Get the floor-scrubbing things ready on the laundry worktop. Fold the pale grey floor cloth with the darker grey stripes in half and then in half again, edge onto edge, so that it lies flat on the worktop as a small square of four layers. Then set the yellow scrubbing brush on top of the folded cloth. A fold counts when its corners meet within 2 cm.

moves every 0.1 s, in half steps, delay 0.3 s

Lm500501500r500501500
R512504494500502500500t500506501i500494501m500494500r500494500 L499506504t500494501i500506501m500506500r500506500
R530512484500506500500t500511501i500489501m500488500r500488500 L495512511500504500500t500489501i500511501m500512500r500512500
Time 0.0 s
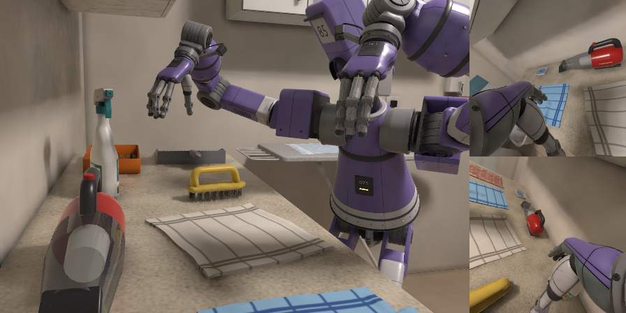C511 R464523502500600500450500414096t515488623i521606624m504606625r487607622e484512587 L549518412500600500550500586096t515512623i521394624m504394625r487393622e630502432

R553522473500512500500t500511501i500488501m500488500r500488500 L494524519500508500500t500488501i500512501m500512500r500512500
R570530463500516500500t500512500i500488500m500488500r500488500 L490534524500510500500t500487500i500512500m500512500r500512500
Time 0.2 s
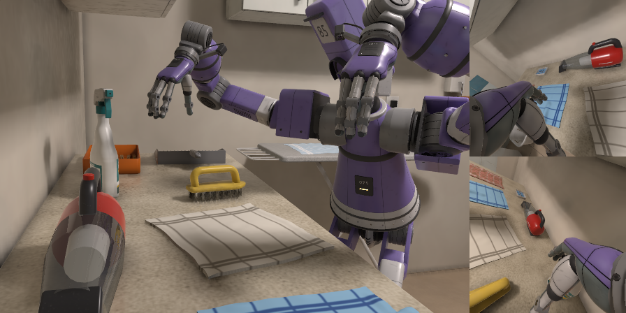C511 R465523502500600500449500414096t515489623i521604625m504605625r487605622e484512587 L549519412500600500550500586096t515511623i521396625m504395625r488395622e630502432

R581538459500522500500t500512500i500489500m500488500r500488500 L489544528500514500500t500488500i500512500m500512500r500512500
R584546456500528500500t500512500i500489500m500488500r500488500 L489550530500520500500t500488500i500511500m500512500r500512500
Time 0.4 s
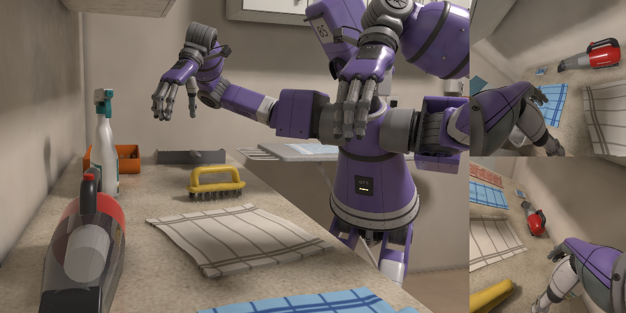C511 R470526499500600500446500416083t515498624i521595626m504596625r487596622e484511587 L548521414500600500553500585082t515502624i521405626m504404625r488404622e630503431

R584552456498530500500t500512500i500489500m500488500r500488500 L488558532500524500500t500487500i500511500m500512500r500512500
R584556456498530500500t500511500i500489500m500488500r500488500 L486566532502528500500t500489500i500512500m500512500r500512500
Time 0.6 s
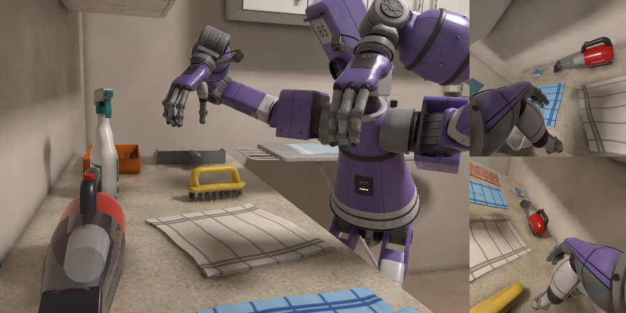C511 R478529495499600501440500420069t515505624i521588626m504589625r488589622e485505586 L547525417500600500557500582068t515494624i521413626m504411625r488411622e630506430

R579562459499530498500t500509500i500495500m500495500r500495500 L487574530502530500500t500501500i500501500m500501500r500505500e515540489
R575568460499530498500t500502500i500495500m500495500r500495500 L490578526500532500500t500491499i500506499m500503499r500504500e517544490
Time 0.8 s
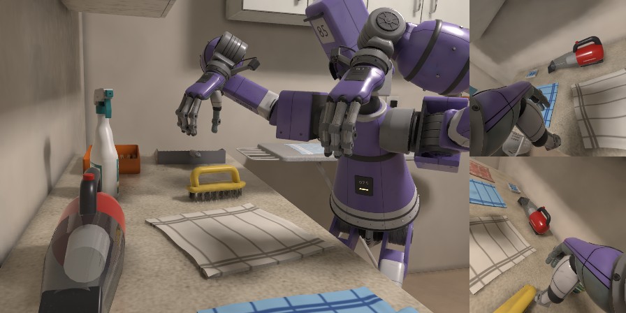C511 R487535490499600501431500427054t515512624i521581626m504581625r488581622e488496582 L545531420500600499563500577053t515487624i521419626m504419625r488419622e631509429

R570576465499526498500t500502500r500498500 L490586524500532500500t500499500i500503500m500503500r500502500e517548490
R563584467498520500500t500502500i500497500e510470385 L491594522502530500500t500496500i500504500e516554491
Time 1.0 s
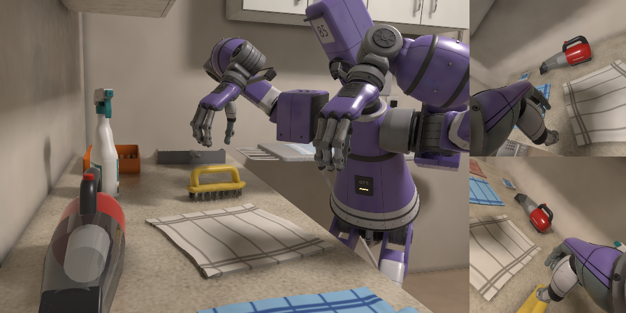C511 R495541486499600501424500435042t515518624i521575626m504575625r488575622e491486574 L544539424500600500571500570043t515483624i521425626m504425625r488425622e633513428

R549586474498514500500t501512498i500493499m500496499e484510394 L494596519502522500500t500493499i500505500m500502500e514552493
R535586481t500502500i500498500m500499500e468538410 L495590513500512500500t501479495i500512497m500505498
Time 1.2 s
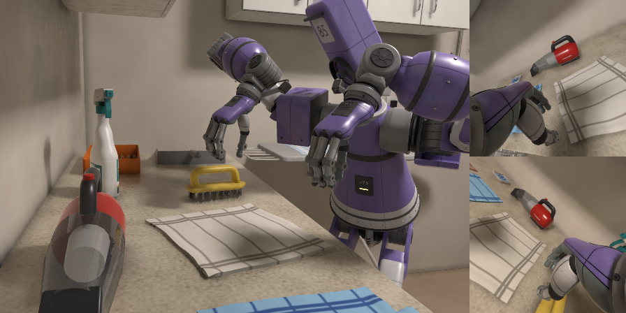C511 R503549482499600501418500443040t515519624i521573626m504573625r488573622e494479563 L543547426500600499579500561038t515479624i521427625m504425625r488426622e634518427

R519570490t500499500i500501500e466550437 L496574507t500501500i500499500m500501500
R509554496m500502500e467550457 L499556506t500507502m500499501
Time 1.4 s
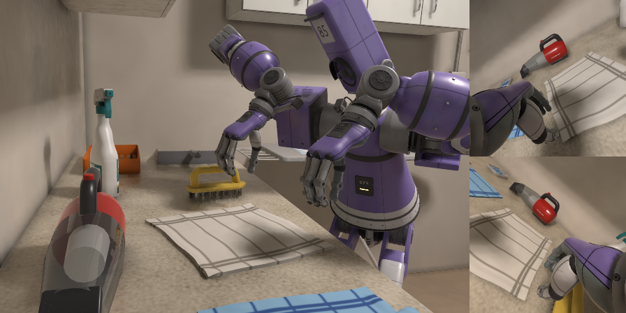C511 R508558479499600500415499447034t515522624i521571625m504572625r488573622e493479551 L542558428500600500584500554036t515479624i521429625m504427625r488427622e636524426

R504532499m500501500e476536480 L500534502t499512502m500498501
R502514499i500501500
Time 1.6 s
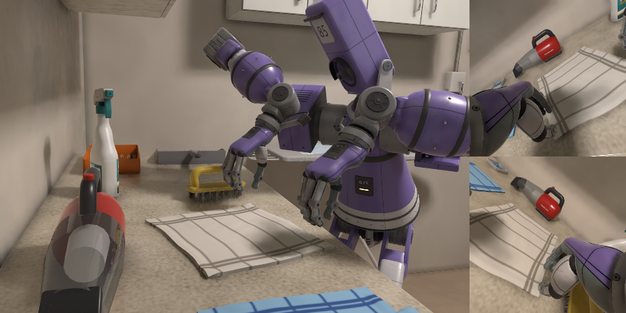C511 R511566478499600500415500448032t515524624i521570625m504571625r488573622e490484544 L542566429500600500585500553020t516467622i521435624m504430624r488427622e636528426

R500502500 Lt500501500
hold
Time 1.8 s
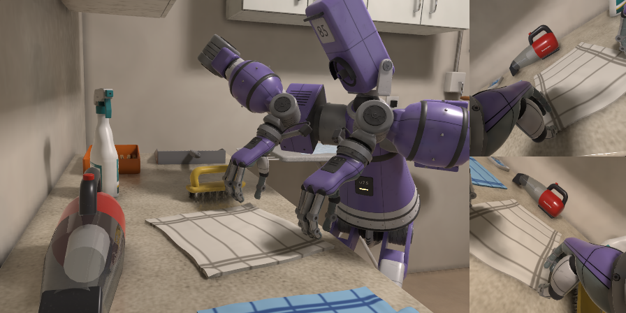C511 R511570478500600500415500448035t515522624i521572625m504572625r488573622e487488541 L542570429500600500585500553035t515478624i521428625m504428625r488427622e636530426

L500500500
R499504498 L500506498
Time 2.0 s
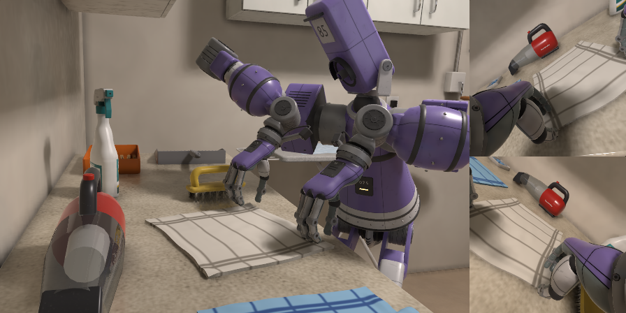C511 R511570478500600500415500448036t515522624i521572625m504572625r488573622e487488541 L542570429500600500585500553036t515479624i521428625m504428625r488427622e636530426

R499512494 L499512494
R499518494 L499516494
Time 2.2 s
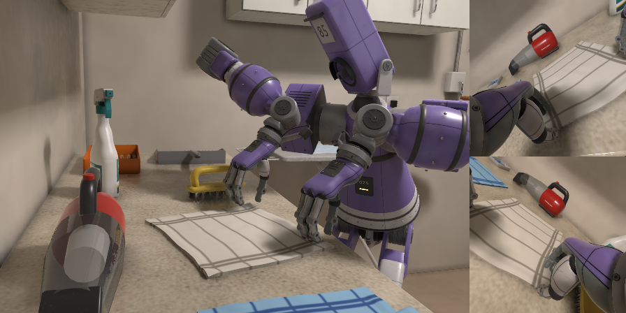C511 R511570478500600500415500448036t515522624i521572625m504572625r488573622e487488541 L542570429500600500585500553036t515479624i521428625m504428625r488427622e636530426

R499518498 L499518496
R500514500 L500518498
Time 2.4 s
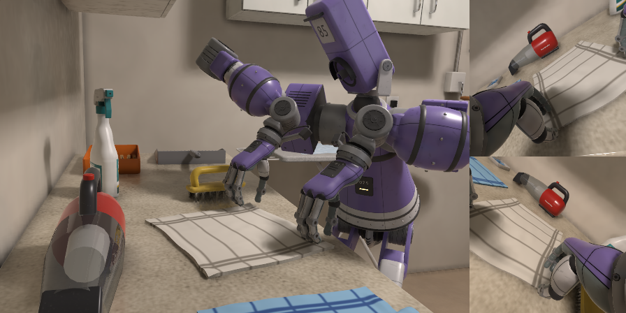C511 R511571477500600500415500448036t515522624i521572625m504572625r488573622e487489540 L542571429500600500585500553036t515479624i521428625m504428625r488427622e636531426

R502512500 L500514500
R500510500 L502512500
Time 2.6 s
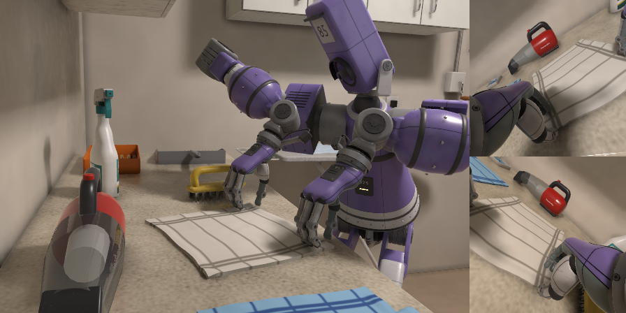C511 R511573477500600500415500448036t515522624i521572625m504572625r488573622e487489539 L542573428500600500585500553036t515479624i521428625m504428625r488427622e636532426

L502510500m500499501
hold
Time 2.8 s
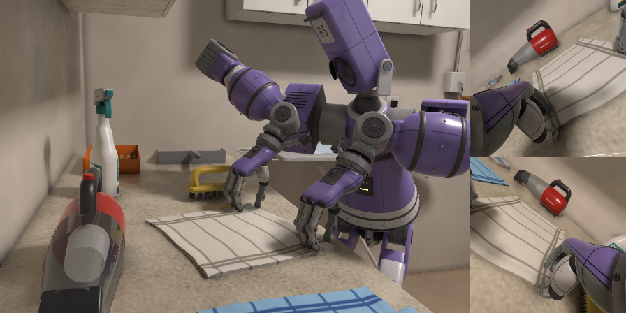C511 R511574477499600499415499448036t515522624i521572625m504572625r488573622e487490538 L542574428500600500585501553035t515479624i521428625m504428625r488427622e637532426

Rm500501501 L500508500m500499501
hold
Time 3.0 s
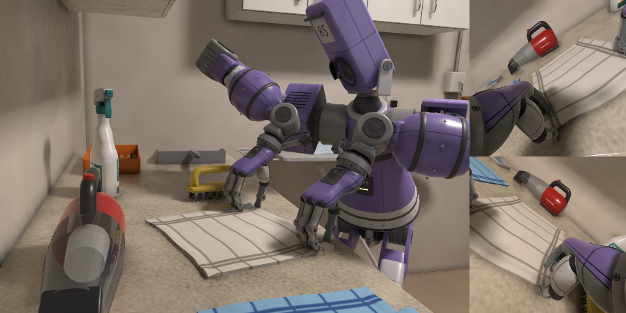C511 R511574477499600499415499448035t515522624i521572625m504572625r488573622e487490538 L542574428499600499585501553036t515479624i521428625m504428625r488427622e637532426

hold
Rt500503500i500497500m500498501r500496500 Lt500496500i500502500m500502501r500504500
R500506500t500504500i500495500m500496500r500495500 Lt500495500i500504500m500504500r500505500
Rt500504500r500495500 Lt500495500i500504500m500505500r500505500
R501504502t500504500i500495500m500496500r500495500 L502508500t500495500i500504500m500505500r500505500
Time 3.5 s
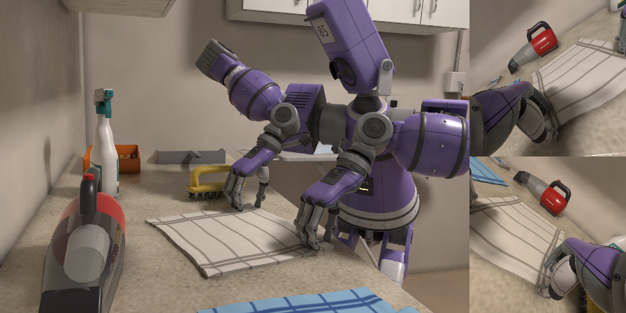C511 R511574477499600499415499448035t515522624i521572625m504571625r488572622e487490538 L542574428499600499585501553035t515478624i521428625m504429625r488428622e637532426

Rt500503500i500495500m500496501r500495500 Lt500496500i500504500m500504500r500505500
Rt500503500i500495500m500496501r500495500 L502506500t500496500i500504500m500504500r500505500
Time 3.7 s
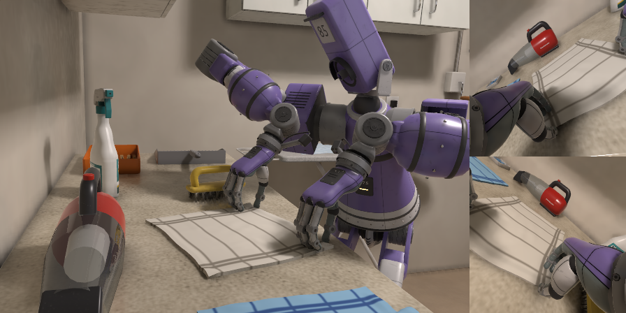C511 R511574477499600499415499448029t515525624i521569625m504569625r488568622e487490538 L541574428499600499585501553028t515474624i521431625m504432625r488432622e637532426

R500506500t500504500i500495500m500496500r500495500 Lt500496500i500504500m500504500r500505500
Ri500495500m500495500r500495500 Lt500496500i500504500m500504501r500505500
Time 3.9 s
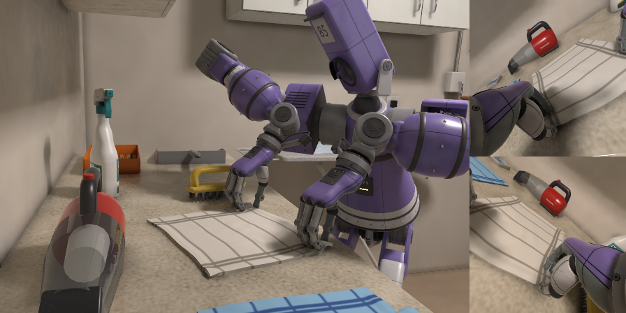C511 R511573477499600499415499448025t515527624i521566625m504566625r488565622e487490538 L541574428499600499585501553024t515472624i521432625m504434625r488435622e637532426

Rt499504500i500495500m500496500r500495500 Lt500496500i500504500m500504501r500505500
Rt499504500i500495500m500496500r500494500 Lt500495500i500504500m500504500r500505500
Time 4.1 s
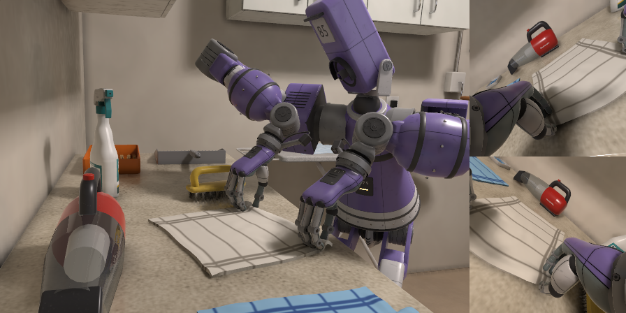C511 R511573477499600499415499448021t516528624i521564625m504564625r488562622e487490538 L541573428499600499585501553019t515470624i521435625m504437625r488438622e637532426

R501504502t499504500i500494500m500496500r500494500 Lt500495500i500505500m500505500r500505500
Rt500504500i500494500m500496501r500494500 Lt499495500i500505500m500505500r500505500
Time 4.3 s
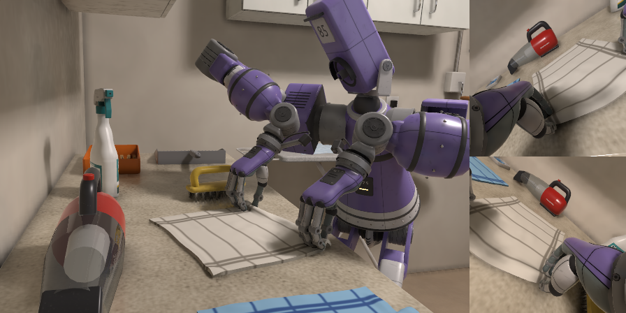C511 R511573477499600499415499448015t516531624i521561626m504561625r488559622e487490538 L541573428499600499585501553014t515467625i521437625m504439625r488441622e637532426

Rt500504500i500494500m500496501r500494500 Lt499495500i500505500r500505500
R500506500t500505500i500493499m500496500r500494500 Lt500495500i500505500m500505500r500506500
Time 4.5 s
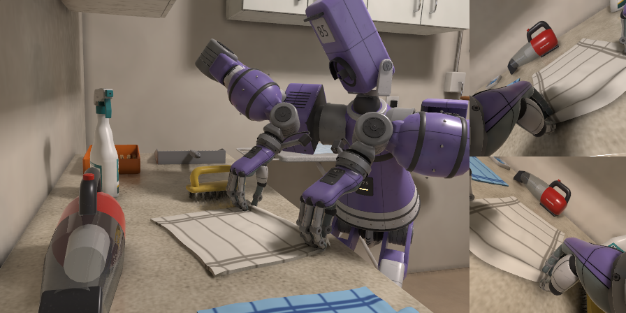C511 R511573477499600499415499448010t515533624i521558626m504558625r488555622e487490538 L541573428499600500585501553009t516464625i521440625m504442625r488444622e637532426

Rt500505500i500492499m500495500r500495500 Lt500493499i500505500m500505500r500506500
Rt500506500i500492498m500495500 Lt500492499i500506500m500505500
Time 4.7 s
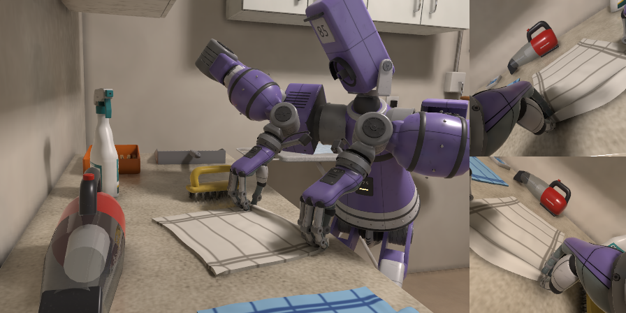C511 R511573477499600499415499448006t515534624i521555626m504556625r487552622e487489538 L541573428499600500585501553005t515463625i521442625m504444625r488447622e636532426

Rt500502499i500497499m500495500 Lt500496499i500507499m500500499
R501504502m500494500 Li500508498m500500499
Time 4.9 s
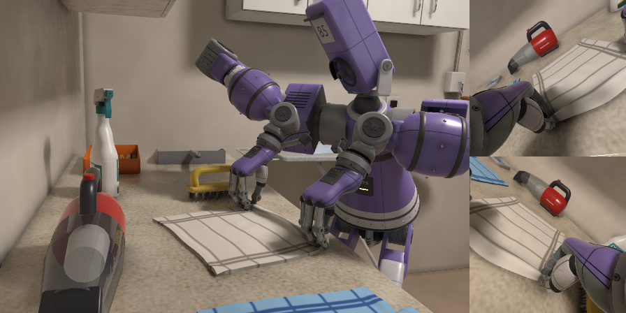C511 R511573477499600499415499448004t515535625i521553626m504554625r487548622e487490538 L541573428499600499585501553003t515463626i521444626m504445626r487451622e636532426

Rt501514496i499492497m500497498 L502508500t501486495i500508497m500505498
R500506502t503528490i498485494m501495496 L502506500t502471489i499515494m500509497
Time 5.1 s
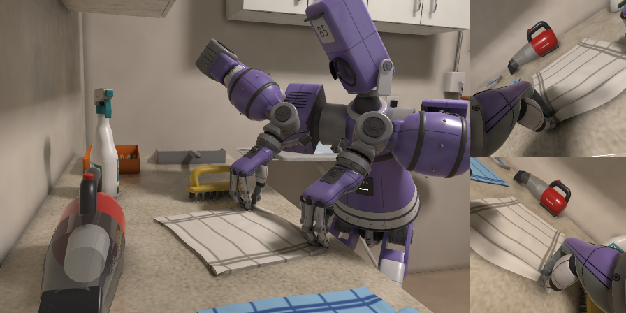C511 R511573477499600499415499448002t515535626i521552626m504552626r487547622e487489538 L541573428499600499585501553003t515463626i521445627m504446626r488453622e636532426

Rt505540482i498479490m501492494 Lt504460480i498522489m501512495
Rt506541479i499477488m501490494 Lt504459478i498523488m501512494
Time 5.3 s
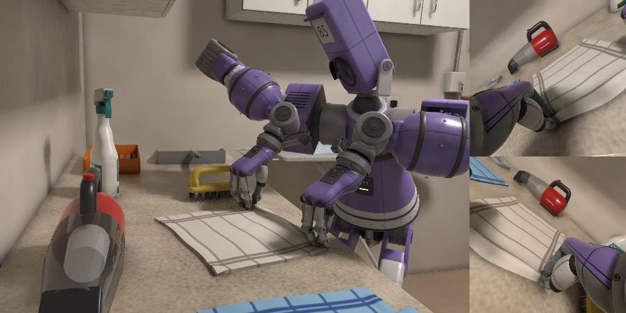C511 R511573477500600499415499448002t515533625i521550625m504550626r487547622e487489538 L541573428500600500585501553002t515463626i521446626m504446625r488453622e636532426

hold
Ri499476488
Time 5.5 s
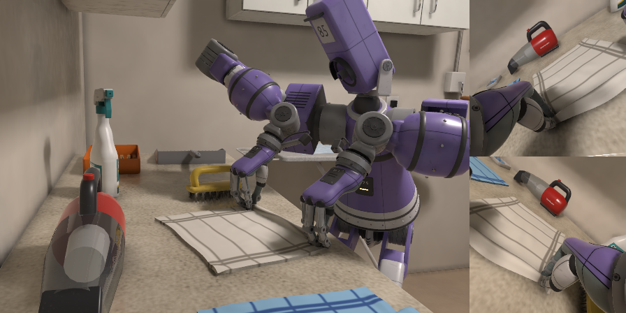C511 R511573477500600499415499448000t513536625i518551625m504551625r487547622e487490538 L542573428500600500585500553000t516461626i521446626m504448625r488453622e636532426

Li498524489
Rt505539480
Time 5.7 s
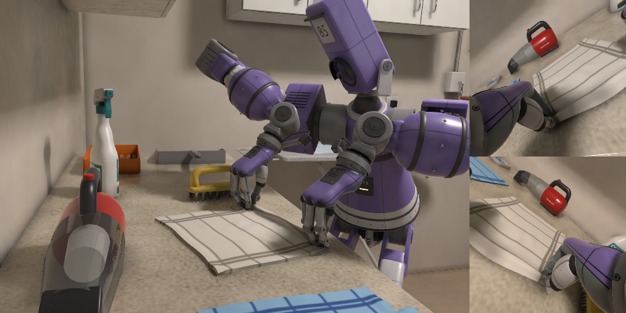C511 R511573477500600500415499448000t515537625i521552626m505551625r487547622e487490539 L542573429500600500585500553000t515461625i521446626m503448625r488453622e636532426

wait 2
R495488497e493508511 L495488497
R488468491e488512524 L488470491
R476446486e492504535 L477446484500502500500
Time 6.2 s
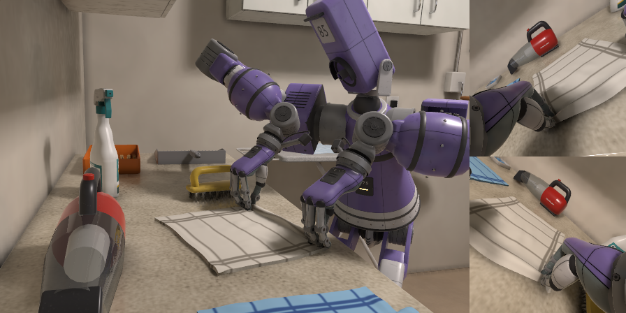C511 R511573477500600500415499448000t515537625i521552626m505552625r487547622e487490539 L542573429500600500585500553000t516461625i522446626m503449625r488453622e636532426

R468432480e499490539 L468432480
R457426474e502490535 L457424474
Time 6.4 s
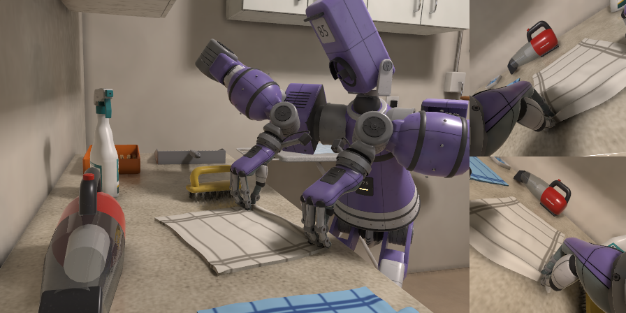C511 R511572477500600500415500448000t515537625i521552626m505552625r487547622e486491541 L541572428500600500585500553000t516461625i522446626m503449625r488453622e635531426

R448434467 L448434469
R437450461 L437450461
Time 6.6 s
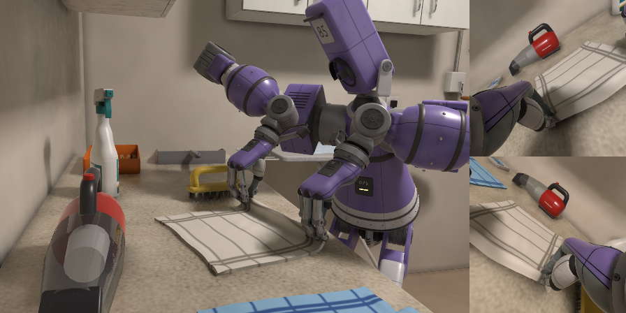C511 R508565475500600500415500448000t515537625i521552626m505552625r487547622e485490545 L538566426500600500585500552000t516461625i522446626m503449625r488453622e632527426

R430466457 L430468455
R424490456 L425490454
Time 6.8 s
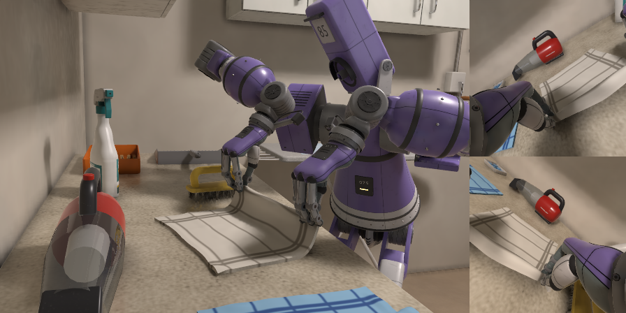C511 R503558472500600500415500448000t515537625i521552626m505552625r487547622e485489548 L534558423500600500585500552000t516461625i522446626m503449625r488453622e626524427

R425510454 L423510453
R428532455 L428532455
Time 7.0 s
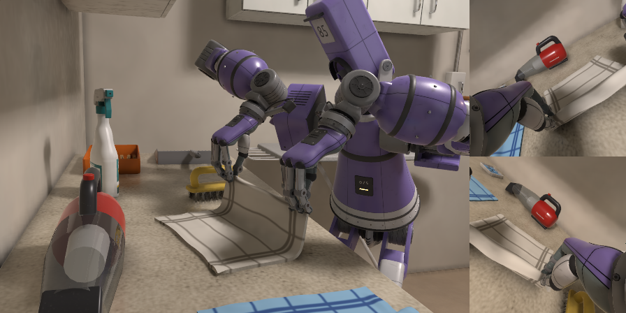C511 R496553468500600500415500448000t515537625i521552626m505552625r487547622e485490548 L527553419500600501585499552000t516461625i522446626m503449625r488453622e619522428

R434548458 L434548458e437516524
R446562467 L447562465
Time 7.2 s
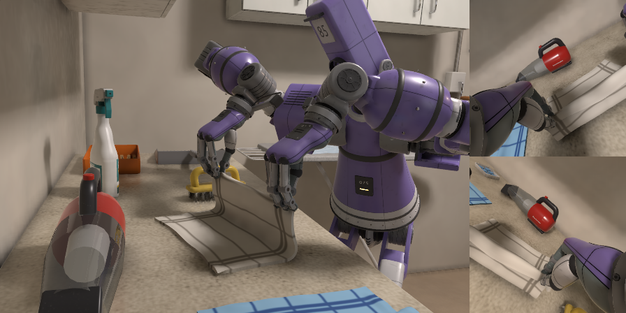C511 R489552463500600500415500448000t515537625i521552626m505552625r487547622e485491546 L519553414501600501585499552000t516461625i522446626m503449625r488453622e611522430

R457568474 L455568473
R473560483 L472562481
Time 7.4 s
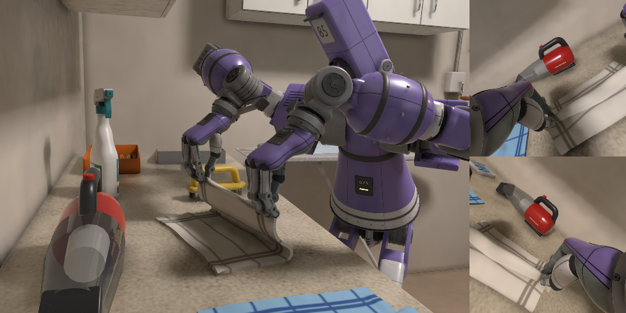C511 R481556458500600501415500448000t515537625i521552626m505552625r487547622e484494543 L512556410501600501585499552000t516461625i522446626m503449625r488453622e604524433

R486546491 L484546488
R495526497 L493526494
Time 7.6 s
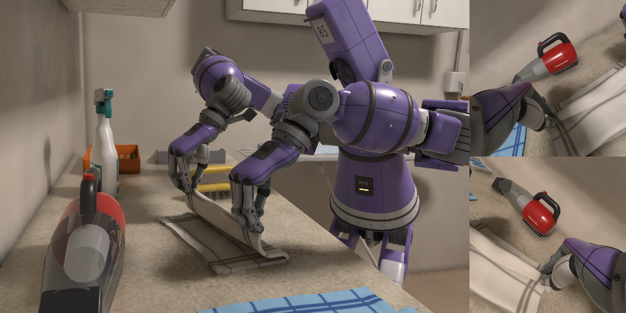C511 R476563455500600500415500448000t515537625i521552626m505552625r487547622e482497540 L506563406501600501585499552000t516461625i522446626m503449625r488453622e598527435

hold
hold
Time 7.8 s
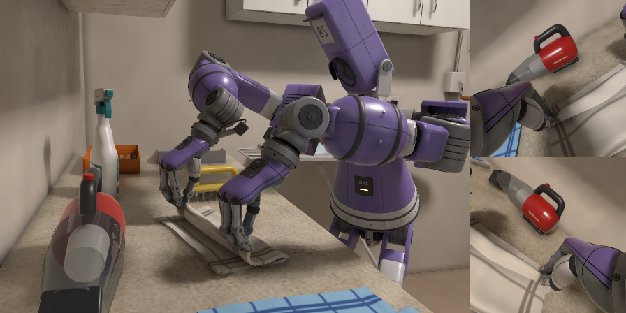C511 R473568453500600500415500448000t515537625i521552626m505552625r487547622e482499538 L504568405500600500585499552000t516461625i522446626m503449625r488453622e596529436

hold
Rt504534484i498480491m500493496r500503500 Lt503465483i498520491m502507496r499497500
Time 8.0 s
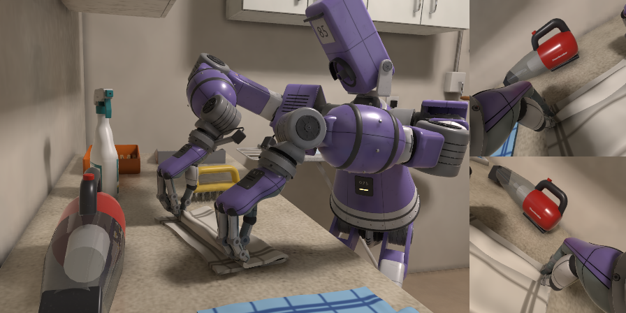C511 R473570453500600500415500448000t515537625i521552626m505552625r487547622e482499538 L503571404500600500585500552000t516461625i522446626m503449625r488453622e596530436

Rt502512494i500499498m499507499r499515502 Lt501488494i499502497m501492500r499485502
Rt500485499i500520500m499519500r498529501 Lt500516499i500481499m501475501r499473502
Rt500474500i499527499m499523500r499530500 Lt500527500i501478500m500472501r499471500
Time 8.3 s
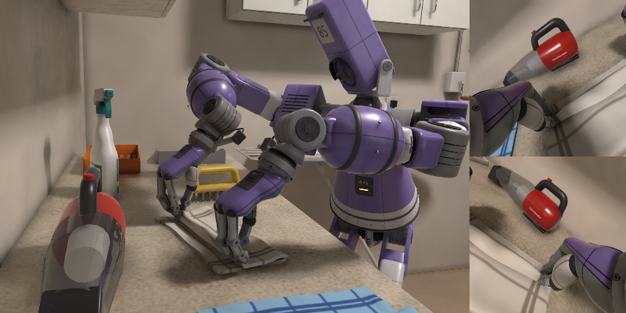C511 R473570453500600500415500448000t515537625i521552626m505552625r487547622e482499538 L503571404500600500585500552000t516461625i522446626m503449625r488453622e596530436

Rt500470500i499526498m500518500r501520498 Lt500532500i500477499m500477500r501480498
Rt500484500i500514499m500513500 Lt499518499i500487499m500490499r501491498
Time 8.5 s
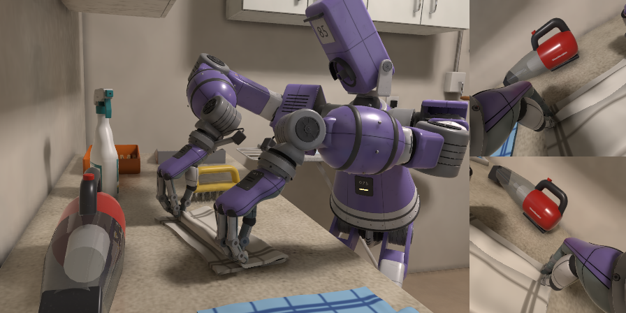C511 R473570453500600500415500448002t515539624i522555626m505556625r487556623e482499538 L503571404500600500585500552001t515460624i520443626m504445625r486444623e596530436

Rt500496500i500504500 Lt500505499i500495499m500498499r501496499
Lt500499500
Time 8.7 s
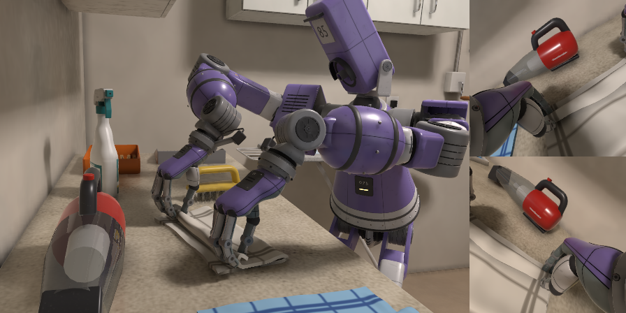C511 R473570453500600500415500448036t515522624i521573626m504572625r486576623e482499538 L503571404500600500585500552037t515477625i521427626m504424626r486425623e596530436

Rm500501500 Lm500501500
hold
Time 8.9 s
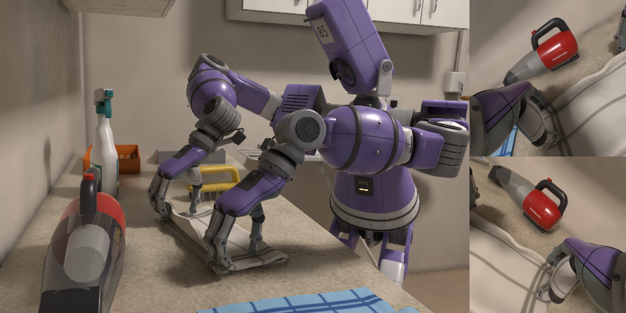C511 R473570453500600500415500448054t515511624i521582625m504579625r487581622e482499538 L503571404500600500585500552055t515489624i521419625m504418625r487420622e596530436

R491500494 L493500496
R477500484 L478500487
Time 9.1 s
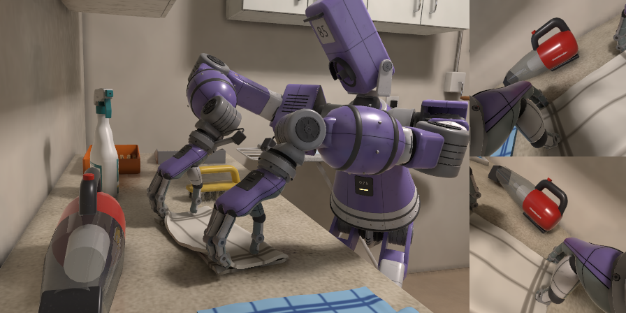C511 R473570453500600500415500448054t515512624i521581625m504581625r487581622e482499538 L503571404500600500585500552054t515488624i521419625m504419625r487418622e596530436

R468496480 L467498482
R468488480 L466492480
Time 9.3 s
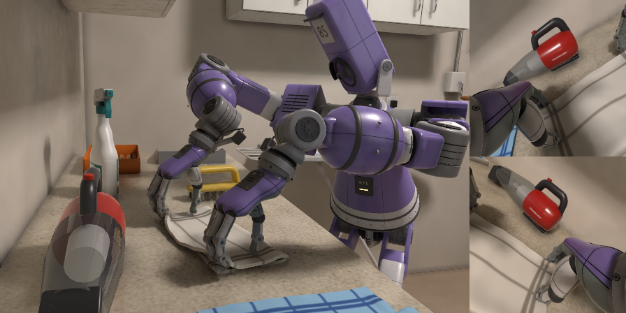C511 R472570453500600500415500448054t515513624i521581625m504581625r487581622e482499538 L503571404500600500585500552053t515488624i521419625m504419625r487418622e595530436

R478470487500498500500 L475476484
R495452497500496500500 L490460489
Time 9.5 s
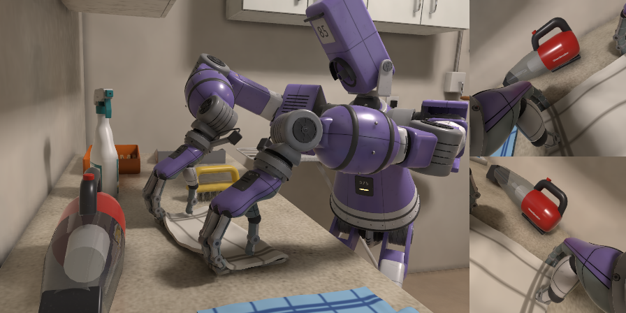C511 R469570451500600500415500448054t515513624i521581625m504581625r487581622e482500536 L500571402500600500585500552053t515487624i521419625m504419625r487418622e590530440

R507448506500482500500e496494526 L508440494
R514460509500462500500 L527422498e529456480
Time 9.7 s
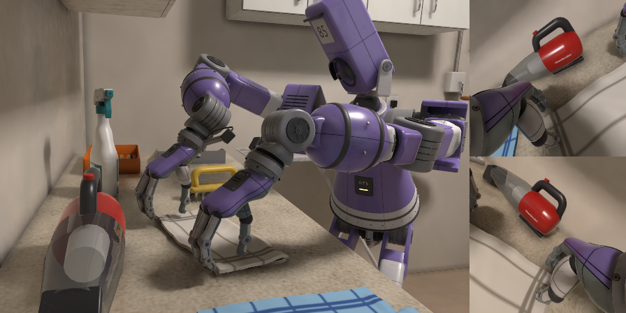C511 R467568449500600500415500447054t515513624i521581625m504581625r487581622e482499536 L497569400500600500585500552053t515487624i521419625m504419625r487418622e585528444

R514472509500446500500 L547412501e559454460
R516478510500438500500 L570412500e581458453
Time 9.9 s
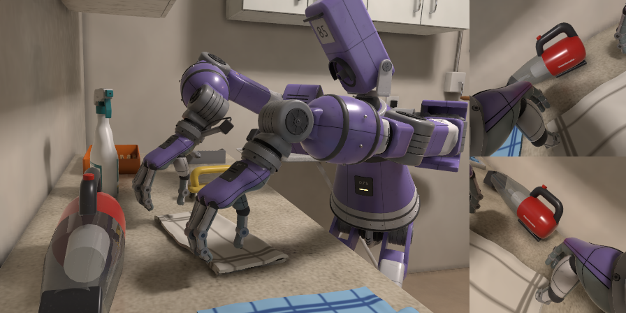C511 R467562449500600500418500443054t515513624i521581625m504581625r487581622e482498538 L497563400500600500585500552053t515487624i521419625m504419625r487418622e584525445

R518484510500438500500 L584420501e593466452
R518490510498438500500 L594432501e598470457
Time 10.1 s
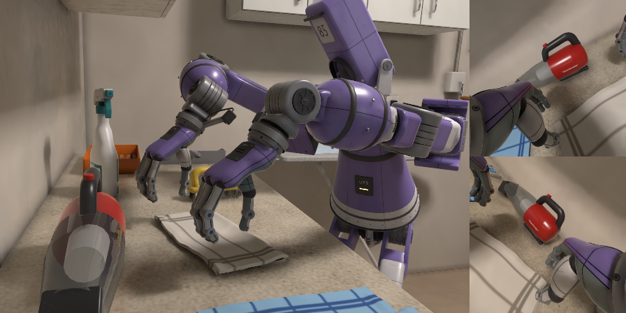C511 R469559451500600500430500429054t515513624i521581625m504581625r487581622e481499543 L501554400500600500585500552053t515487624i521419625m504419625r487418622e589520441

R518494512498436500500 L604442502
R519502515500436498500 L613460500
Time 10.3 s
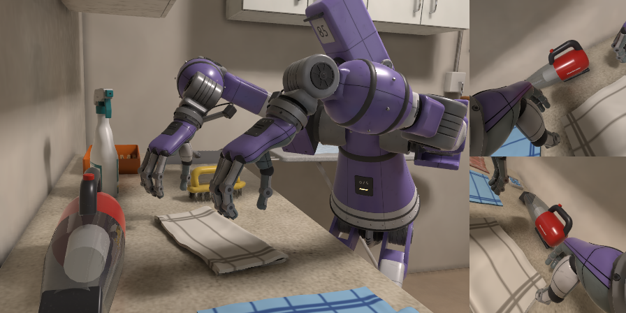C511 R470557452500600500447500415054t515513624i521581625m504581625r487581622e479501548 L510546400500600499585500552053t515487624i521419625m504419625r487418622e599516436

R518500510500436500500 L615462498
R516514510502436500500 L620478497
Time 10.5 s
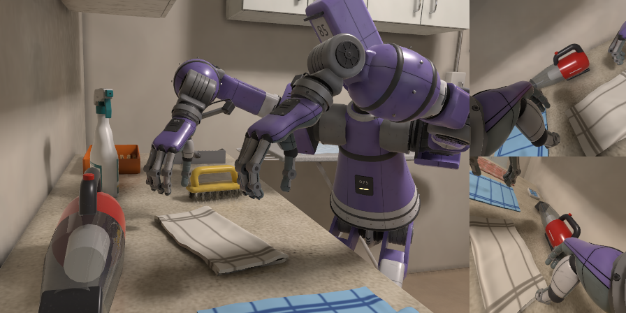C511 R472557453500600500467500405054t515513624i521581625m504581625r487581622e478505551 L520540400500600499585501552053t515487624i521419625m504419625r487418622e610514432

R512516509500436500500 L611490499
R510520509500436500500 L601498499e597506496
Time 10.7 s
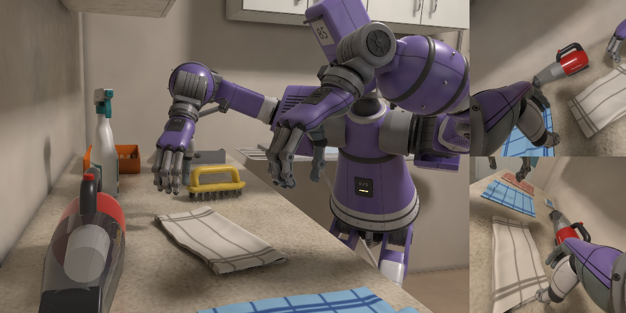C511 R474557454500600500490500401054t515513624i521581625m504581625r487581622e477508553 L532535400499600499585501552053t515487624i521419625m504419625r487418622e621514429

R511524507500438500500 L585502497e580506500
R509528504500444500500 L564502497
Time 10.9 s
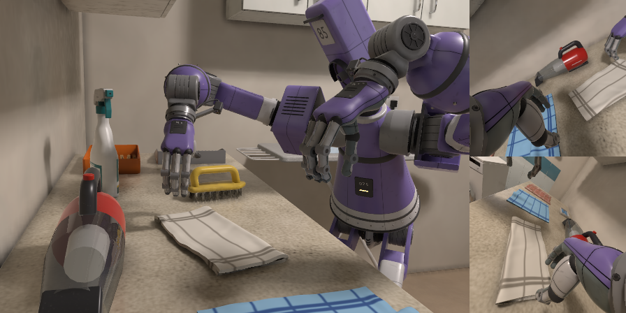C511 R476558455500600500512500401054t515513624i521581625m504581625r487581622e476510553 L543534400499600499585501552053t515487624i521419625m504419625r487418622e632515428

R507534504500456500500 L539506499
R503538503500476500500 L518504500
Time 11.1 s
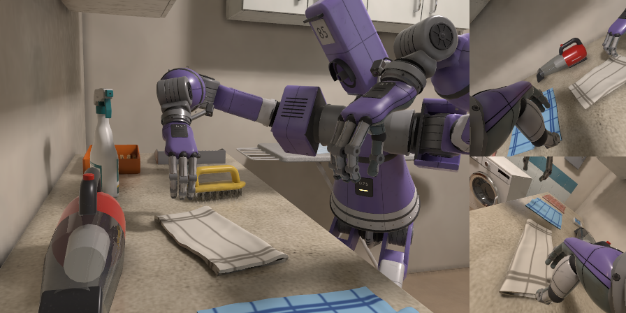C511 R477561456500600500534500406054t515513624i521581625m504581625r487581622e476512551 L552534400499600499585501552053t515487624i521419625m504419625r487418622e641515428

R501532502500490500500
R500516502 L500500500
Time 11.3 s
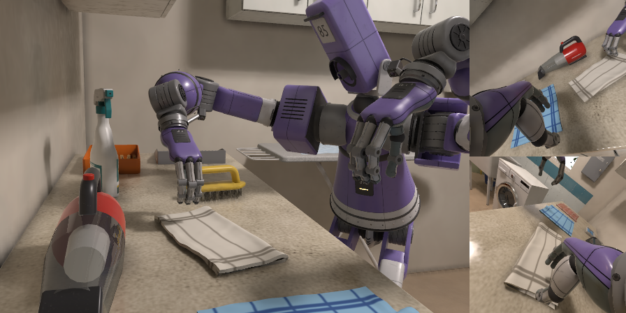C511 R478564456500600500549500413054t515513624i521581625m504581625r487581622e475514548 L557534399500600500585501552053t515487624i521419625m504419625r487418622e645516428

hold
R500500500
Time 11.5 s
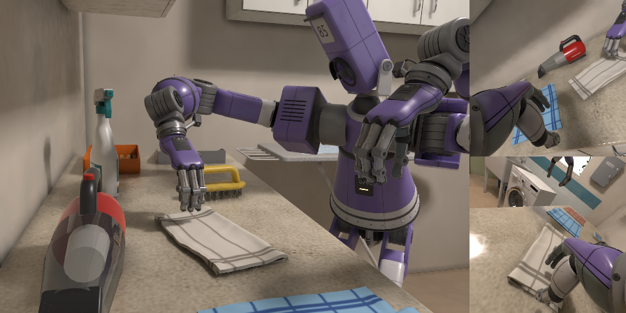C511 R478568456500600500553500415054t515513624i521581625m504581625r487581622e475516548 L558534400500600500585500552053t515487624i521419625m504419625r487418622e645516428

hold
R500502500t500505500i500495500m500495500r500495500
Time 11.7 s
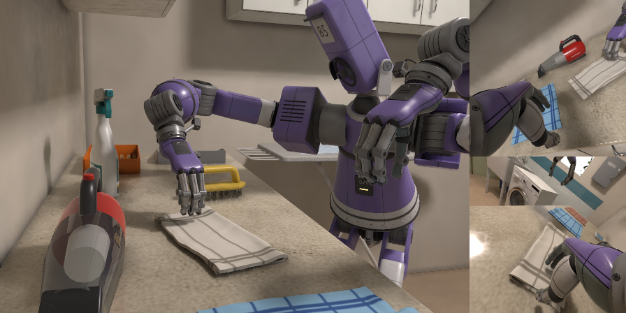C511 R478568456500600500553500415054t515513624i521581625m504581625r487581622e475516548 L558534400500600500585500552053t515487624i521419625m504419625r487418622e645516428

R500506502
R500510502t500505500i500495500m500495500r500495500
R500516502t500503500m500499500r500497500
R500520500t501513498i500493499m500497499
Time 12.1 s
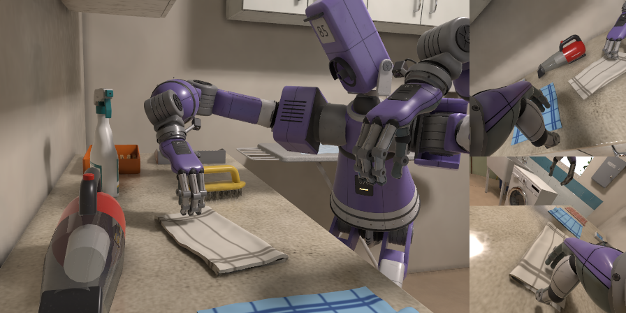C511 R478568456500600500553500415049t515515624i521579626m504578625r487579622e475516548 L558534400500600500585500552053t515487624i521419625m504419625r487418622e645516428

R500522500t500501500i500499500m500499500
R500518500t500508499i500494499m500496500
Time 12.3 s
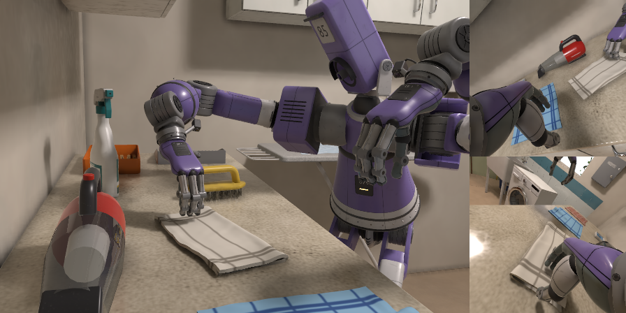C511 R478569457500600500553500415043t515518624i521576626m504576625r487576622e475517548 L557534400500600500585500552053t515487624i521419625m504419625r487418622e645516428

R500512500500498500500t499495501i500502501m500500501
R500510502
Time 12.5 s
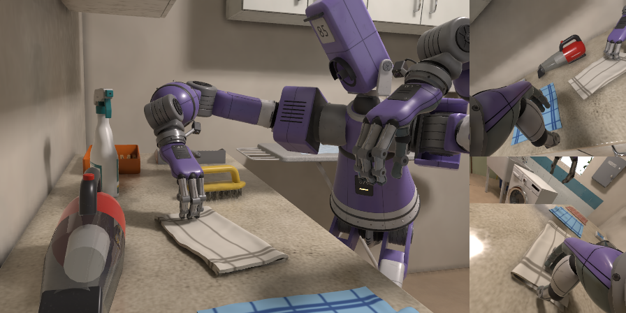C511 R478572457500600500553500415035t516524624i521572625m504575625r487575622e475517548 L557534400500600500585500552053t515487624i521419625m504419625r487418622e645516428

Rt499493501i500504501
Rt500495500i501505500
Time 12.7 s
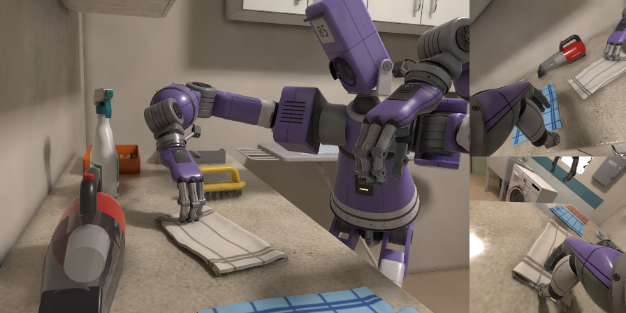C511 R478573457500600500553500415033t515524624i521571625m504573625r487575622e475518548 L558534400500600500585500552053t515487624i521419625m504419625r487418622e645516428

Rm500501501
Rt501500500i501505500
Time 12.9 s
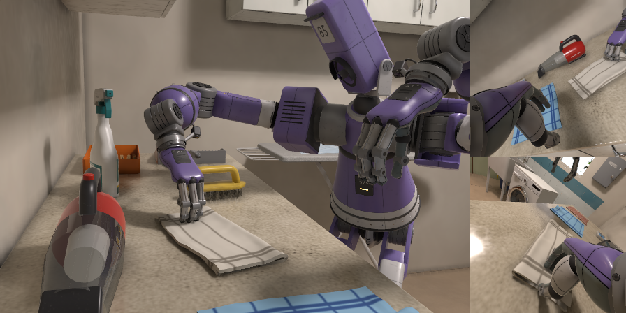C511 R478573457500600499553499415037t515521624i521572625m504574625r487575622e474518548 L558534400500600500585500552053t515487624i521419625m504419625r487418622e645516428

Rt500501500
hold
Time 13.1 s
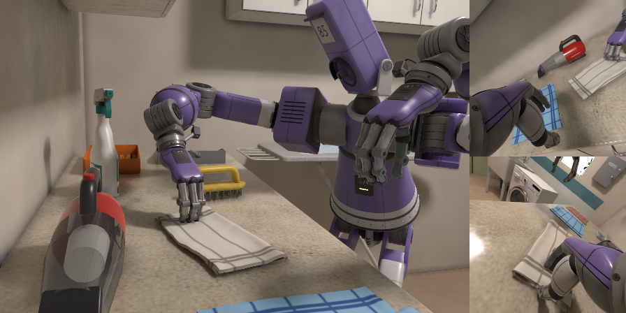C511 R478573457500600499553499415040t515518625i521573625m504574625r487575622e474518548 L558534400500600500585500552053t515487624i521419625m504419625r487418622e645516428

R500508500t500506500i500497500m500495500r500495500
hold
Rt500505500i500496500m500495500r500495500
Rt500505500i500497501m500495500r500495500
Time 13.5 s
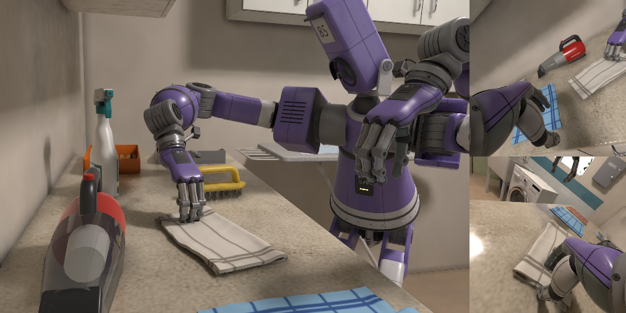C511 R478573457500600499553499415041t515519624i521574625m504574625r487575622e474518548 L558534400500600500585500552053t515487624i521419625m504419625r487418622e645516428

R499510504t500504500i500497501m500495500r500495500
Rt500505500i500496500m500495500r500495500
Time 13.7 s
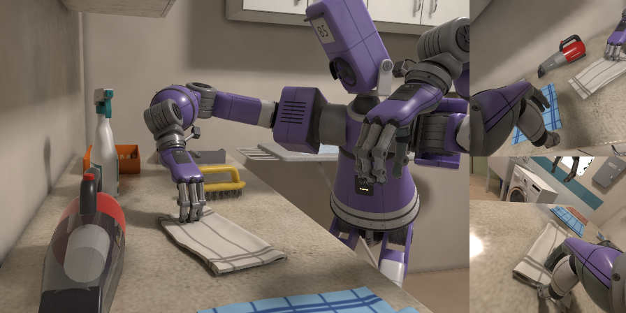C511 R478573456500600499553499415033t515523624i521571625m504571625r487571622e474518548 L558534400500600500585500552053t515487624i521419625m504419625r487418622e645516428

Rt500505500i500494500m500495500r500494500
Rt500505500i500494500m500495500r500494500
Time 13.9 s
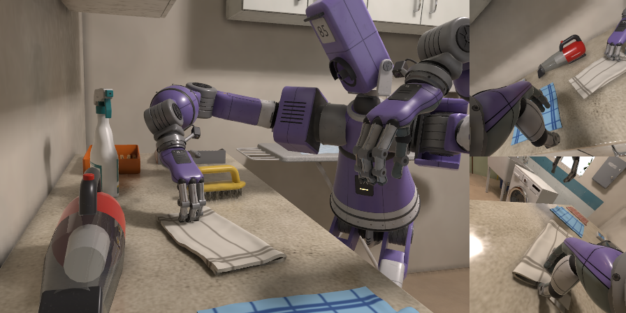C511 R478573456500600499553499415029t515525625i521570625m504569625r487568622e474518548 L558534400500600500585500552053t515487624i521419625m504419625r487418622e645516428

Rt500505500i500495500m500496500r500494500
Rt500505500i500494500m500496500r500494500
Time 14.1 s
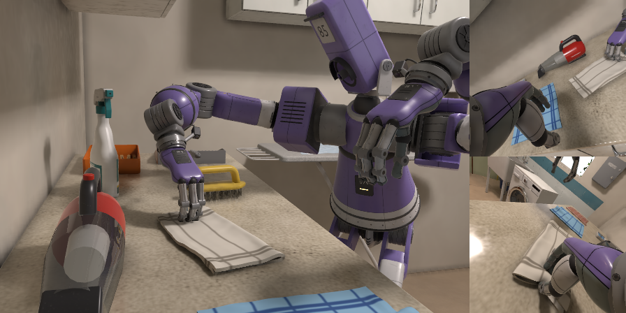C511 R478573456500600499553499415024t515528625i521567625m504566625r487565622e474518548 L558534400500600500585500552053t515487624i521419625m504419625r487418622e645516428

Rt500505500i500494500m500496500r500494500
Rt500506500i500494500m500496501r500494500
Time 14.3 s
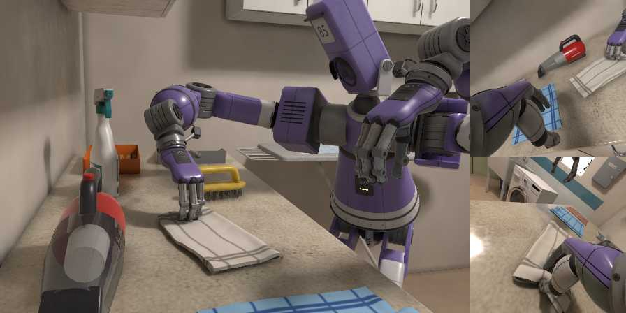C511 R478573456500600499553499415018t515531625i521564626m504563625r487561622e474518548 L558534400500600500585500552053t515487624i521419625m504419625r487418622e645516428

R497510503t499506499i500493499m500495500r500494499
Rt499508499i500498499m500495500r500494499
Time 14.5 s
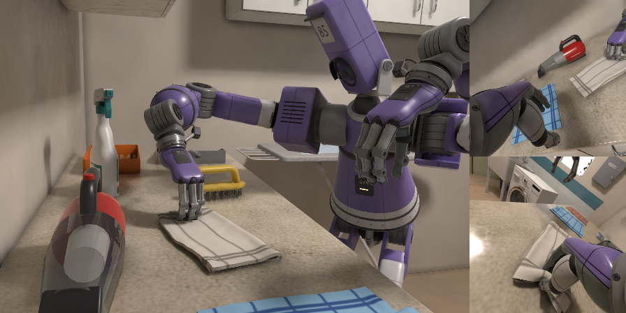C511 R478573456500600499553499415014t515533625i521561626m504562625r487558622e474518548 L558534400500600500585500552053t515487624i521419625m504419625r487418622e645516428

R498510501t499508499m500494499r500494500
Rt500503499m500494499r500495500
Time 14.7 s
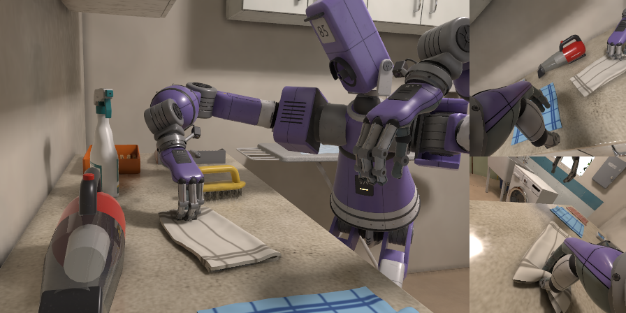C511 R478573456500600499553499415011t516534625i521559626m504560626r487554622e474518548 L558534400500600500585500552053t515487624i521419625m504419625r487418622e645516428

Rt501516495i500490498m500495498r500501500
Rt503529487i499482494m500492496r500502499
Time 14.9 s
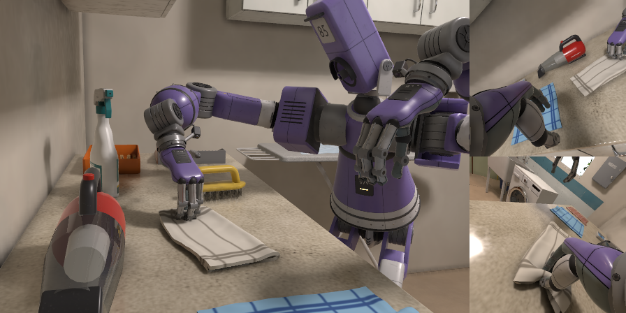C511 R478573456500600499553499415008t515535625i521558626m504558626r487551622e475518548 L558534400500600500585500552053t515487624i521419625m504419625r487418622e645516428

R497508503t504540479i499477490m500489494
hold
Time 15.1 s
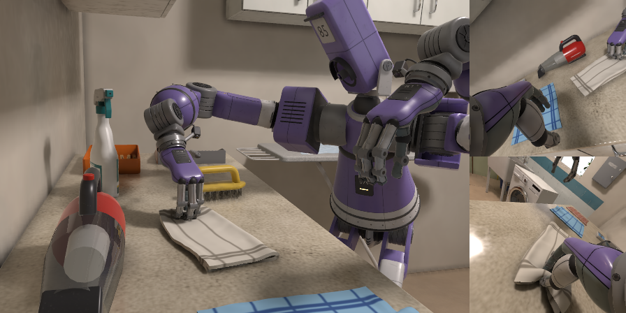C511 R478573456500600499553499415007t515535626i521558625m504557626r487548622e475518548 L558534400500600500585500552053t515487624i521419625m504419625r487418622e645516428

Rt505538480
Rr500499500
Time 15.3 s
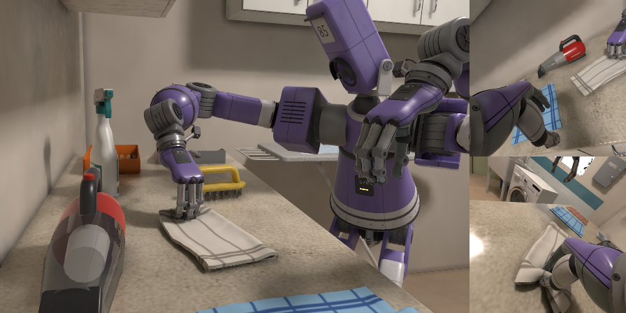C511 R478573456500600499553499415005t515537625i521556626m504556625r487550621e475518548 L558534400500600500585500552053t515487624i521419625m504419625r487418622e645516428

Rm502490495
hold
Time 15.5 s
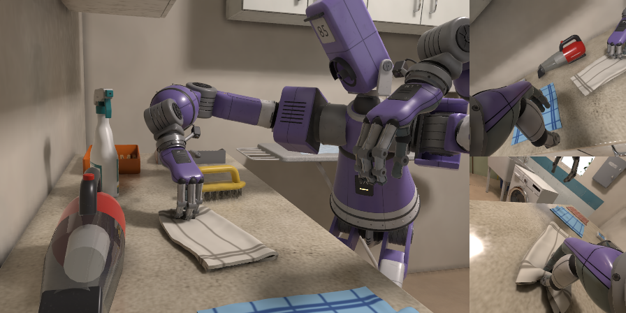C511 R478573457500600499553499416003t514538625i519556625m503556625r487550621e475518548 L558534400500600500585500552053t515487624i521419625m504419625r487418622e645516428

hold
R503492497
R507474489500500500500
R511448478497500497500
R517432469
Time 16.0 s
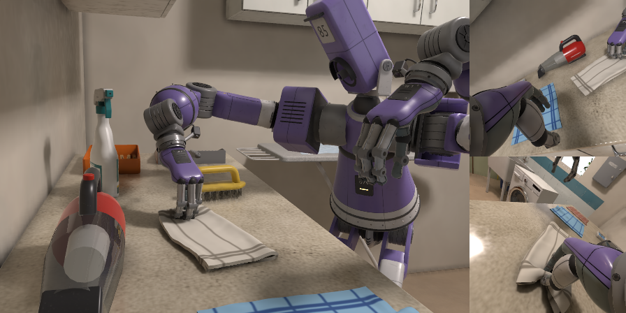C511 R478573457500600499553499415003t514538625i519556625m504556625r487550621e475517548 L558534400500600500585500552053t515487624i521419625m504419625r487418622e645516428

R524428460495500497500
R527430453495502497500
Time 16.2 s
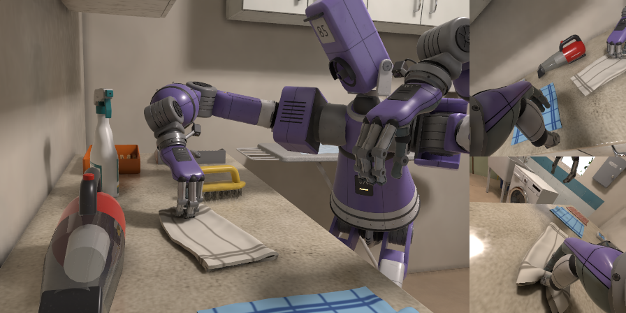C511 R479570455500600499553499415003t514538625i518556625m504556625r487550621e475516546 L557534400500600500585500552053t515487624i521419625m504419625r487418622e645516428

R534442442495500497500
R538458433495500497500
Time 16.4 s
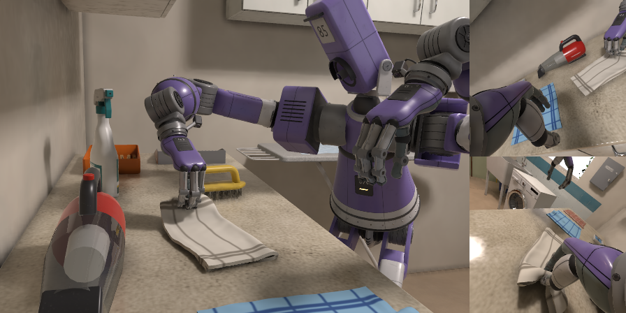C511 R481562452501600498553497416003t514538625i518556625m504556625r487550621e476513543 L557534400500600500585500552053t515487624i521419625m504419625r487418622e645516428

R542484428495500497500
R542502426495500497500
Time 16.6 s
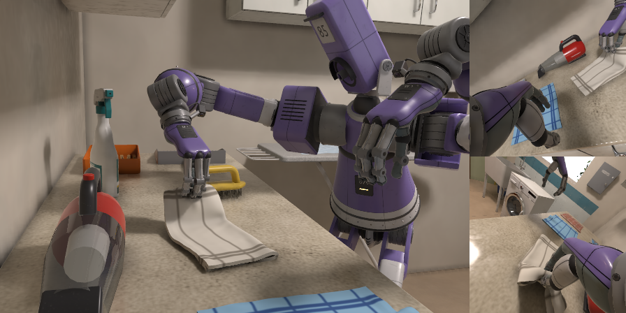C511 R484555447503600496553495415003t514538625i518556625m504556625r487550621e477510539 L557534400500600500585500552053t515487624i521419625m504419625r487418622e645516428

R542520426493500496500
R539538431491500496500
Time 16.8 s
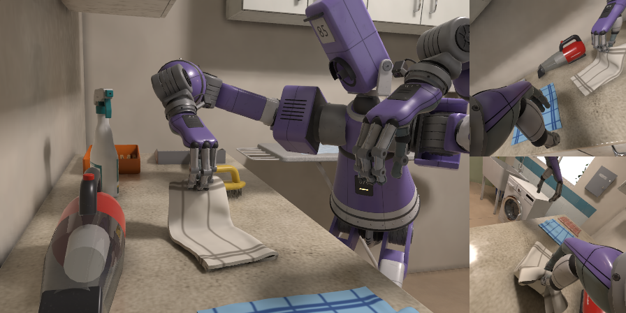C511 R488552439504600494553493416003t514538625i518556625m504556625r487550621e479509532 L558534400500600500585500552053t515487624i521419625m504419625r487418622e645516428

R532552444491502496500
R525560456493502496500
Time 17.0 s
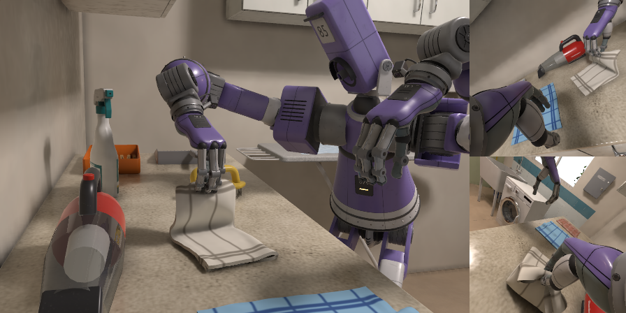C511 R493552431506600492553491416003t514538625i518556625m504556625r487550621e481509525 L557534400500600500585500552053t515487624i521419625m504419625r487418622e645516428

R517554471
R510540484
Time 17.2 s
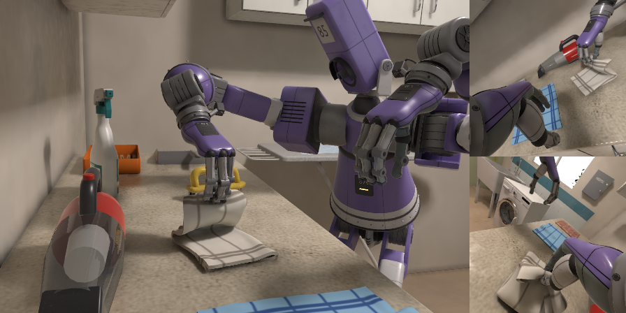C511 R497557424507599489553487416003t514538625i518556625m504556625r487550621e483512521 L558534400500600500585500552053t515487624i521419625m504419625r487418622e645516428

R504522493
R500510498498500500500
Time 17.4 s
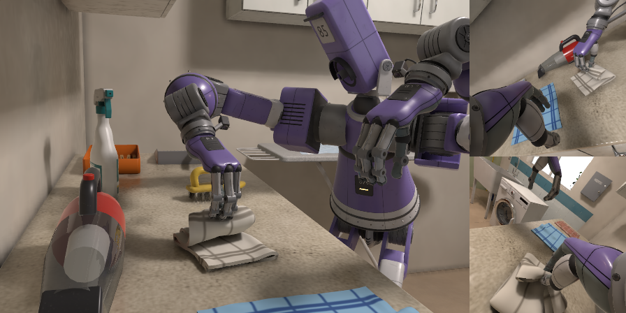C511 R499563420508599487552485416003t514538625i518556625m504556625r487550621e483515518 L557534400500600500585500552053t515487624i521419625m504419625r487418622e645516428

hold
hold
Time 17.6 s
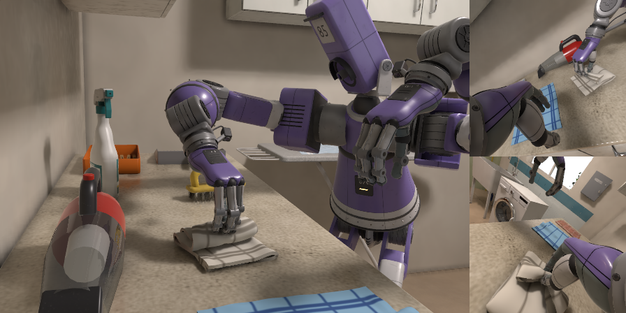C511 R500566419508599487552485416003t514538625i518556625m504556625r487550621e483517517 L558534400500600500585500552053t515487624i521419625m504419625r487418622e645516428

hold
Rt505536481r500501500
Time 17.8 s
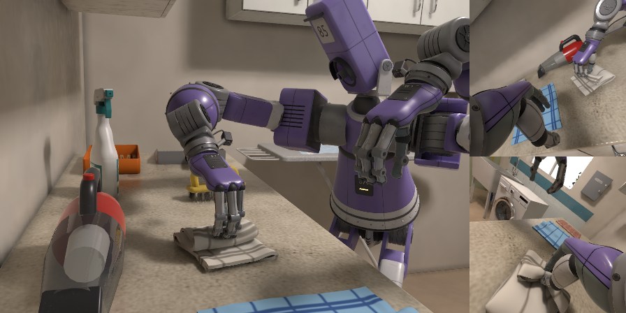C511 R500567419509599486552484416003t514538625i518556625m504556625r487550621e483517517 L558534400500600500585500552053t515487624i521419625m504419625r487418622e645516428

Rt503523490i502490496m500499498r500509502
Rt501493499i502511500m500514500r499522502
Rt500472500i502521500m500525500r499530500
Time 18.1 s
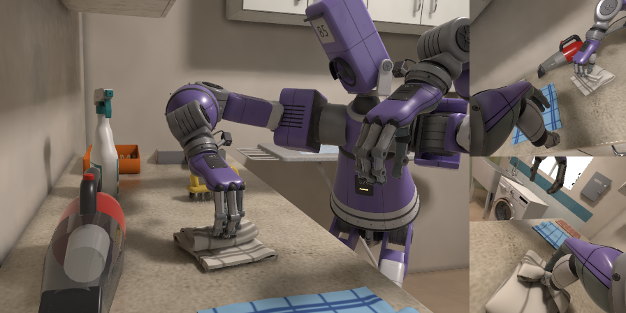C511 R500567419509599486552484416003t514538625i518556625m504556625r487550621e483517517 L558534400500600500585500552053t515487624i521419625m504419625r487418622e645516428

Rt500468500i501527499r501522499
Rm500516500
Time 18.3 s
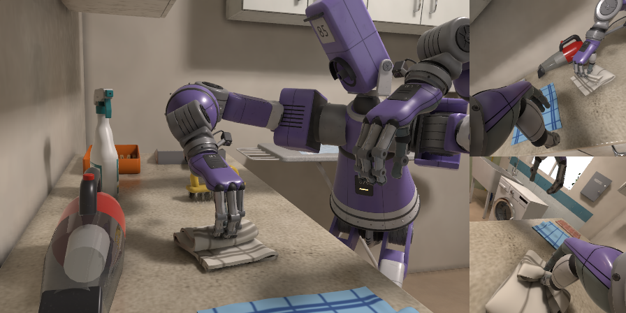C511 R500567419509599486552484416007t515538624i521559626m504560625r487559623e483517517 L557534400500600500585500552053t515487624i521419625m504419625r487418622e645516428

Rt500491500i500509500r501507499
Rt500499500m500503500
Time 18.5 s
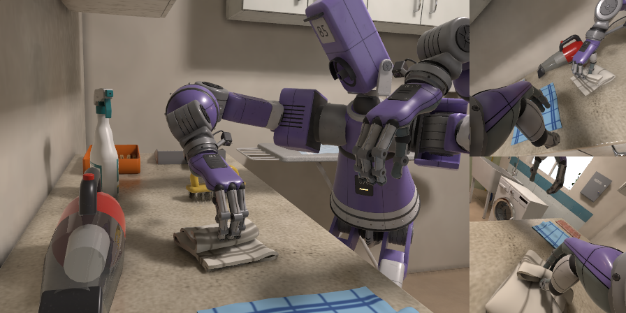C511 R500567419509599486552484416045t515517625i521576626m504578625r486578622e483517517 L558534400500600500585500552053t515487624i521419625m504419625r487418622e645516428

hold
Ri500499500
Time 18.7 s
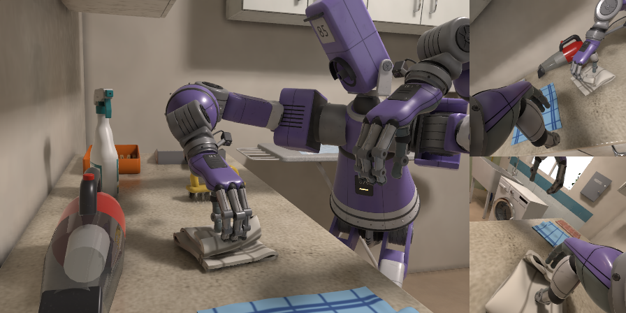C511 R500567419509599486552484416062t515508624i521585625m504584625r487582622e483517517 L558534400500600500585500552053t515487624i521419625m504419625r487418622e645516428

R500500498
R506496491495500497500
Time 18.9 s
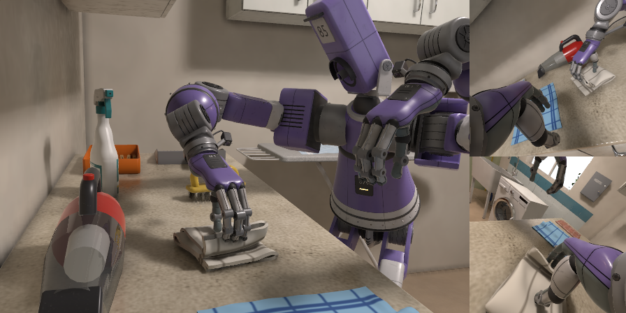C511 R500567419509599486552484416061t515509624i521585626m504584625r487585622e483517517 L558534400500600500585500552053t515487624i521419625m504419625r487418622e645516428

R512492484487500493500
R513492480484500490500
R511490480484500490500
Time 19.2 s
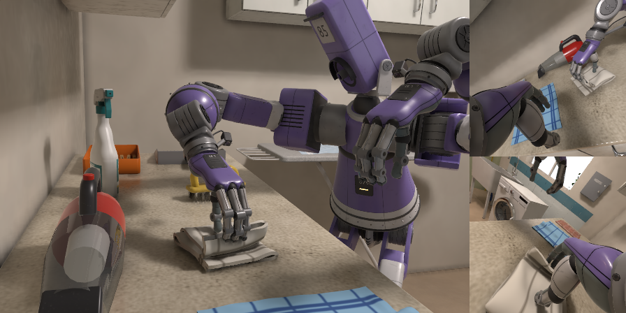C511 R500567418509599486552484416061t515509624i521584625m504585625r487585621e483517517 L558534400500600500585500552053t515487624i521419625m504419625r487418622e645516428

R513476480489500493500
R513460489495500497500
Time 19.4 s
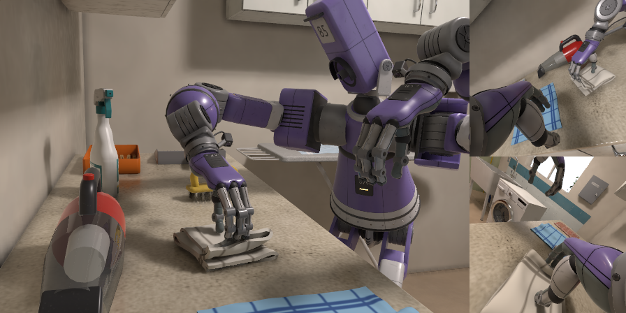C511 R502566416512597481551478417061t515509624i521584625m504585625r487585621e483519517 L558534400500600500585500552053t515487624i521419625m504419625r487418622e645516428

R507436516
R497422549
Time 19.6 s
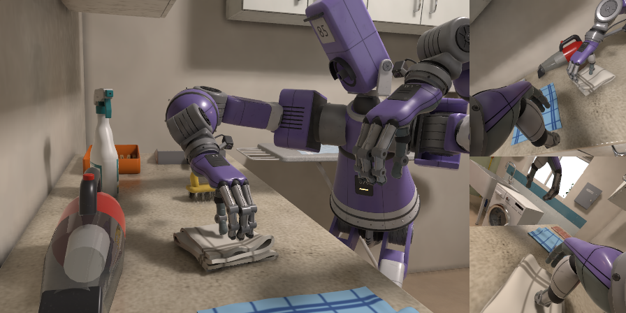C511 R503565414515596476551471419061t515509624i521584625m504585625r487585621e483520517 L557534400500600500585500552053t515487624i521419625m504419625r487418622e645516428

R490422580
R487434598504500501500
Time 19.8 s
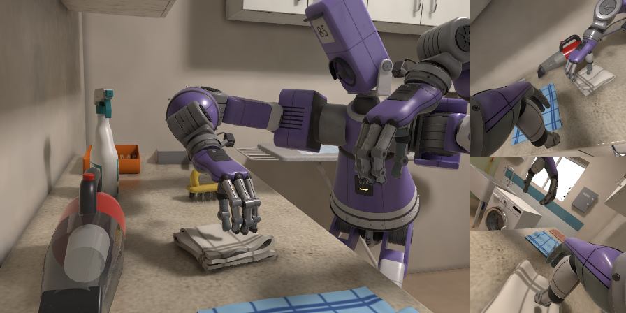C511 R504560413516595475551470419061t515509624i521584625m504585625r487585621e483517518 L557535400500600500585500552053t515487624i521419625m504419625r487418622e645516428

R485450607507500504500
R484460613511502505500
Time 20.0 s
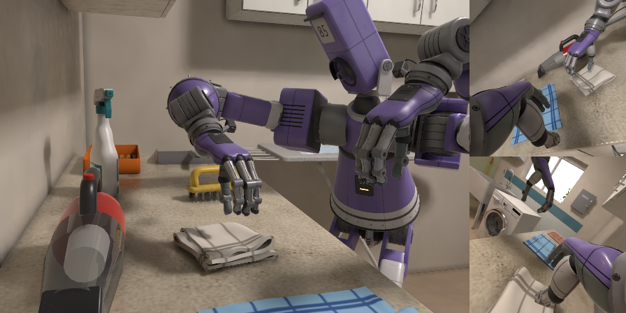C511 R504551419515595474550470419061t515509624i521584625m504585625r487585621e480513526 L557534400500600500585500552053t515487624i521419625m504419625r487418622e645516428

R483470615513502505500
R485478618515504508500
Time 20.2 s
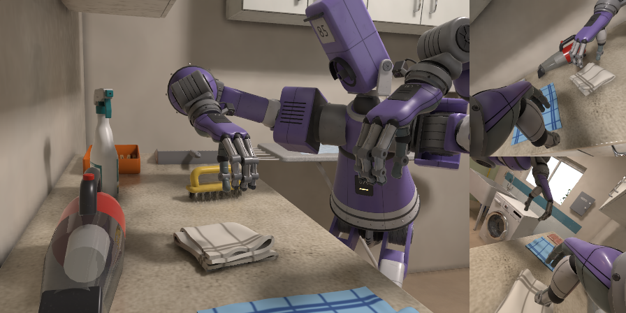C511 R502545430515596475550471419061t515509624i521584625m504585625r487585621e478510536 L558534400500600500585500552053t515487624i521419625m504419625r487418622e645516428

R484486622519504508500
R486492622519504508500
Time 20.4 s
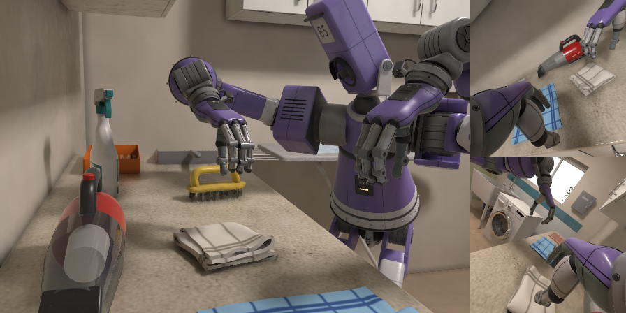C511 R500541442513597478550475417061t515509624i521584625m504585625r487585621e477508546 L558534400500600500585500552053t515487624i521419625m504419625r487418622e645516428

R484498620519502508500
R485506618517502508500
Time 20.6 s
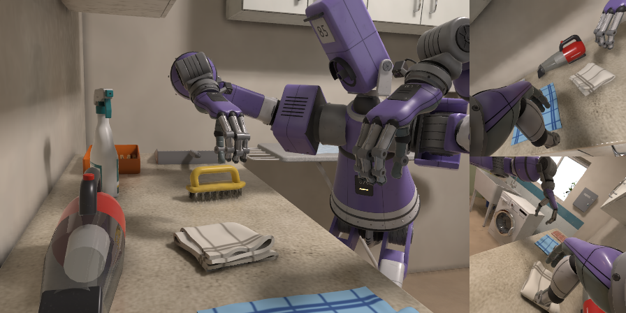C511 R499539454509598483549480415061t515509624i521584625m504585625r487585621e477508556 L557535400500600500585500552053t515487624i521419625m504419625r487418622e645516428

R485516618515502508500
R485524618515504508500
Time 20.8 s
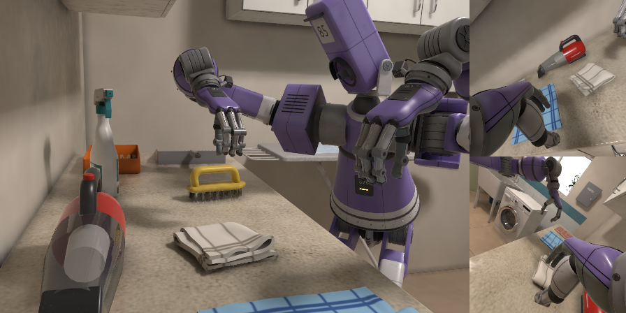C511 R497538467506599488549487414061t515509624i521584625m504585625r487585621e477511566 L558534400500600500585500552053t515487624i521419625m504419625r487418622e645516428

R488534606511502505500
R490542586508500502500
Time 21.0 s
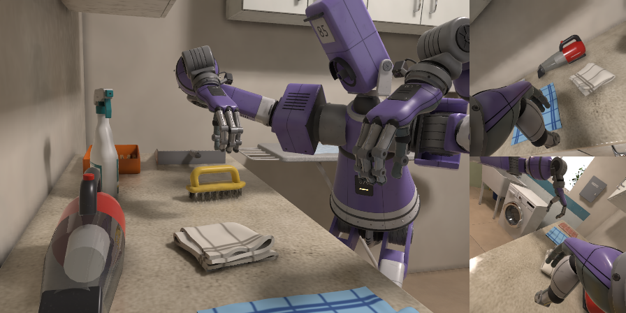C511 R495539479503600493548492413061t515509624i521584625m504585625r487585621e478516574 L557534400500600500585500552053t515487624i521419625m504419625r487418622e645516428

R492544560506500501500
R494538534
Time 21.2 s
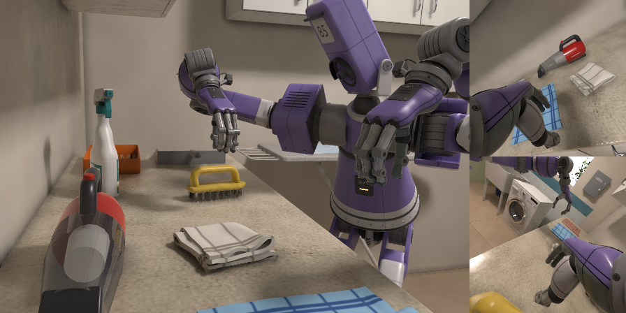C511 R494542491501600497547497412061t515509624i521584625m504585625r487585621e480523582 L558534400500600500585500552053t515487624i521419625m504419625r487418622e645516428

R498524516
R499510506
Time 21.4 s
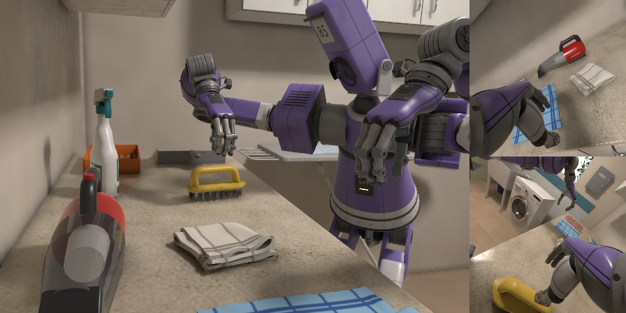C511 R493546499500600499547499412061t515509624i521584625m504585625r487585621e481529588 L558534400500600500585500552053t515487624i521419625m504419625r487418622e645516428

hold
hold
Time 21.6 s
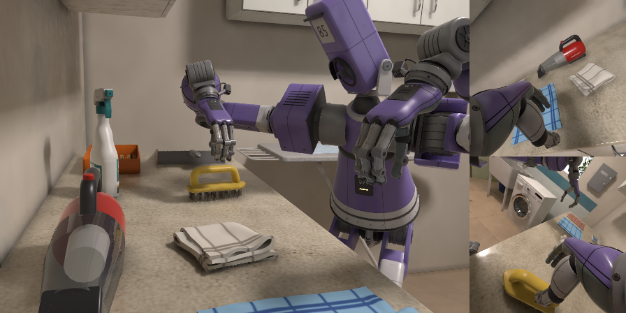C511 R493550502500600500547500412061t515509624i521584625m504585625r487585621e482532589 L557534400500600500585500552053t515487624i521419625m504419625r487418622e645516428

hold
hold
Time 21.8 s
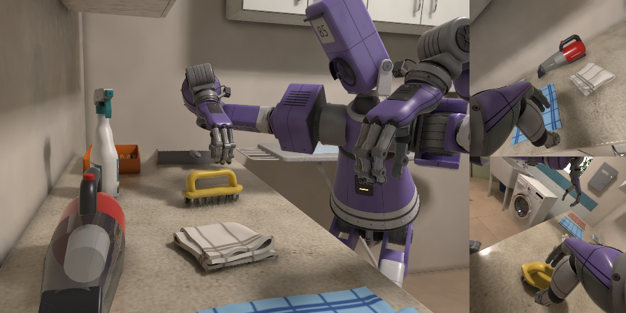C511 R492550502500600500547500412061t515509624i521584625m504585625r487585621e482532589 L557534400500600500585500552053t515487624i521419625m504419625r487418622e645516428

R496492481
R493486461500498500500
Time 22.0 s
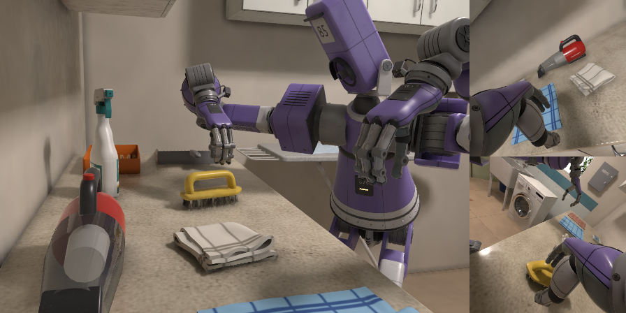C511 R492550502500600500547500412061t515509624i521584625m504585625r487585621e482532589 L557534400500600500585500552053t515487624i521419625m504419625r487418622e645516428

R488490444500496500500
R488498438500496500500
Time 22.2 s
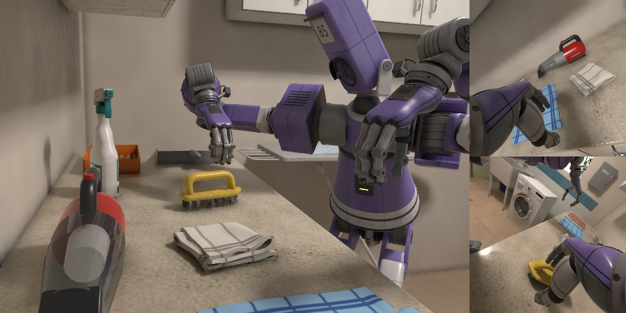C511 R492550502500600500547500412061t515509624i521584625m504585625r487585621e482531588 L558534400500600500585500552053t515487624i521419625m504419625r487418622e645516428

R488506448
R490514463
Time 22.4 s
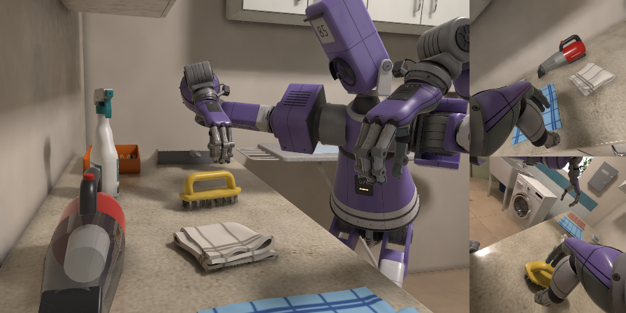C511 R491549497500600500548500412061t515509624i521584625m504585625r487585621e480525584 L558534400500600500585500552053t515487624i521419625m504419625r487418622e645516428

R496510483
R499504494
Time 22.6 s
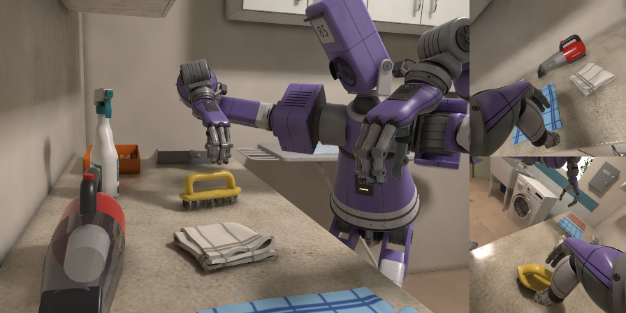C511 R490549491500600501549501413061t515509624i521584625m504585625r487585621e479521579 L557534400500600500585500552053t515487624i521419625m504419625r487418622e645516428

hold
hold
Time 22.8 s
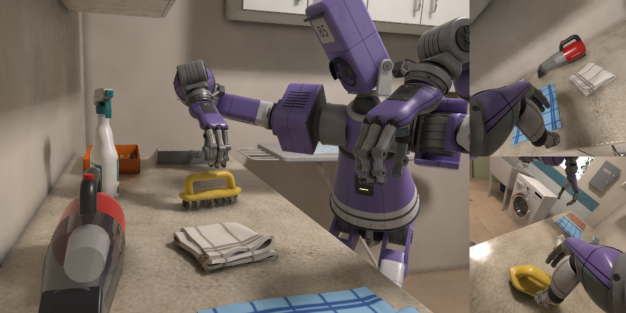C511 R489550488500600501549501413061t515509624i521584625m504585625r487585621e478520578 L557534400500600500585500552053t515487624i521419625m504419625r487418622e645516428

R501508496500496500500
R502516490500492500500
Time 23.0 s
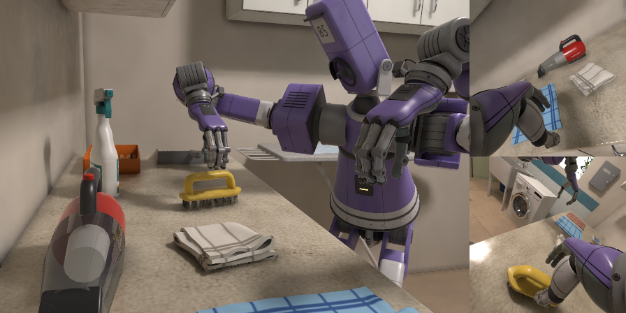C511 R489550487500600500549500413061t515509624i521584625m504585625r487585621e478520578 L558534400500600500585500552053t515487624i521419625m504419625r487418622e645516428

R503524488500490500500
R502528490500492500500
R501528496
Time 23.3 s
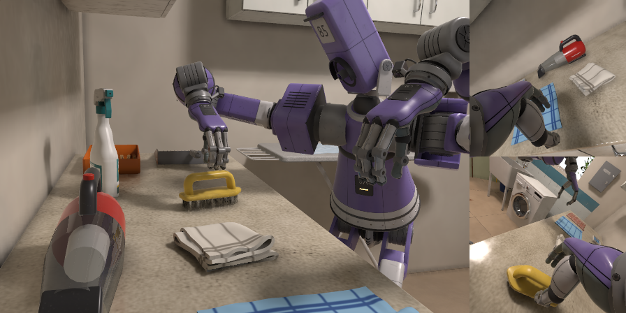C511 R489551487500600500551500414061t515509624i521584625m504585625r487585621e478520577 L558534400500600500585500552053t515487624i521419625m504419625r487418622e645516428

R500522498500498500500
R500514500e498514501
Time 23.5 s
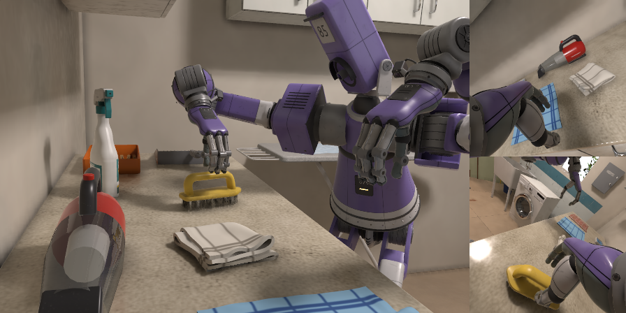C511 R490554485500600500554500416061t515509624i521584625m504585625r487585621e478519576 L558534400500600500585500552053t515487624i521419625m504419625r487418622e645516428

Re499508498
hold
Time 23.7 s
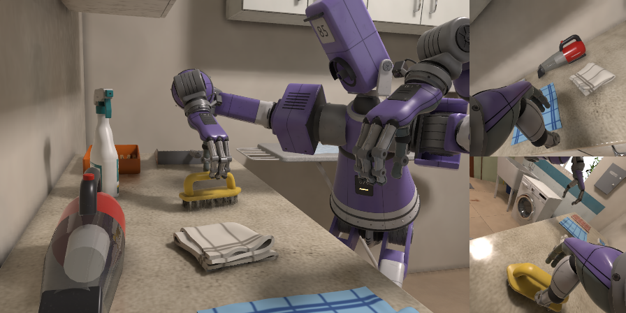C511 R490557485500600500554500416061t515509624i521584625m504585625r487585621e478520576 L557534400500600500585500552053t515487624i521419625m504419625r487418622e645516428

hold
Rt500503500i500497500m500497500r500497500
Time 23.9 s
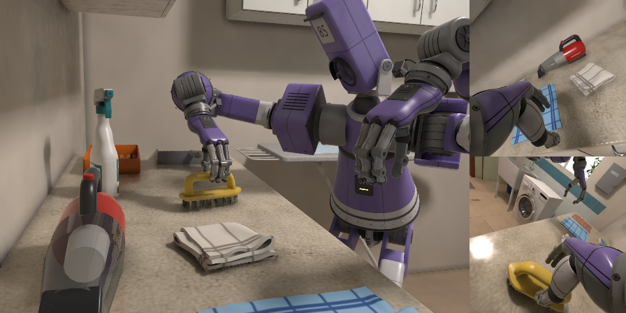C511 R490558485500600500555500416061t515509624i521584625m504585625r487585621e477521576 L558534400500600500585500552053t515487624i521419625m504419625r487418622e645516428

Rt500505500i500495500m500495500r500495500
Ri500495500m500495500r500495500
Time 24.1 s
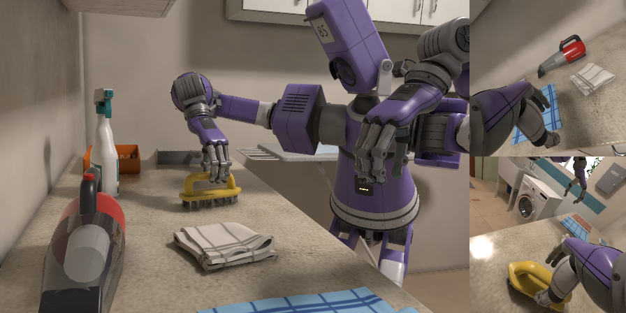C511 R490558485500600500555500416061t515509624i521584625m504585625r487585621e477521576 L557534400500600500585500552053t515487624i521419625m504419625r487418622e645516428

Rt500504500i500495500m500495500r500495500
Rt500504500i500495500m500495500r500495500
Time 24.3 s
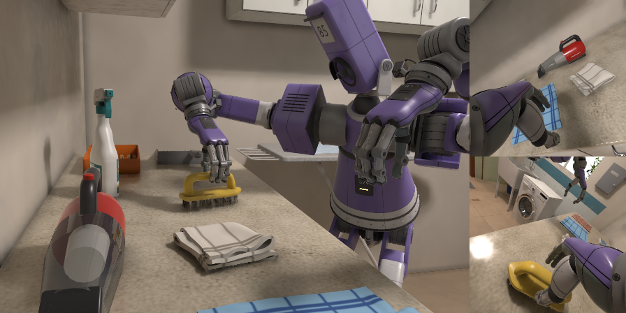C511 R490558485500600500555500416056t515511624i521582625m504582625r487583621e477521576 L557534400500600500585500552053t515487624i521419625m504419625r487418622e645516428

Rt500504500i500495500m500495500r500495500
Rt500504500i500495500m500495500r500495500
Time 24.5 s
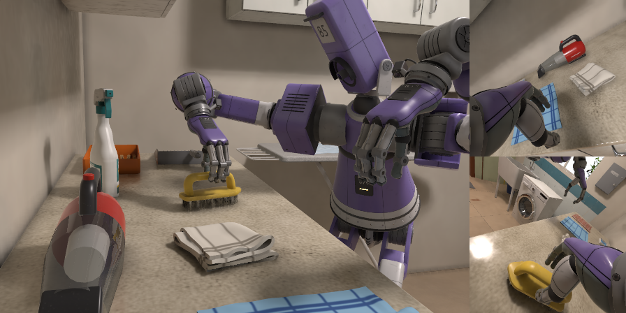C511 R490558485500600500555500416051t515514624i521579625m504579625r487580621e477521576 L557534400500600500585500552053t515487624i521419625m504419625r487418622e645516428

Rt500504500i500495500m500495500r500495500
Rt500504500i500495500m500495500r500495500
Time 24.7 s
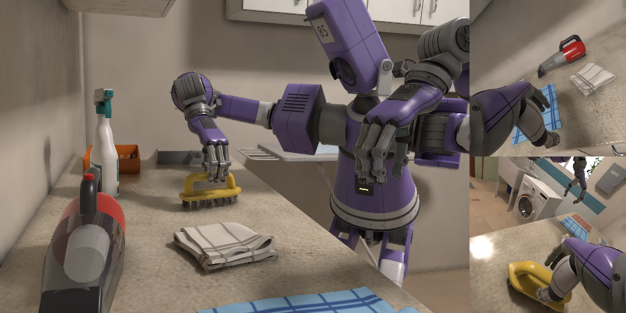C511 R490558485500600500555500416045t515516624i521576625m504576625r487577622e477521576 L557534400500600500585500552053t515487624i521419625m504419625r487418622e645516428

Rt500504500i500495500m500495500r500495500
Rt500505500i500495500m500495500r500495500
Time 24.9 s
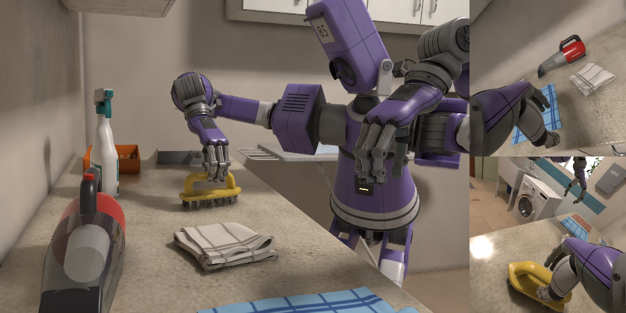C511 R490558485500600500555500416040t515518625i521572625m504573625r487573622e477521576 L557534400500600500585500552053t515487624i521419625m504419625r487418622e645516428

Rt500505500i500495500m500495500r500495500
Rt500505500i500495500m500495500r500495500
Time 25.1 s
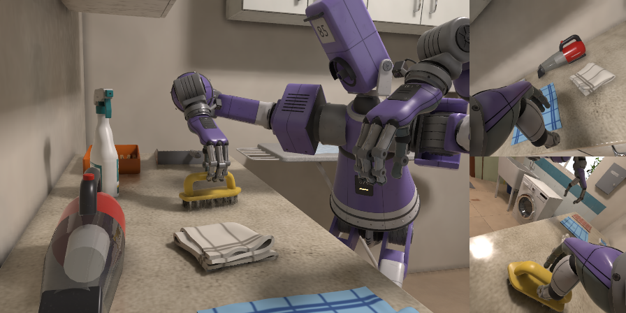C511 R490558485500600500555500416034t515521625i521569625m504570625r487570622e477521576 L557534400500600500585500552053t515487624i521419625m504419625r487418622e645516428

Rt500505500i500495500m500495500r500495500
Rt500505500i500495500m500495500r500495500
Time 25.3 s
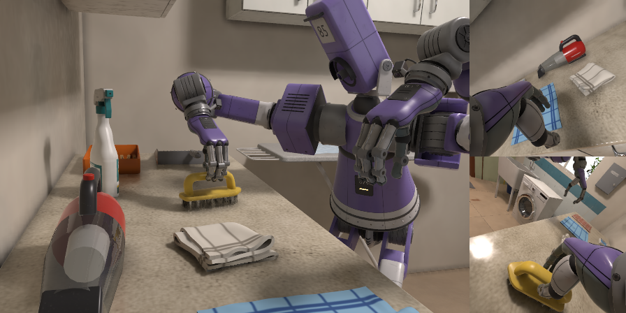C511 R490558485500600500555500416028t515524625i521566625m504566625r487567622e477521576 L557534400500600500585500552053t515487624i521419625m504419625r487418622e645516428

Rt500503499i500498499m500499499r500494500
Rt500508498i500497499m500499499r500499500
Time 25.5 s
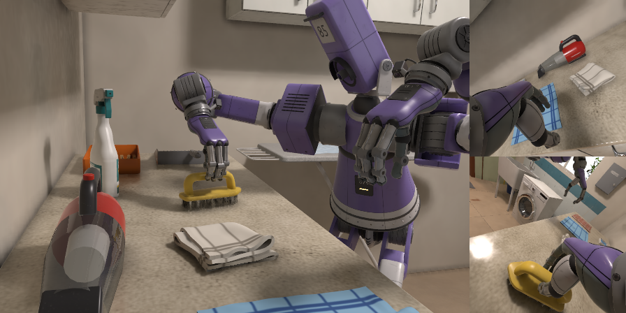C511 R490558485500600500555500416024t515525625i521564626m504564626r487564622e477521576 L557534400500600500585500552053t515487624i521419625m504419625r487418622e645516428

Rt501513497i500495498m500498499r500498499
Rt501514497m500498499
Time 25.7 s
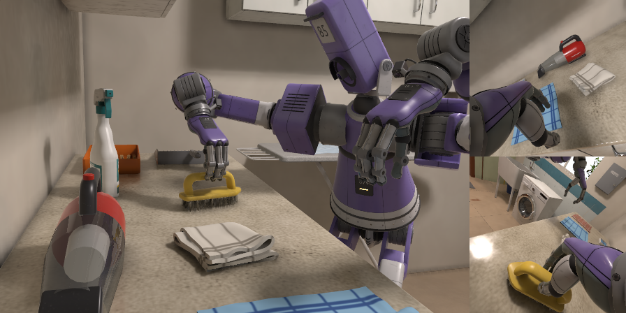C511 R490558485500600500555500416023t515525625i521563626m504563626r487562622e477521576 L558534400500600500585500552053t515487624i521419625m504419625r487418622e645516428

Ri499493498m500496499
Rt500513497
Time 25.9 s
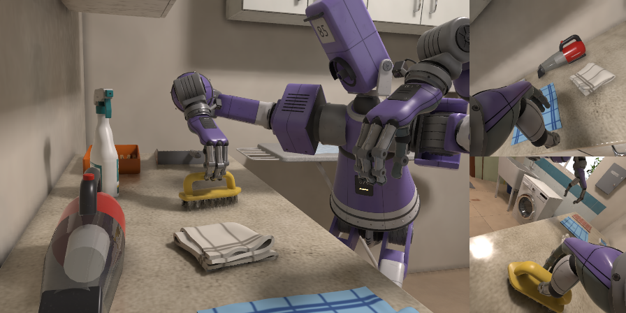C511 R490558485500600500555500416023t516526625i521563625m504563625r487562622e477521576 L557534400500600500585500552053t515487624i521419625m504419625r487418622e645516428

hold
hold
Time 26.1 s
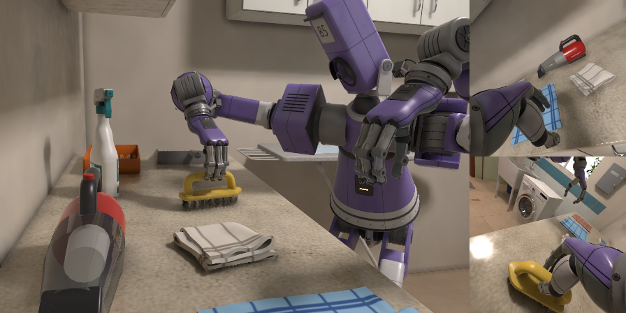C511 R490558485500600500555500416022t516526625i521563625m504563625r487562622e477521576 L557534400500600500585500552053t515487624i521419625m504419625r487418622e645516428

R499482496
R501464488
R505448470498502500500
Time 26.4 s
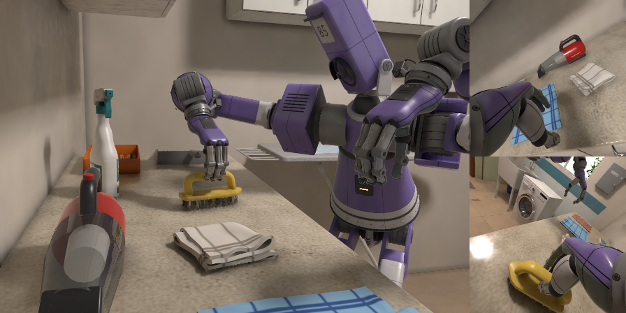C511 R490558485500600500555500416022t516526625i521563625m503563625r487562622e477521576 L557534400500600500585500552053t515487624i521419625m504419625r487418622e645516428

R507442450500506500500
R509444426500510500500
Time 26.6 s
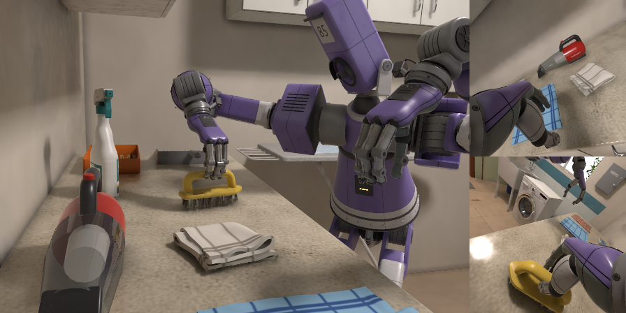C511 R490554484500600500555500416022t516526625i520563625m503563625r487562622e477519575 L557534400500600500585500552053t515487624i521419625m504419625r487418622e645516428

R511454410500516500500
R514468405500520500500
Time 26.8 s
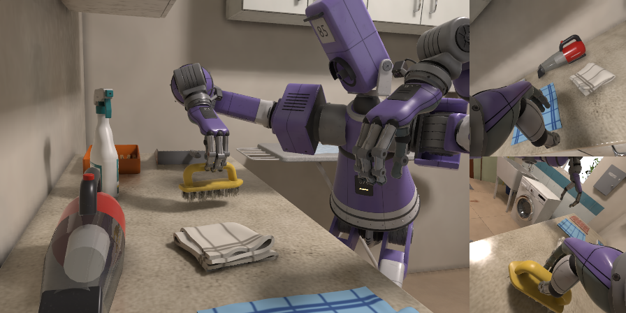C511 R491548479500600500553500415022t516526625i520563625m503563625r487562622e477515570 L557534400500600500585500552053t515487624i521419625m504419625r487418622e645516428

R513476402500524502500
R513486400498524501500e513466419
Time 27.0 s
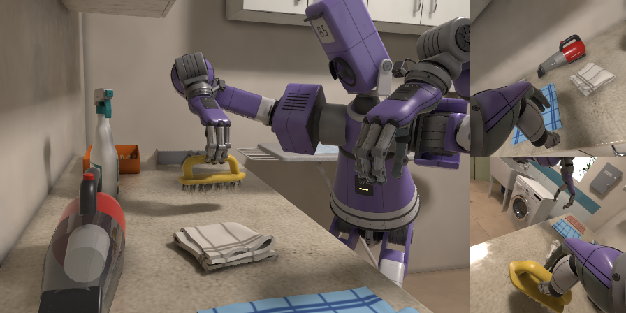C511 R492543470500600501549500413022t516526625i520563625m503563625r487562622e477509562 L557534400500600500585500552053t515487624i521419625m504419625r487418622e645516428

R513492398498524500500
R513502400498522500500
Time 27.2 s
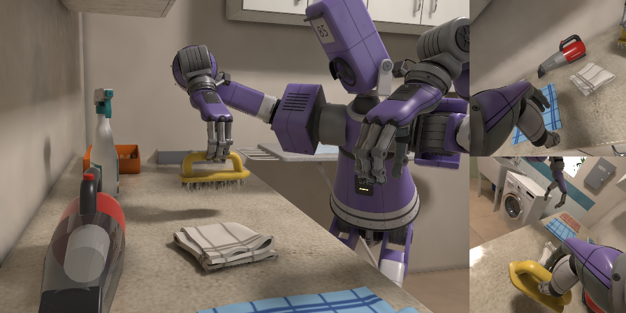C511 R493541460500600501542501409022t516526625i520563625m503563625r487562622e478503554 L557534400500600500585500552053t515487624i521419625m504419625r487418622e645516428

R511508398498522501500
R511518398498518501500
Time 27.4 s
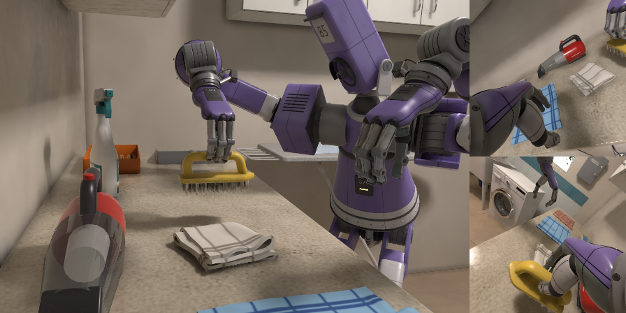C511 R495540450500600501534501406022t516526625i520563625m503563625r487562622e480500545 L558535400500600500585500552053t515487624i521419625m504419625r487418622e645516428

R513528400498514501500
R510542414
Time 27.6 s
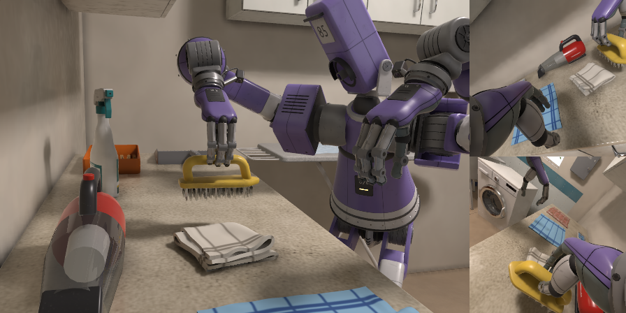C511 R496541439500600501527501404022t516527625i520563625m503563625r487562622e483498535 L557534400500600500585500552053t515487624i521419625m504419625r487418622e645516428

R507548434e512534439
R503544462t499513497e500538463
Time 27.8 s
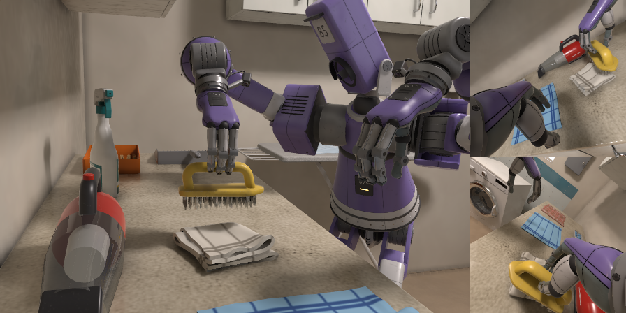C511 R497543429500600500522500402022t516527625i520563625m503563625r487562622e486498526 L558534400500600500585500552053t515487624i521419625m504419625r487418622e645516428

R500536484500502500500e495530485
R499518496e496514499
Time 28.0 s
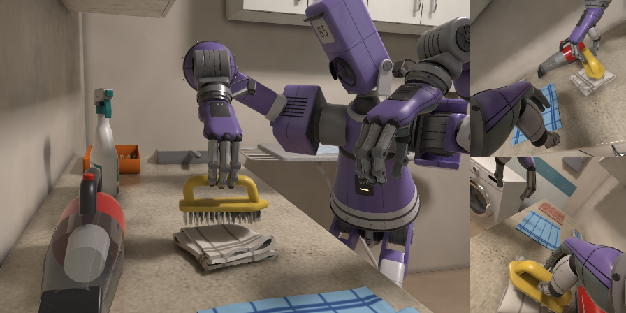C511 R498548422500600500521500402022t516527625i520563625m503563625r487562622e488500519 L558534400500600500585500552053t515487624i521419625m504419625r487418622e645516428

R500508500e498504500
Re499500504
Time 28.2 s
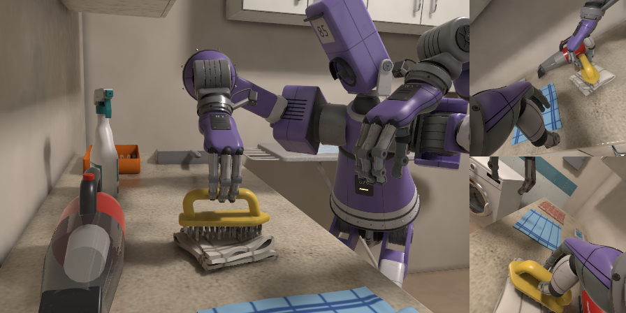C511 R498552420500600500521500402022t515527625i520563625m503563625r487562622e488504517 L557535400500600500585500552053t515487624i521419625m504419625r487418622e645516428

hold
Rt499510498i500494499m501497499r501499500
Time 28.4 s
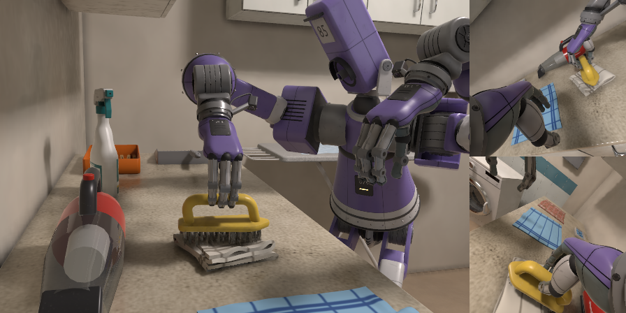C511 R499553419500600500520500402022t515527625i520563625m503563625r487562622e487504517 L558534400500600500585500552053t515487624i521419625m504419625r487418622e645516428

Rt500503500i500498500m500499500r500499500
Rt500499500i500501500m500501500r500501500
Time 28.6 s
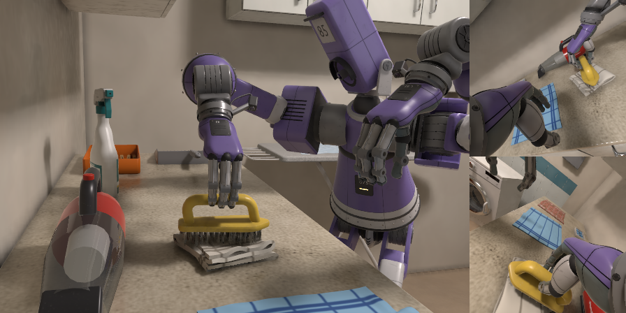C511 R498553420500600500520500402022t515527625i520563625m503563625r487562622e487504517 L558535400500600500585500552053t515487624i521419625m504419625r487418622e645516428

Rt500499500
Rt500499500i500502500m500502500r500503500
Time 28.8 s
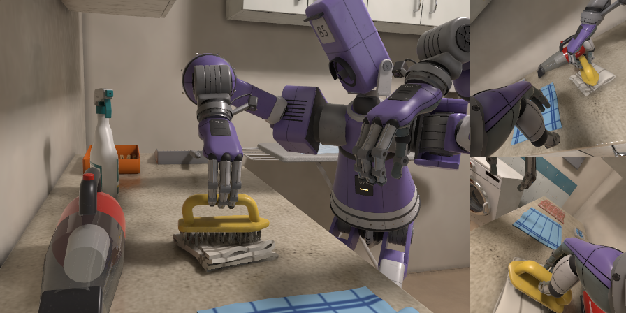C511 R498553420500600500520500402022t515526625i521563626m504563626r487562622e487504517 L558534400500600500585500552053t515487624i521419625m504419625r487418622e645516428

Rt500498500i500503500m500503500r500503500
Rt500495500i500506500m500507500r500508500
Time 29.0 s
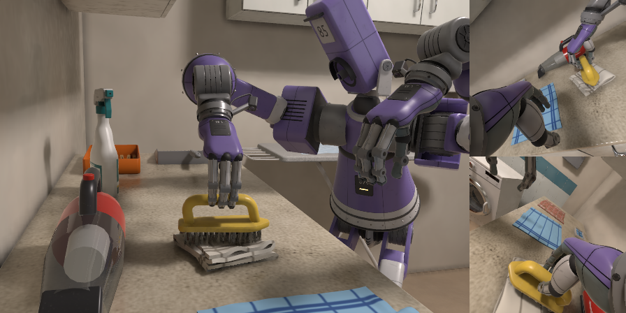C511 R498553420500600500520500402025t515525625i521565626m504564626r487563622e487504517 L558534400500600500585500552053t515487624i521419625m504419625r487418622e645516428

Rt500491499i500511499m500512499r500511500
Ri500511500m500512500r500511500
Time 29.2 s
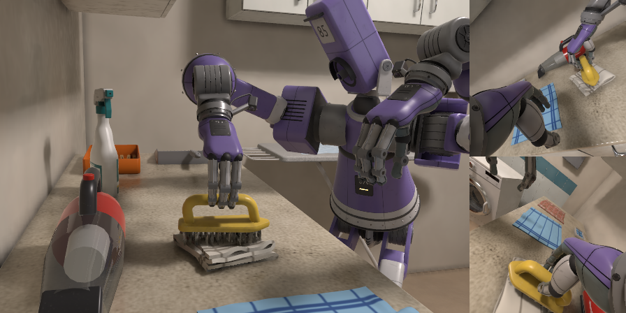C511 R498553420500600500520500402027t515524625i521566626m504565626r487565622e487504517 L557534400500600500585500552053t515487624i521419625m504419625r487418622e645516428

Rr500508500
hold
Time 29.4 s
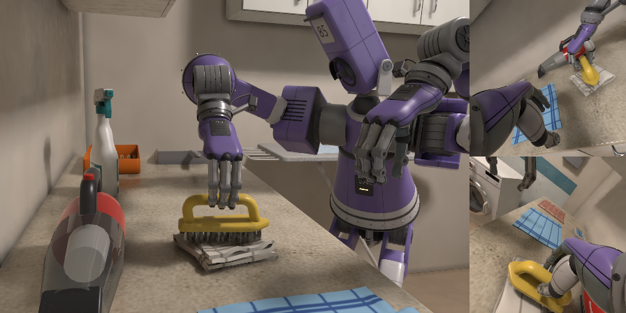C511 R498553420500600500520500402036t515520625i521571626m504571625r487571622e487504517 L557534400500600500585500552053t515487624i521419625m504419625r487418622e645516428

hold
R500498500
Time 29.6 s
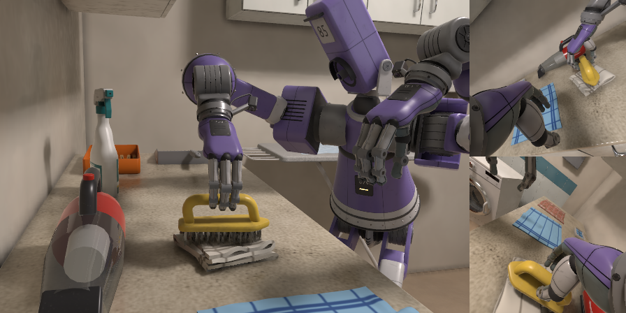C511 R498553420500600500520500402047t515516624i521578626m504578625r487577622e487504517 L557534400500600500585500552053t515487624i521419625m504419625r487418622e645516428

R500486500
R500470502
R500452508
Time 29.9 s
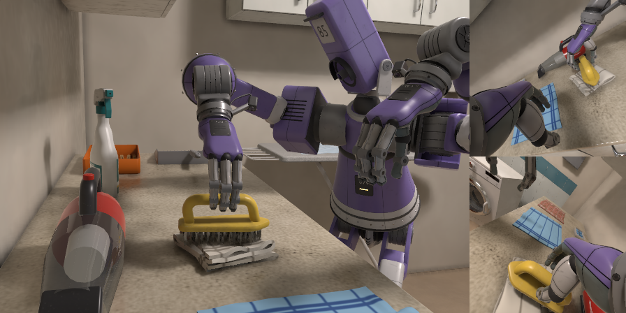C511 R498553420500600500520500402048t515515624i521578626m504579626r487578622e487504517 L557534400500600500585500552053t515487624i521419625m504419625r487418622e645516428

R502440519
R502430537
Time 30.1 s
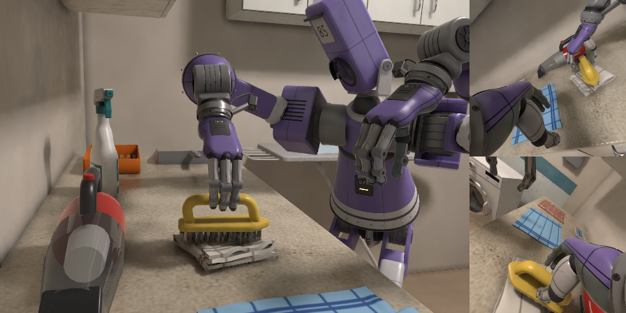C511 R498551420500600500520500402049t515515624i521578626m504579626r487578622e488503517 L557534400500600500585500552053t515487624i521419625m504419625r487418622e645516428

R503430556
R501438574
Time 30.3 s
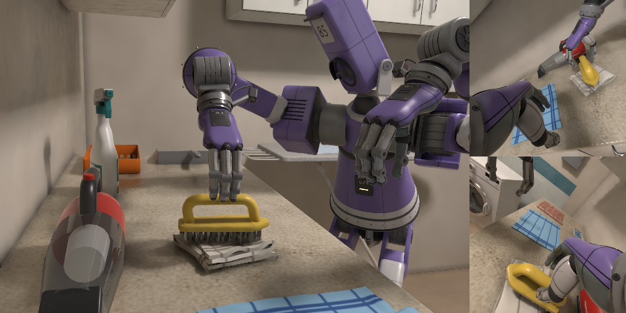C511 R498546421500600500520500402049t515515624i521578626m504579626r487578622e488501518 L557534400500600500585500552053t515487624i521419625m504419625r487418622e645516428

R503456585
R502470589
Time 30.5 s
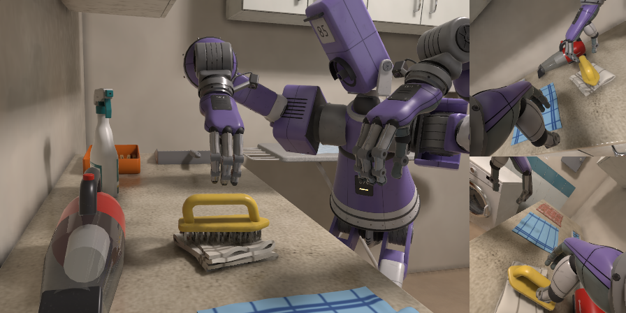C511 R499538425500600500520500402049t515515624i521578626m504579626r487578622e487497524 L558535400500600500585500552053t515487624i521419625m504419625r487418622e645516428

R501480584
R502488570e484510562
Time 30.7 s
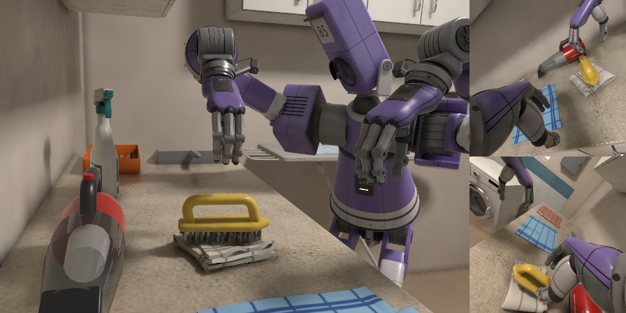C511 R499532433500600500520500402049t515515624i521578626m504579626r487578622e485495532 L558534400500600500585500552053t515487624i521419625m504419625r487418622e645516428

R501492556e487512546
R501496531
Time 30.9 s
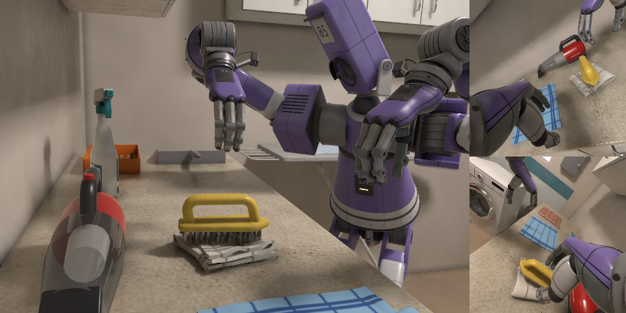C511 R499529442500600500520500402049t515515624i521578626m504579626r487578622e483495540 L558534400500600500585500552053t515487624i521419625m504419625r487418622e645516428

hold
R500500500
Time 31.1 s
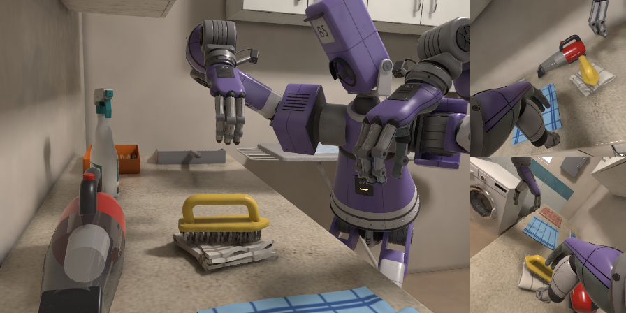C511 R499528449500600500520500402049t515515624i521578626m504579626r487578622e482496545 L558534400500600500585500552053t515487624i521419625m504419625r487418622e645516428

hold
hold
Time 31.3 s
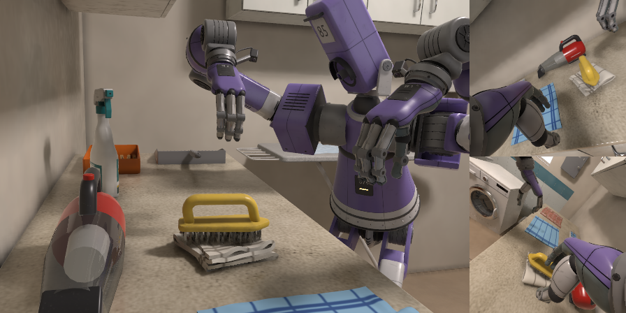C511 R499528452500600500520500402049t515515624i521578626m504579626r487578622e481497547 L557534400500600500585500552053t515487624i521419625m504419625r487418622e645516428

hold
hold
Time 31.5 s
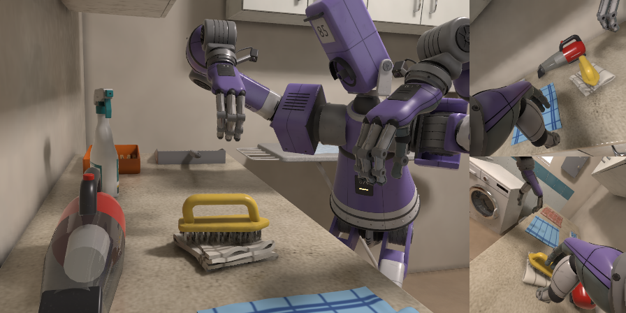C511 R499528452500600500520500402049t515515624i521578626m504579626r487578622e481497546 L557535400500600500585500552053t515487624i521419625m504419625r487418622e645516428

hold
hold
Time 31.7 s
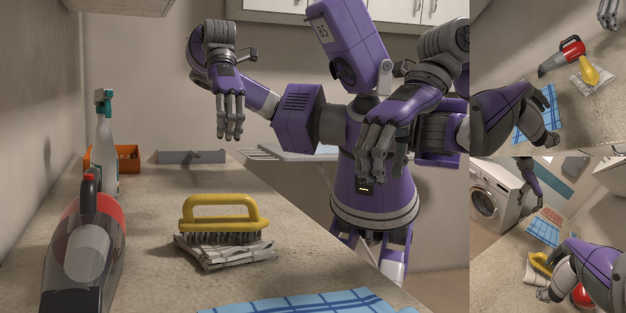C511 R499528452500600500520500402049t515515624i521578626m504579626r487578622e481497546 L557534400500600500585500552053t515487624i521419625m504419625r487418622e645516428

hold
hold
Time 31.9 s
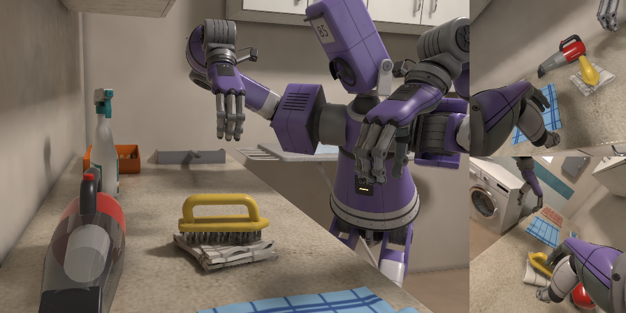C511 R499528452500600500520500402049t515515624i521578626m504579626r487578622e481497546 L557534400500600500585500552053t515487624i521419625m504419625r487418622e645516428

hold
hold
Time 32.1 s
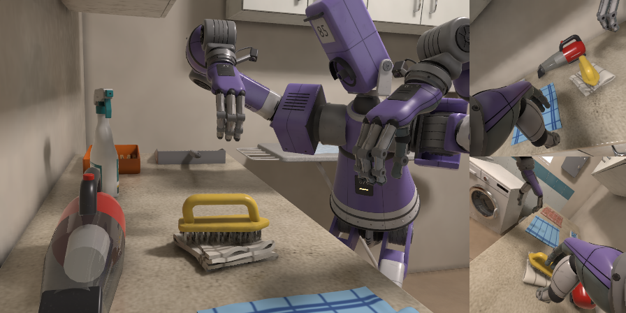C511 R499528452500600500520500402049t515515624i521578626m504579626r487578622e481497546 L557534400500600500585500552053t515487624i521419625m504419625r487418622e645516428

hold
hold
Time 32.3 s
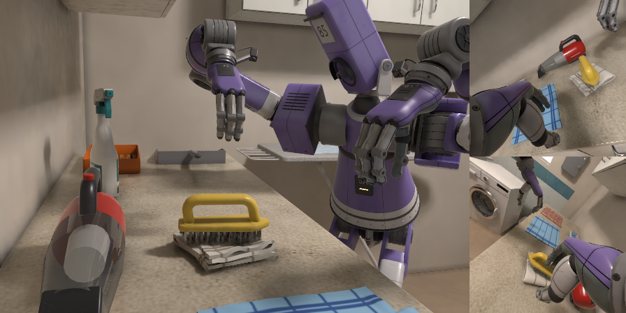C511 R499528452500600500520500402049t515515624i521578626m504579626r487578622e481497546 L557534400500600500585500552053t515487624i521419625m504419625r487418622e645516428

done
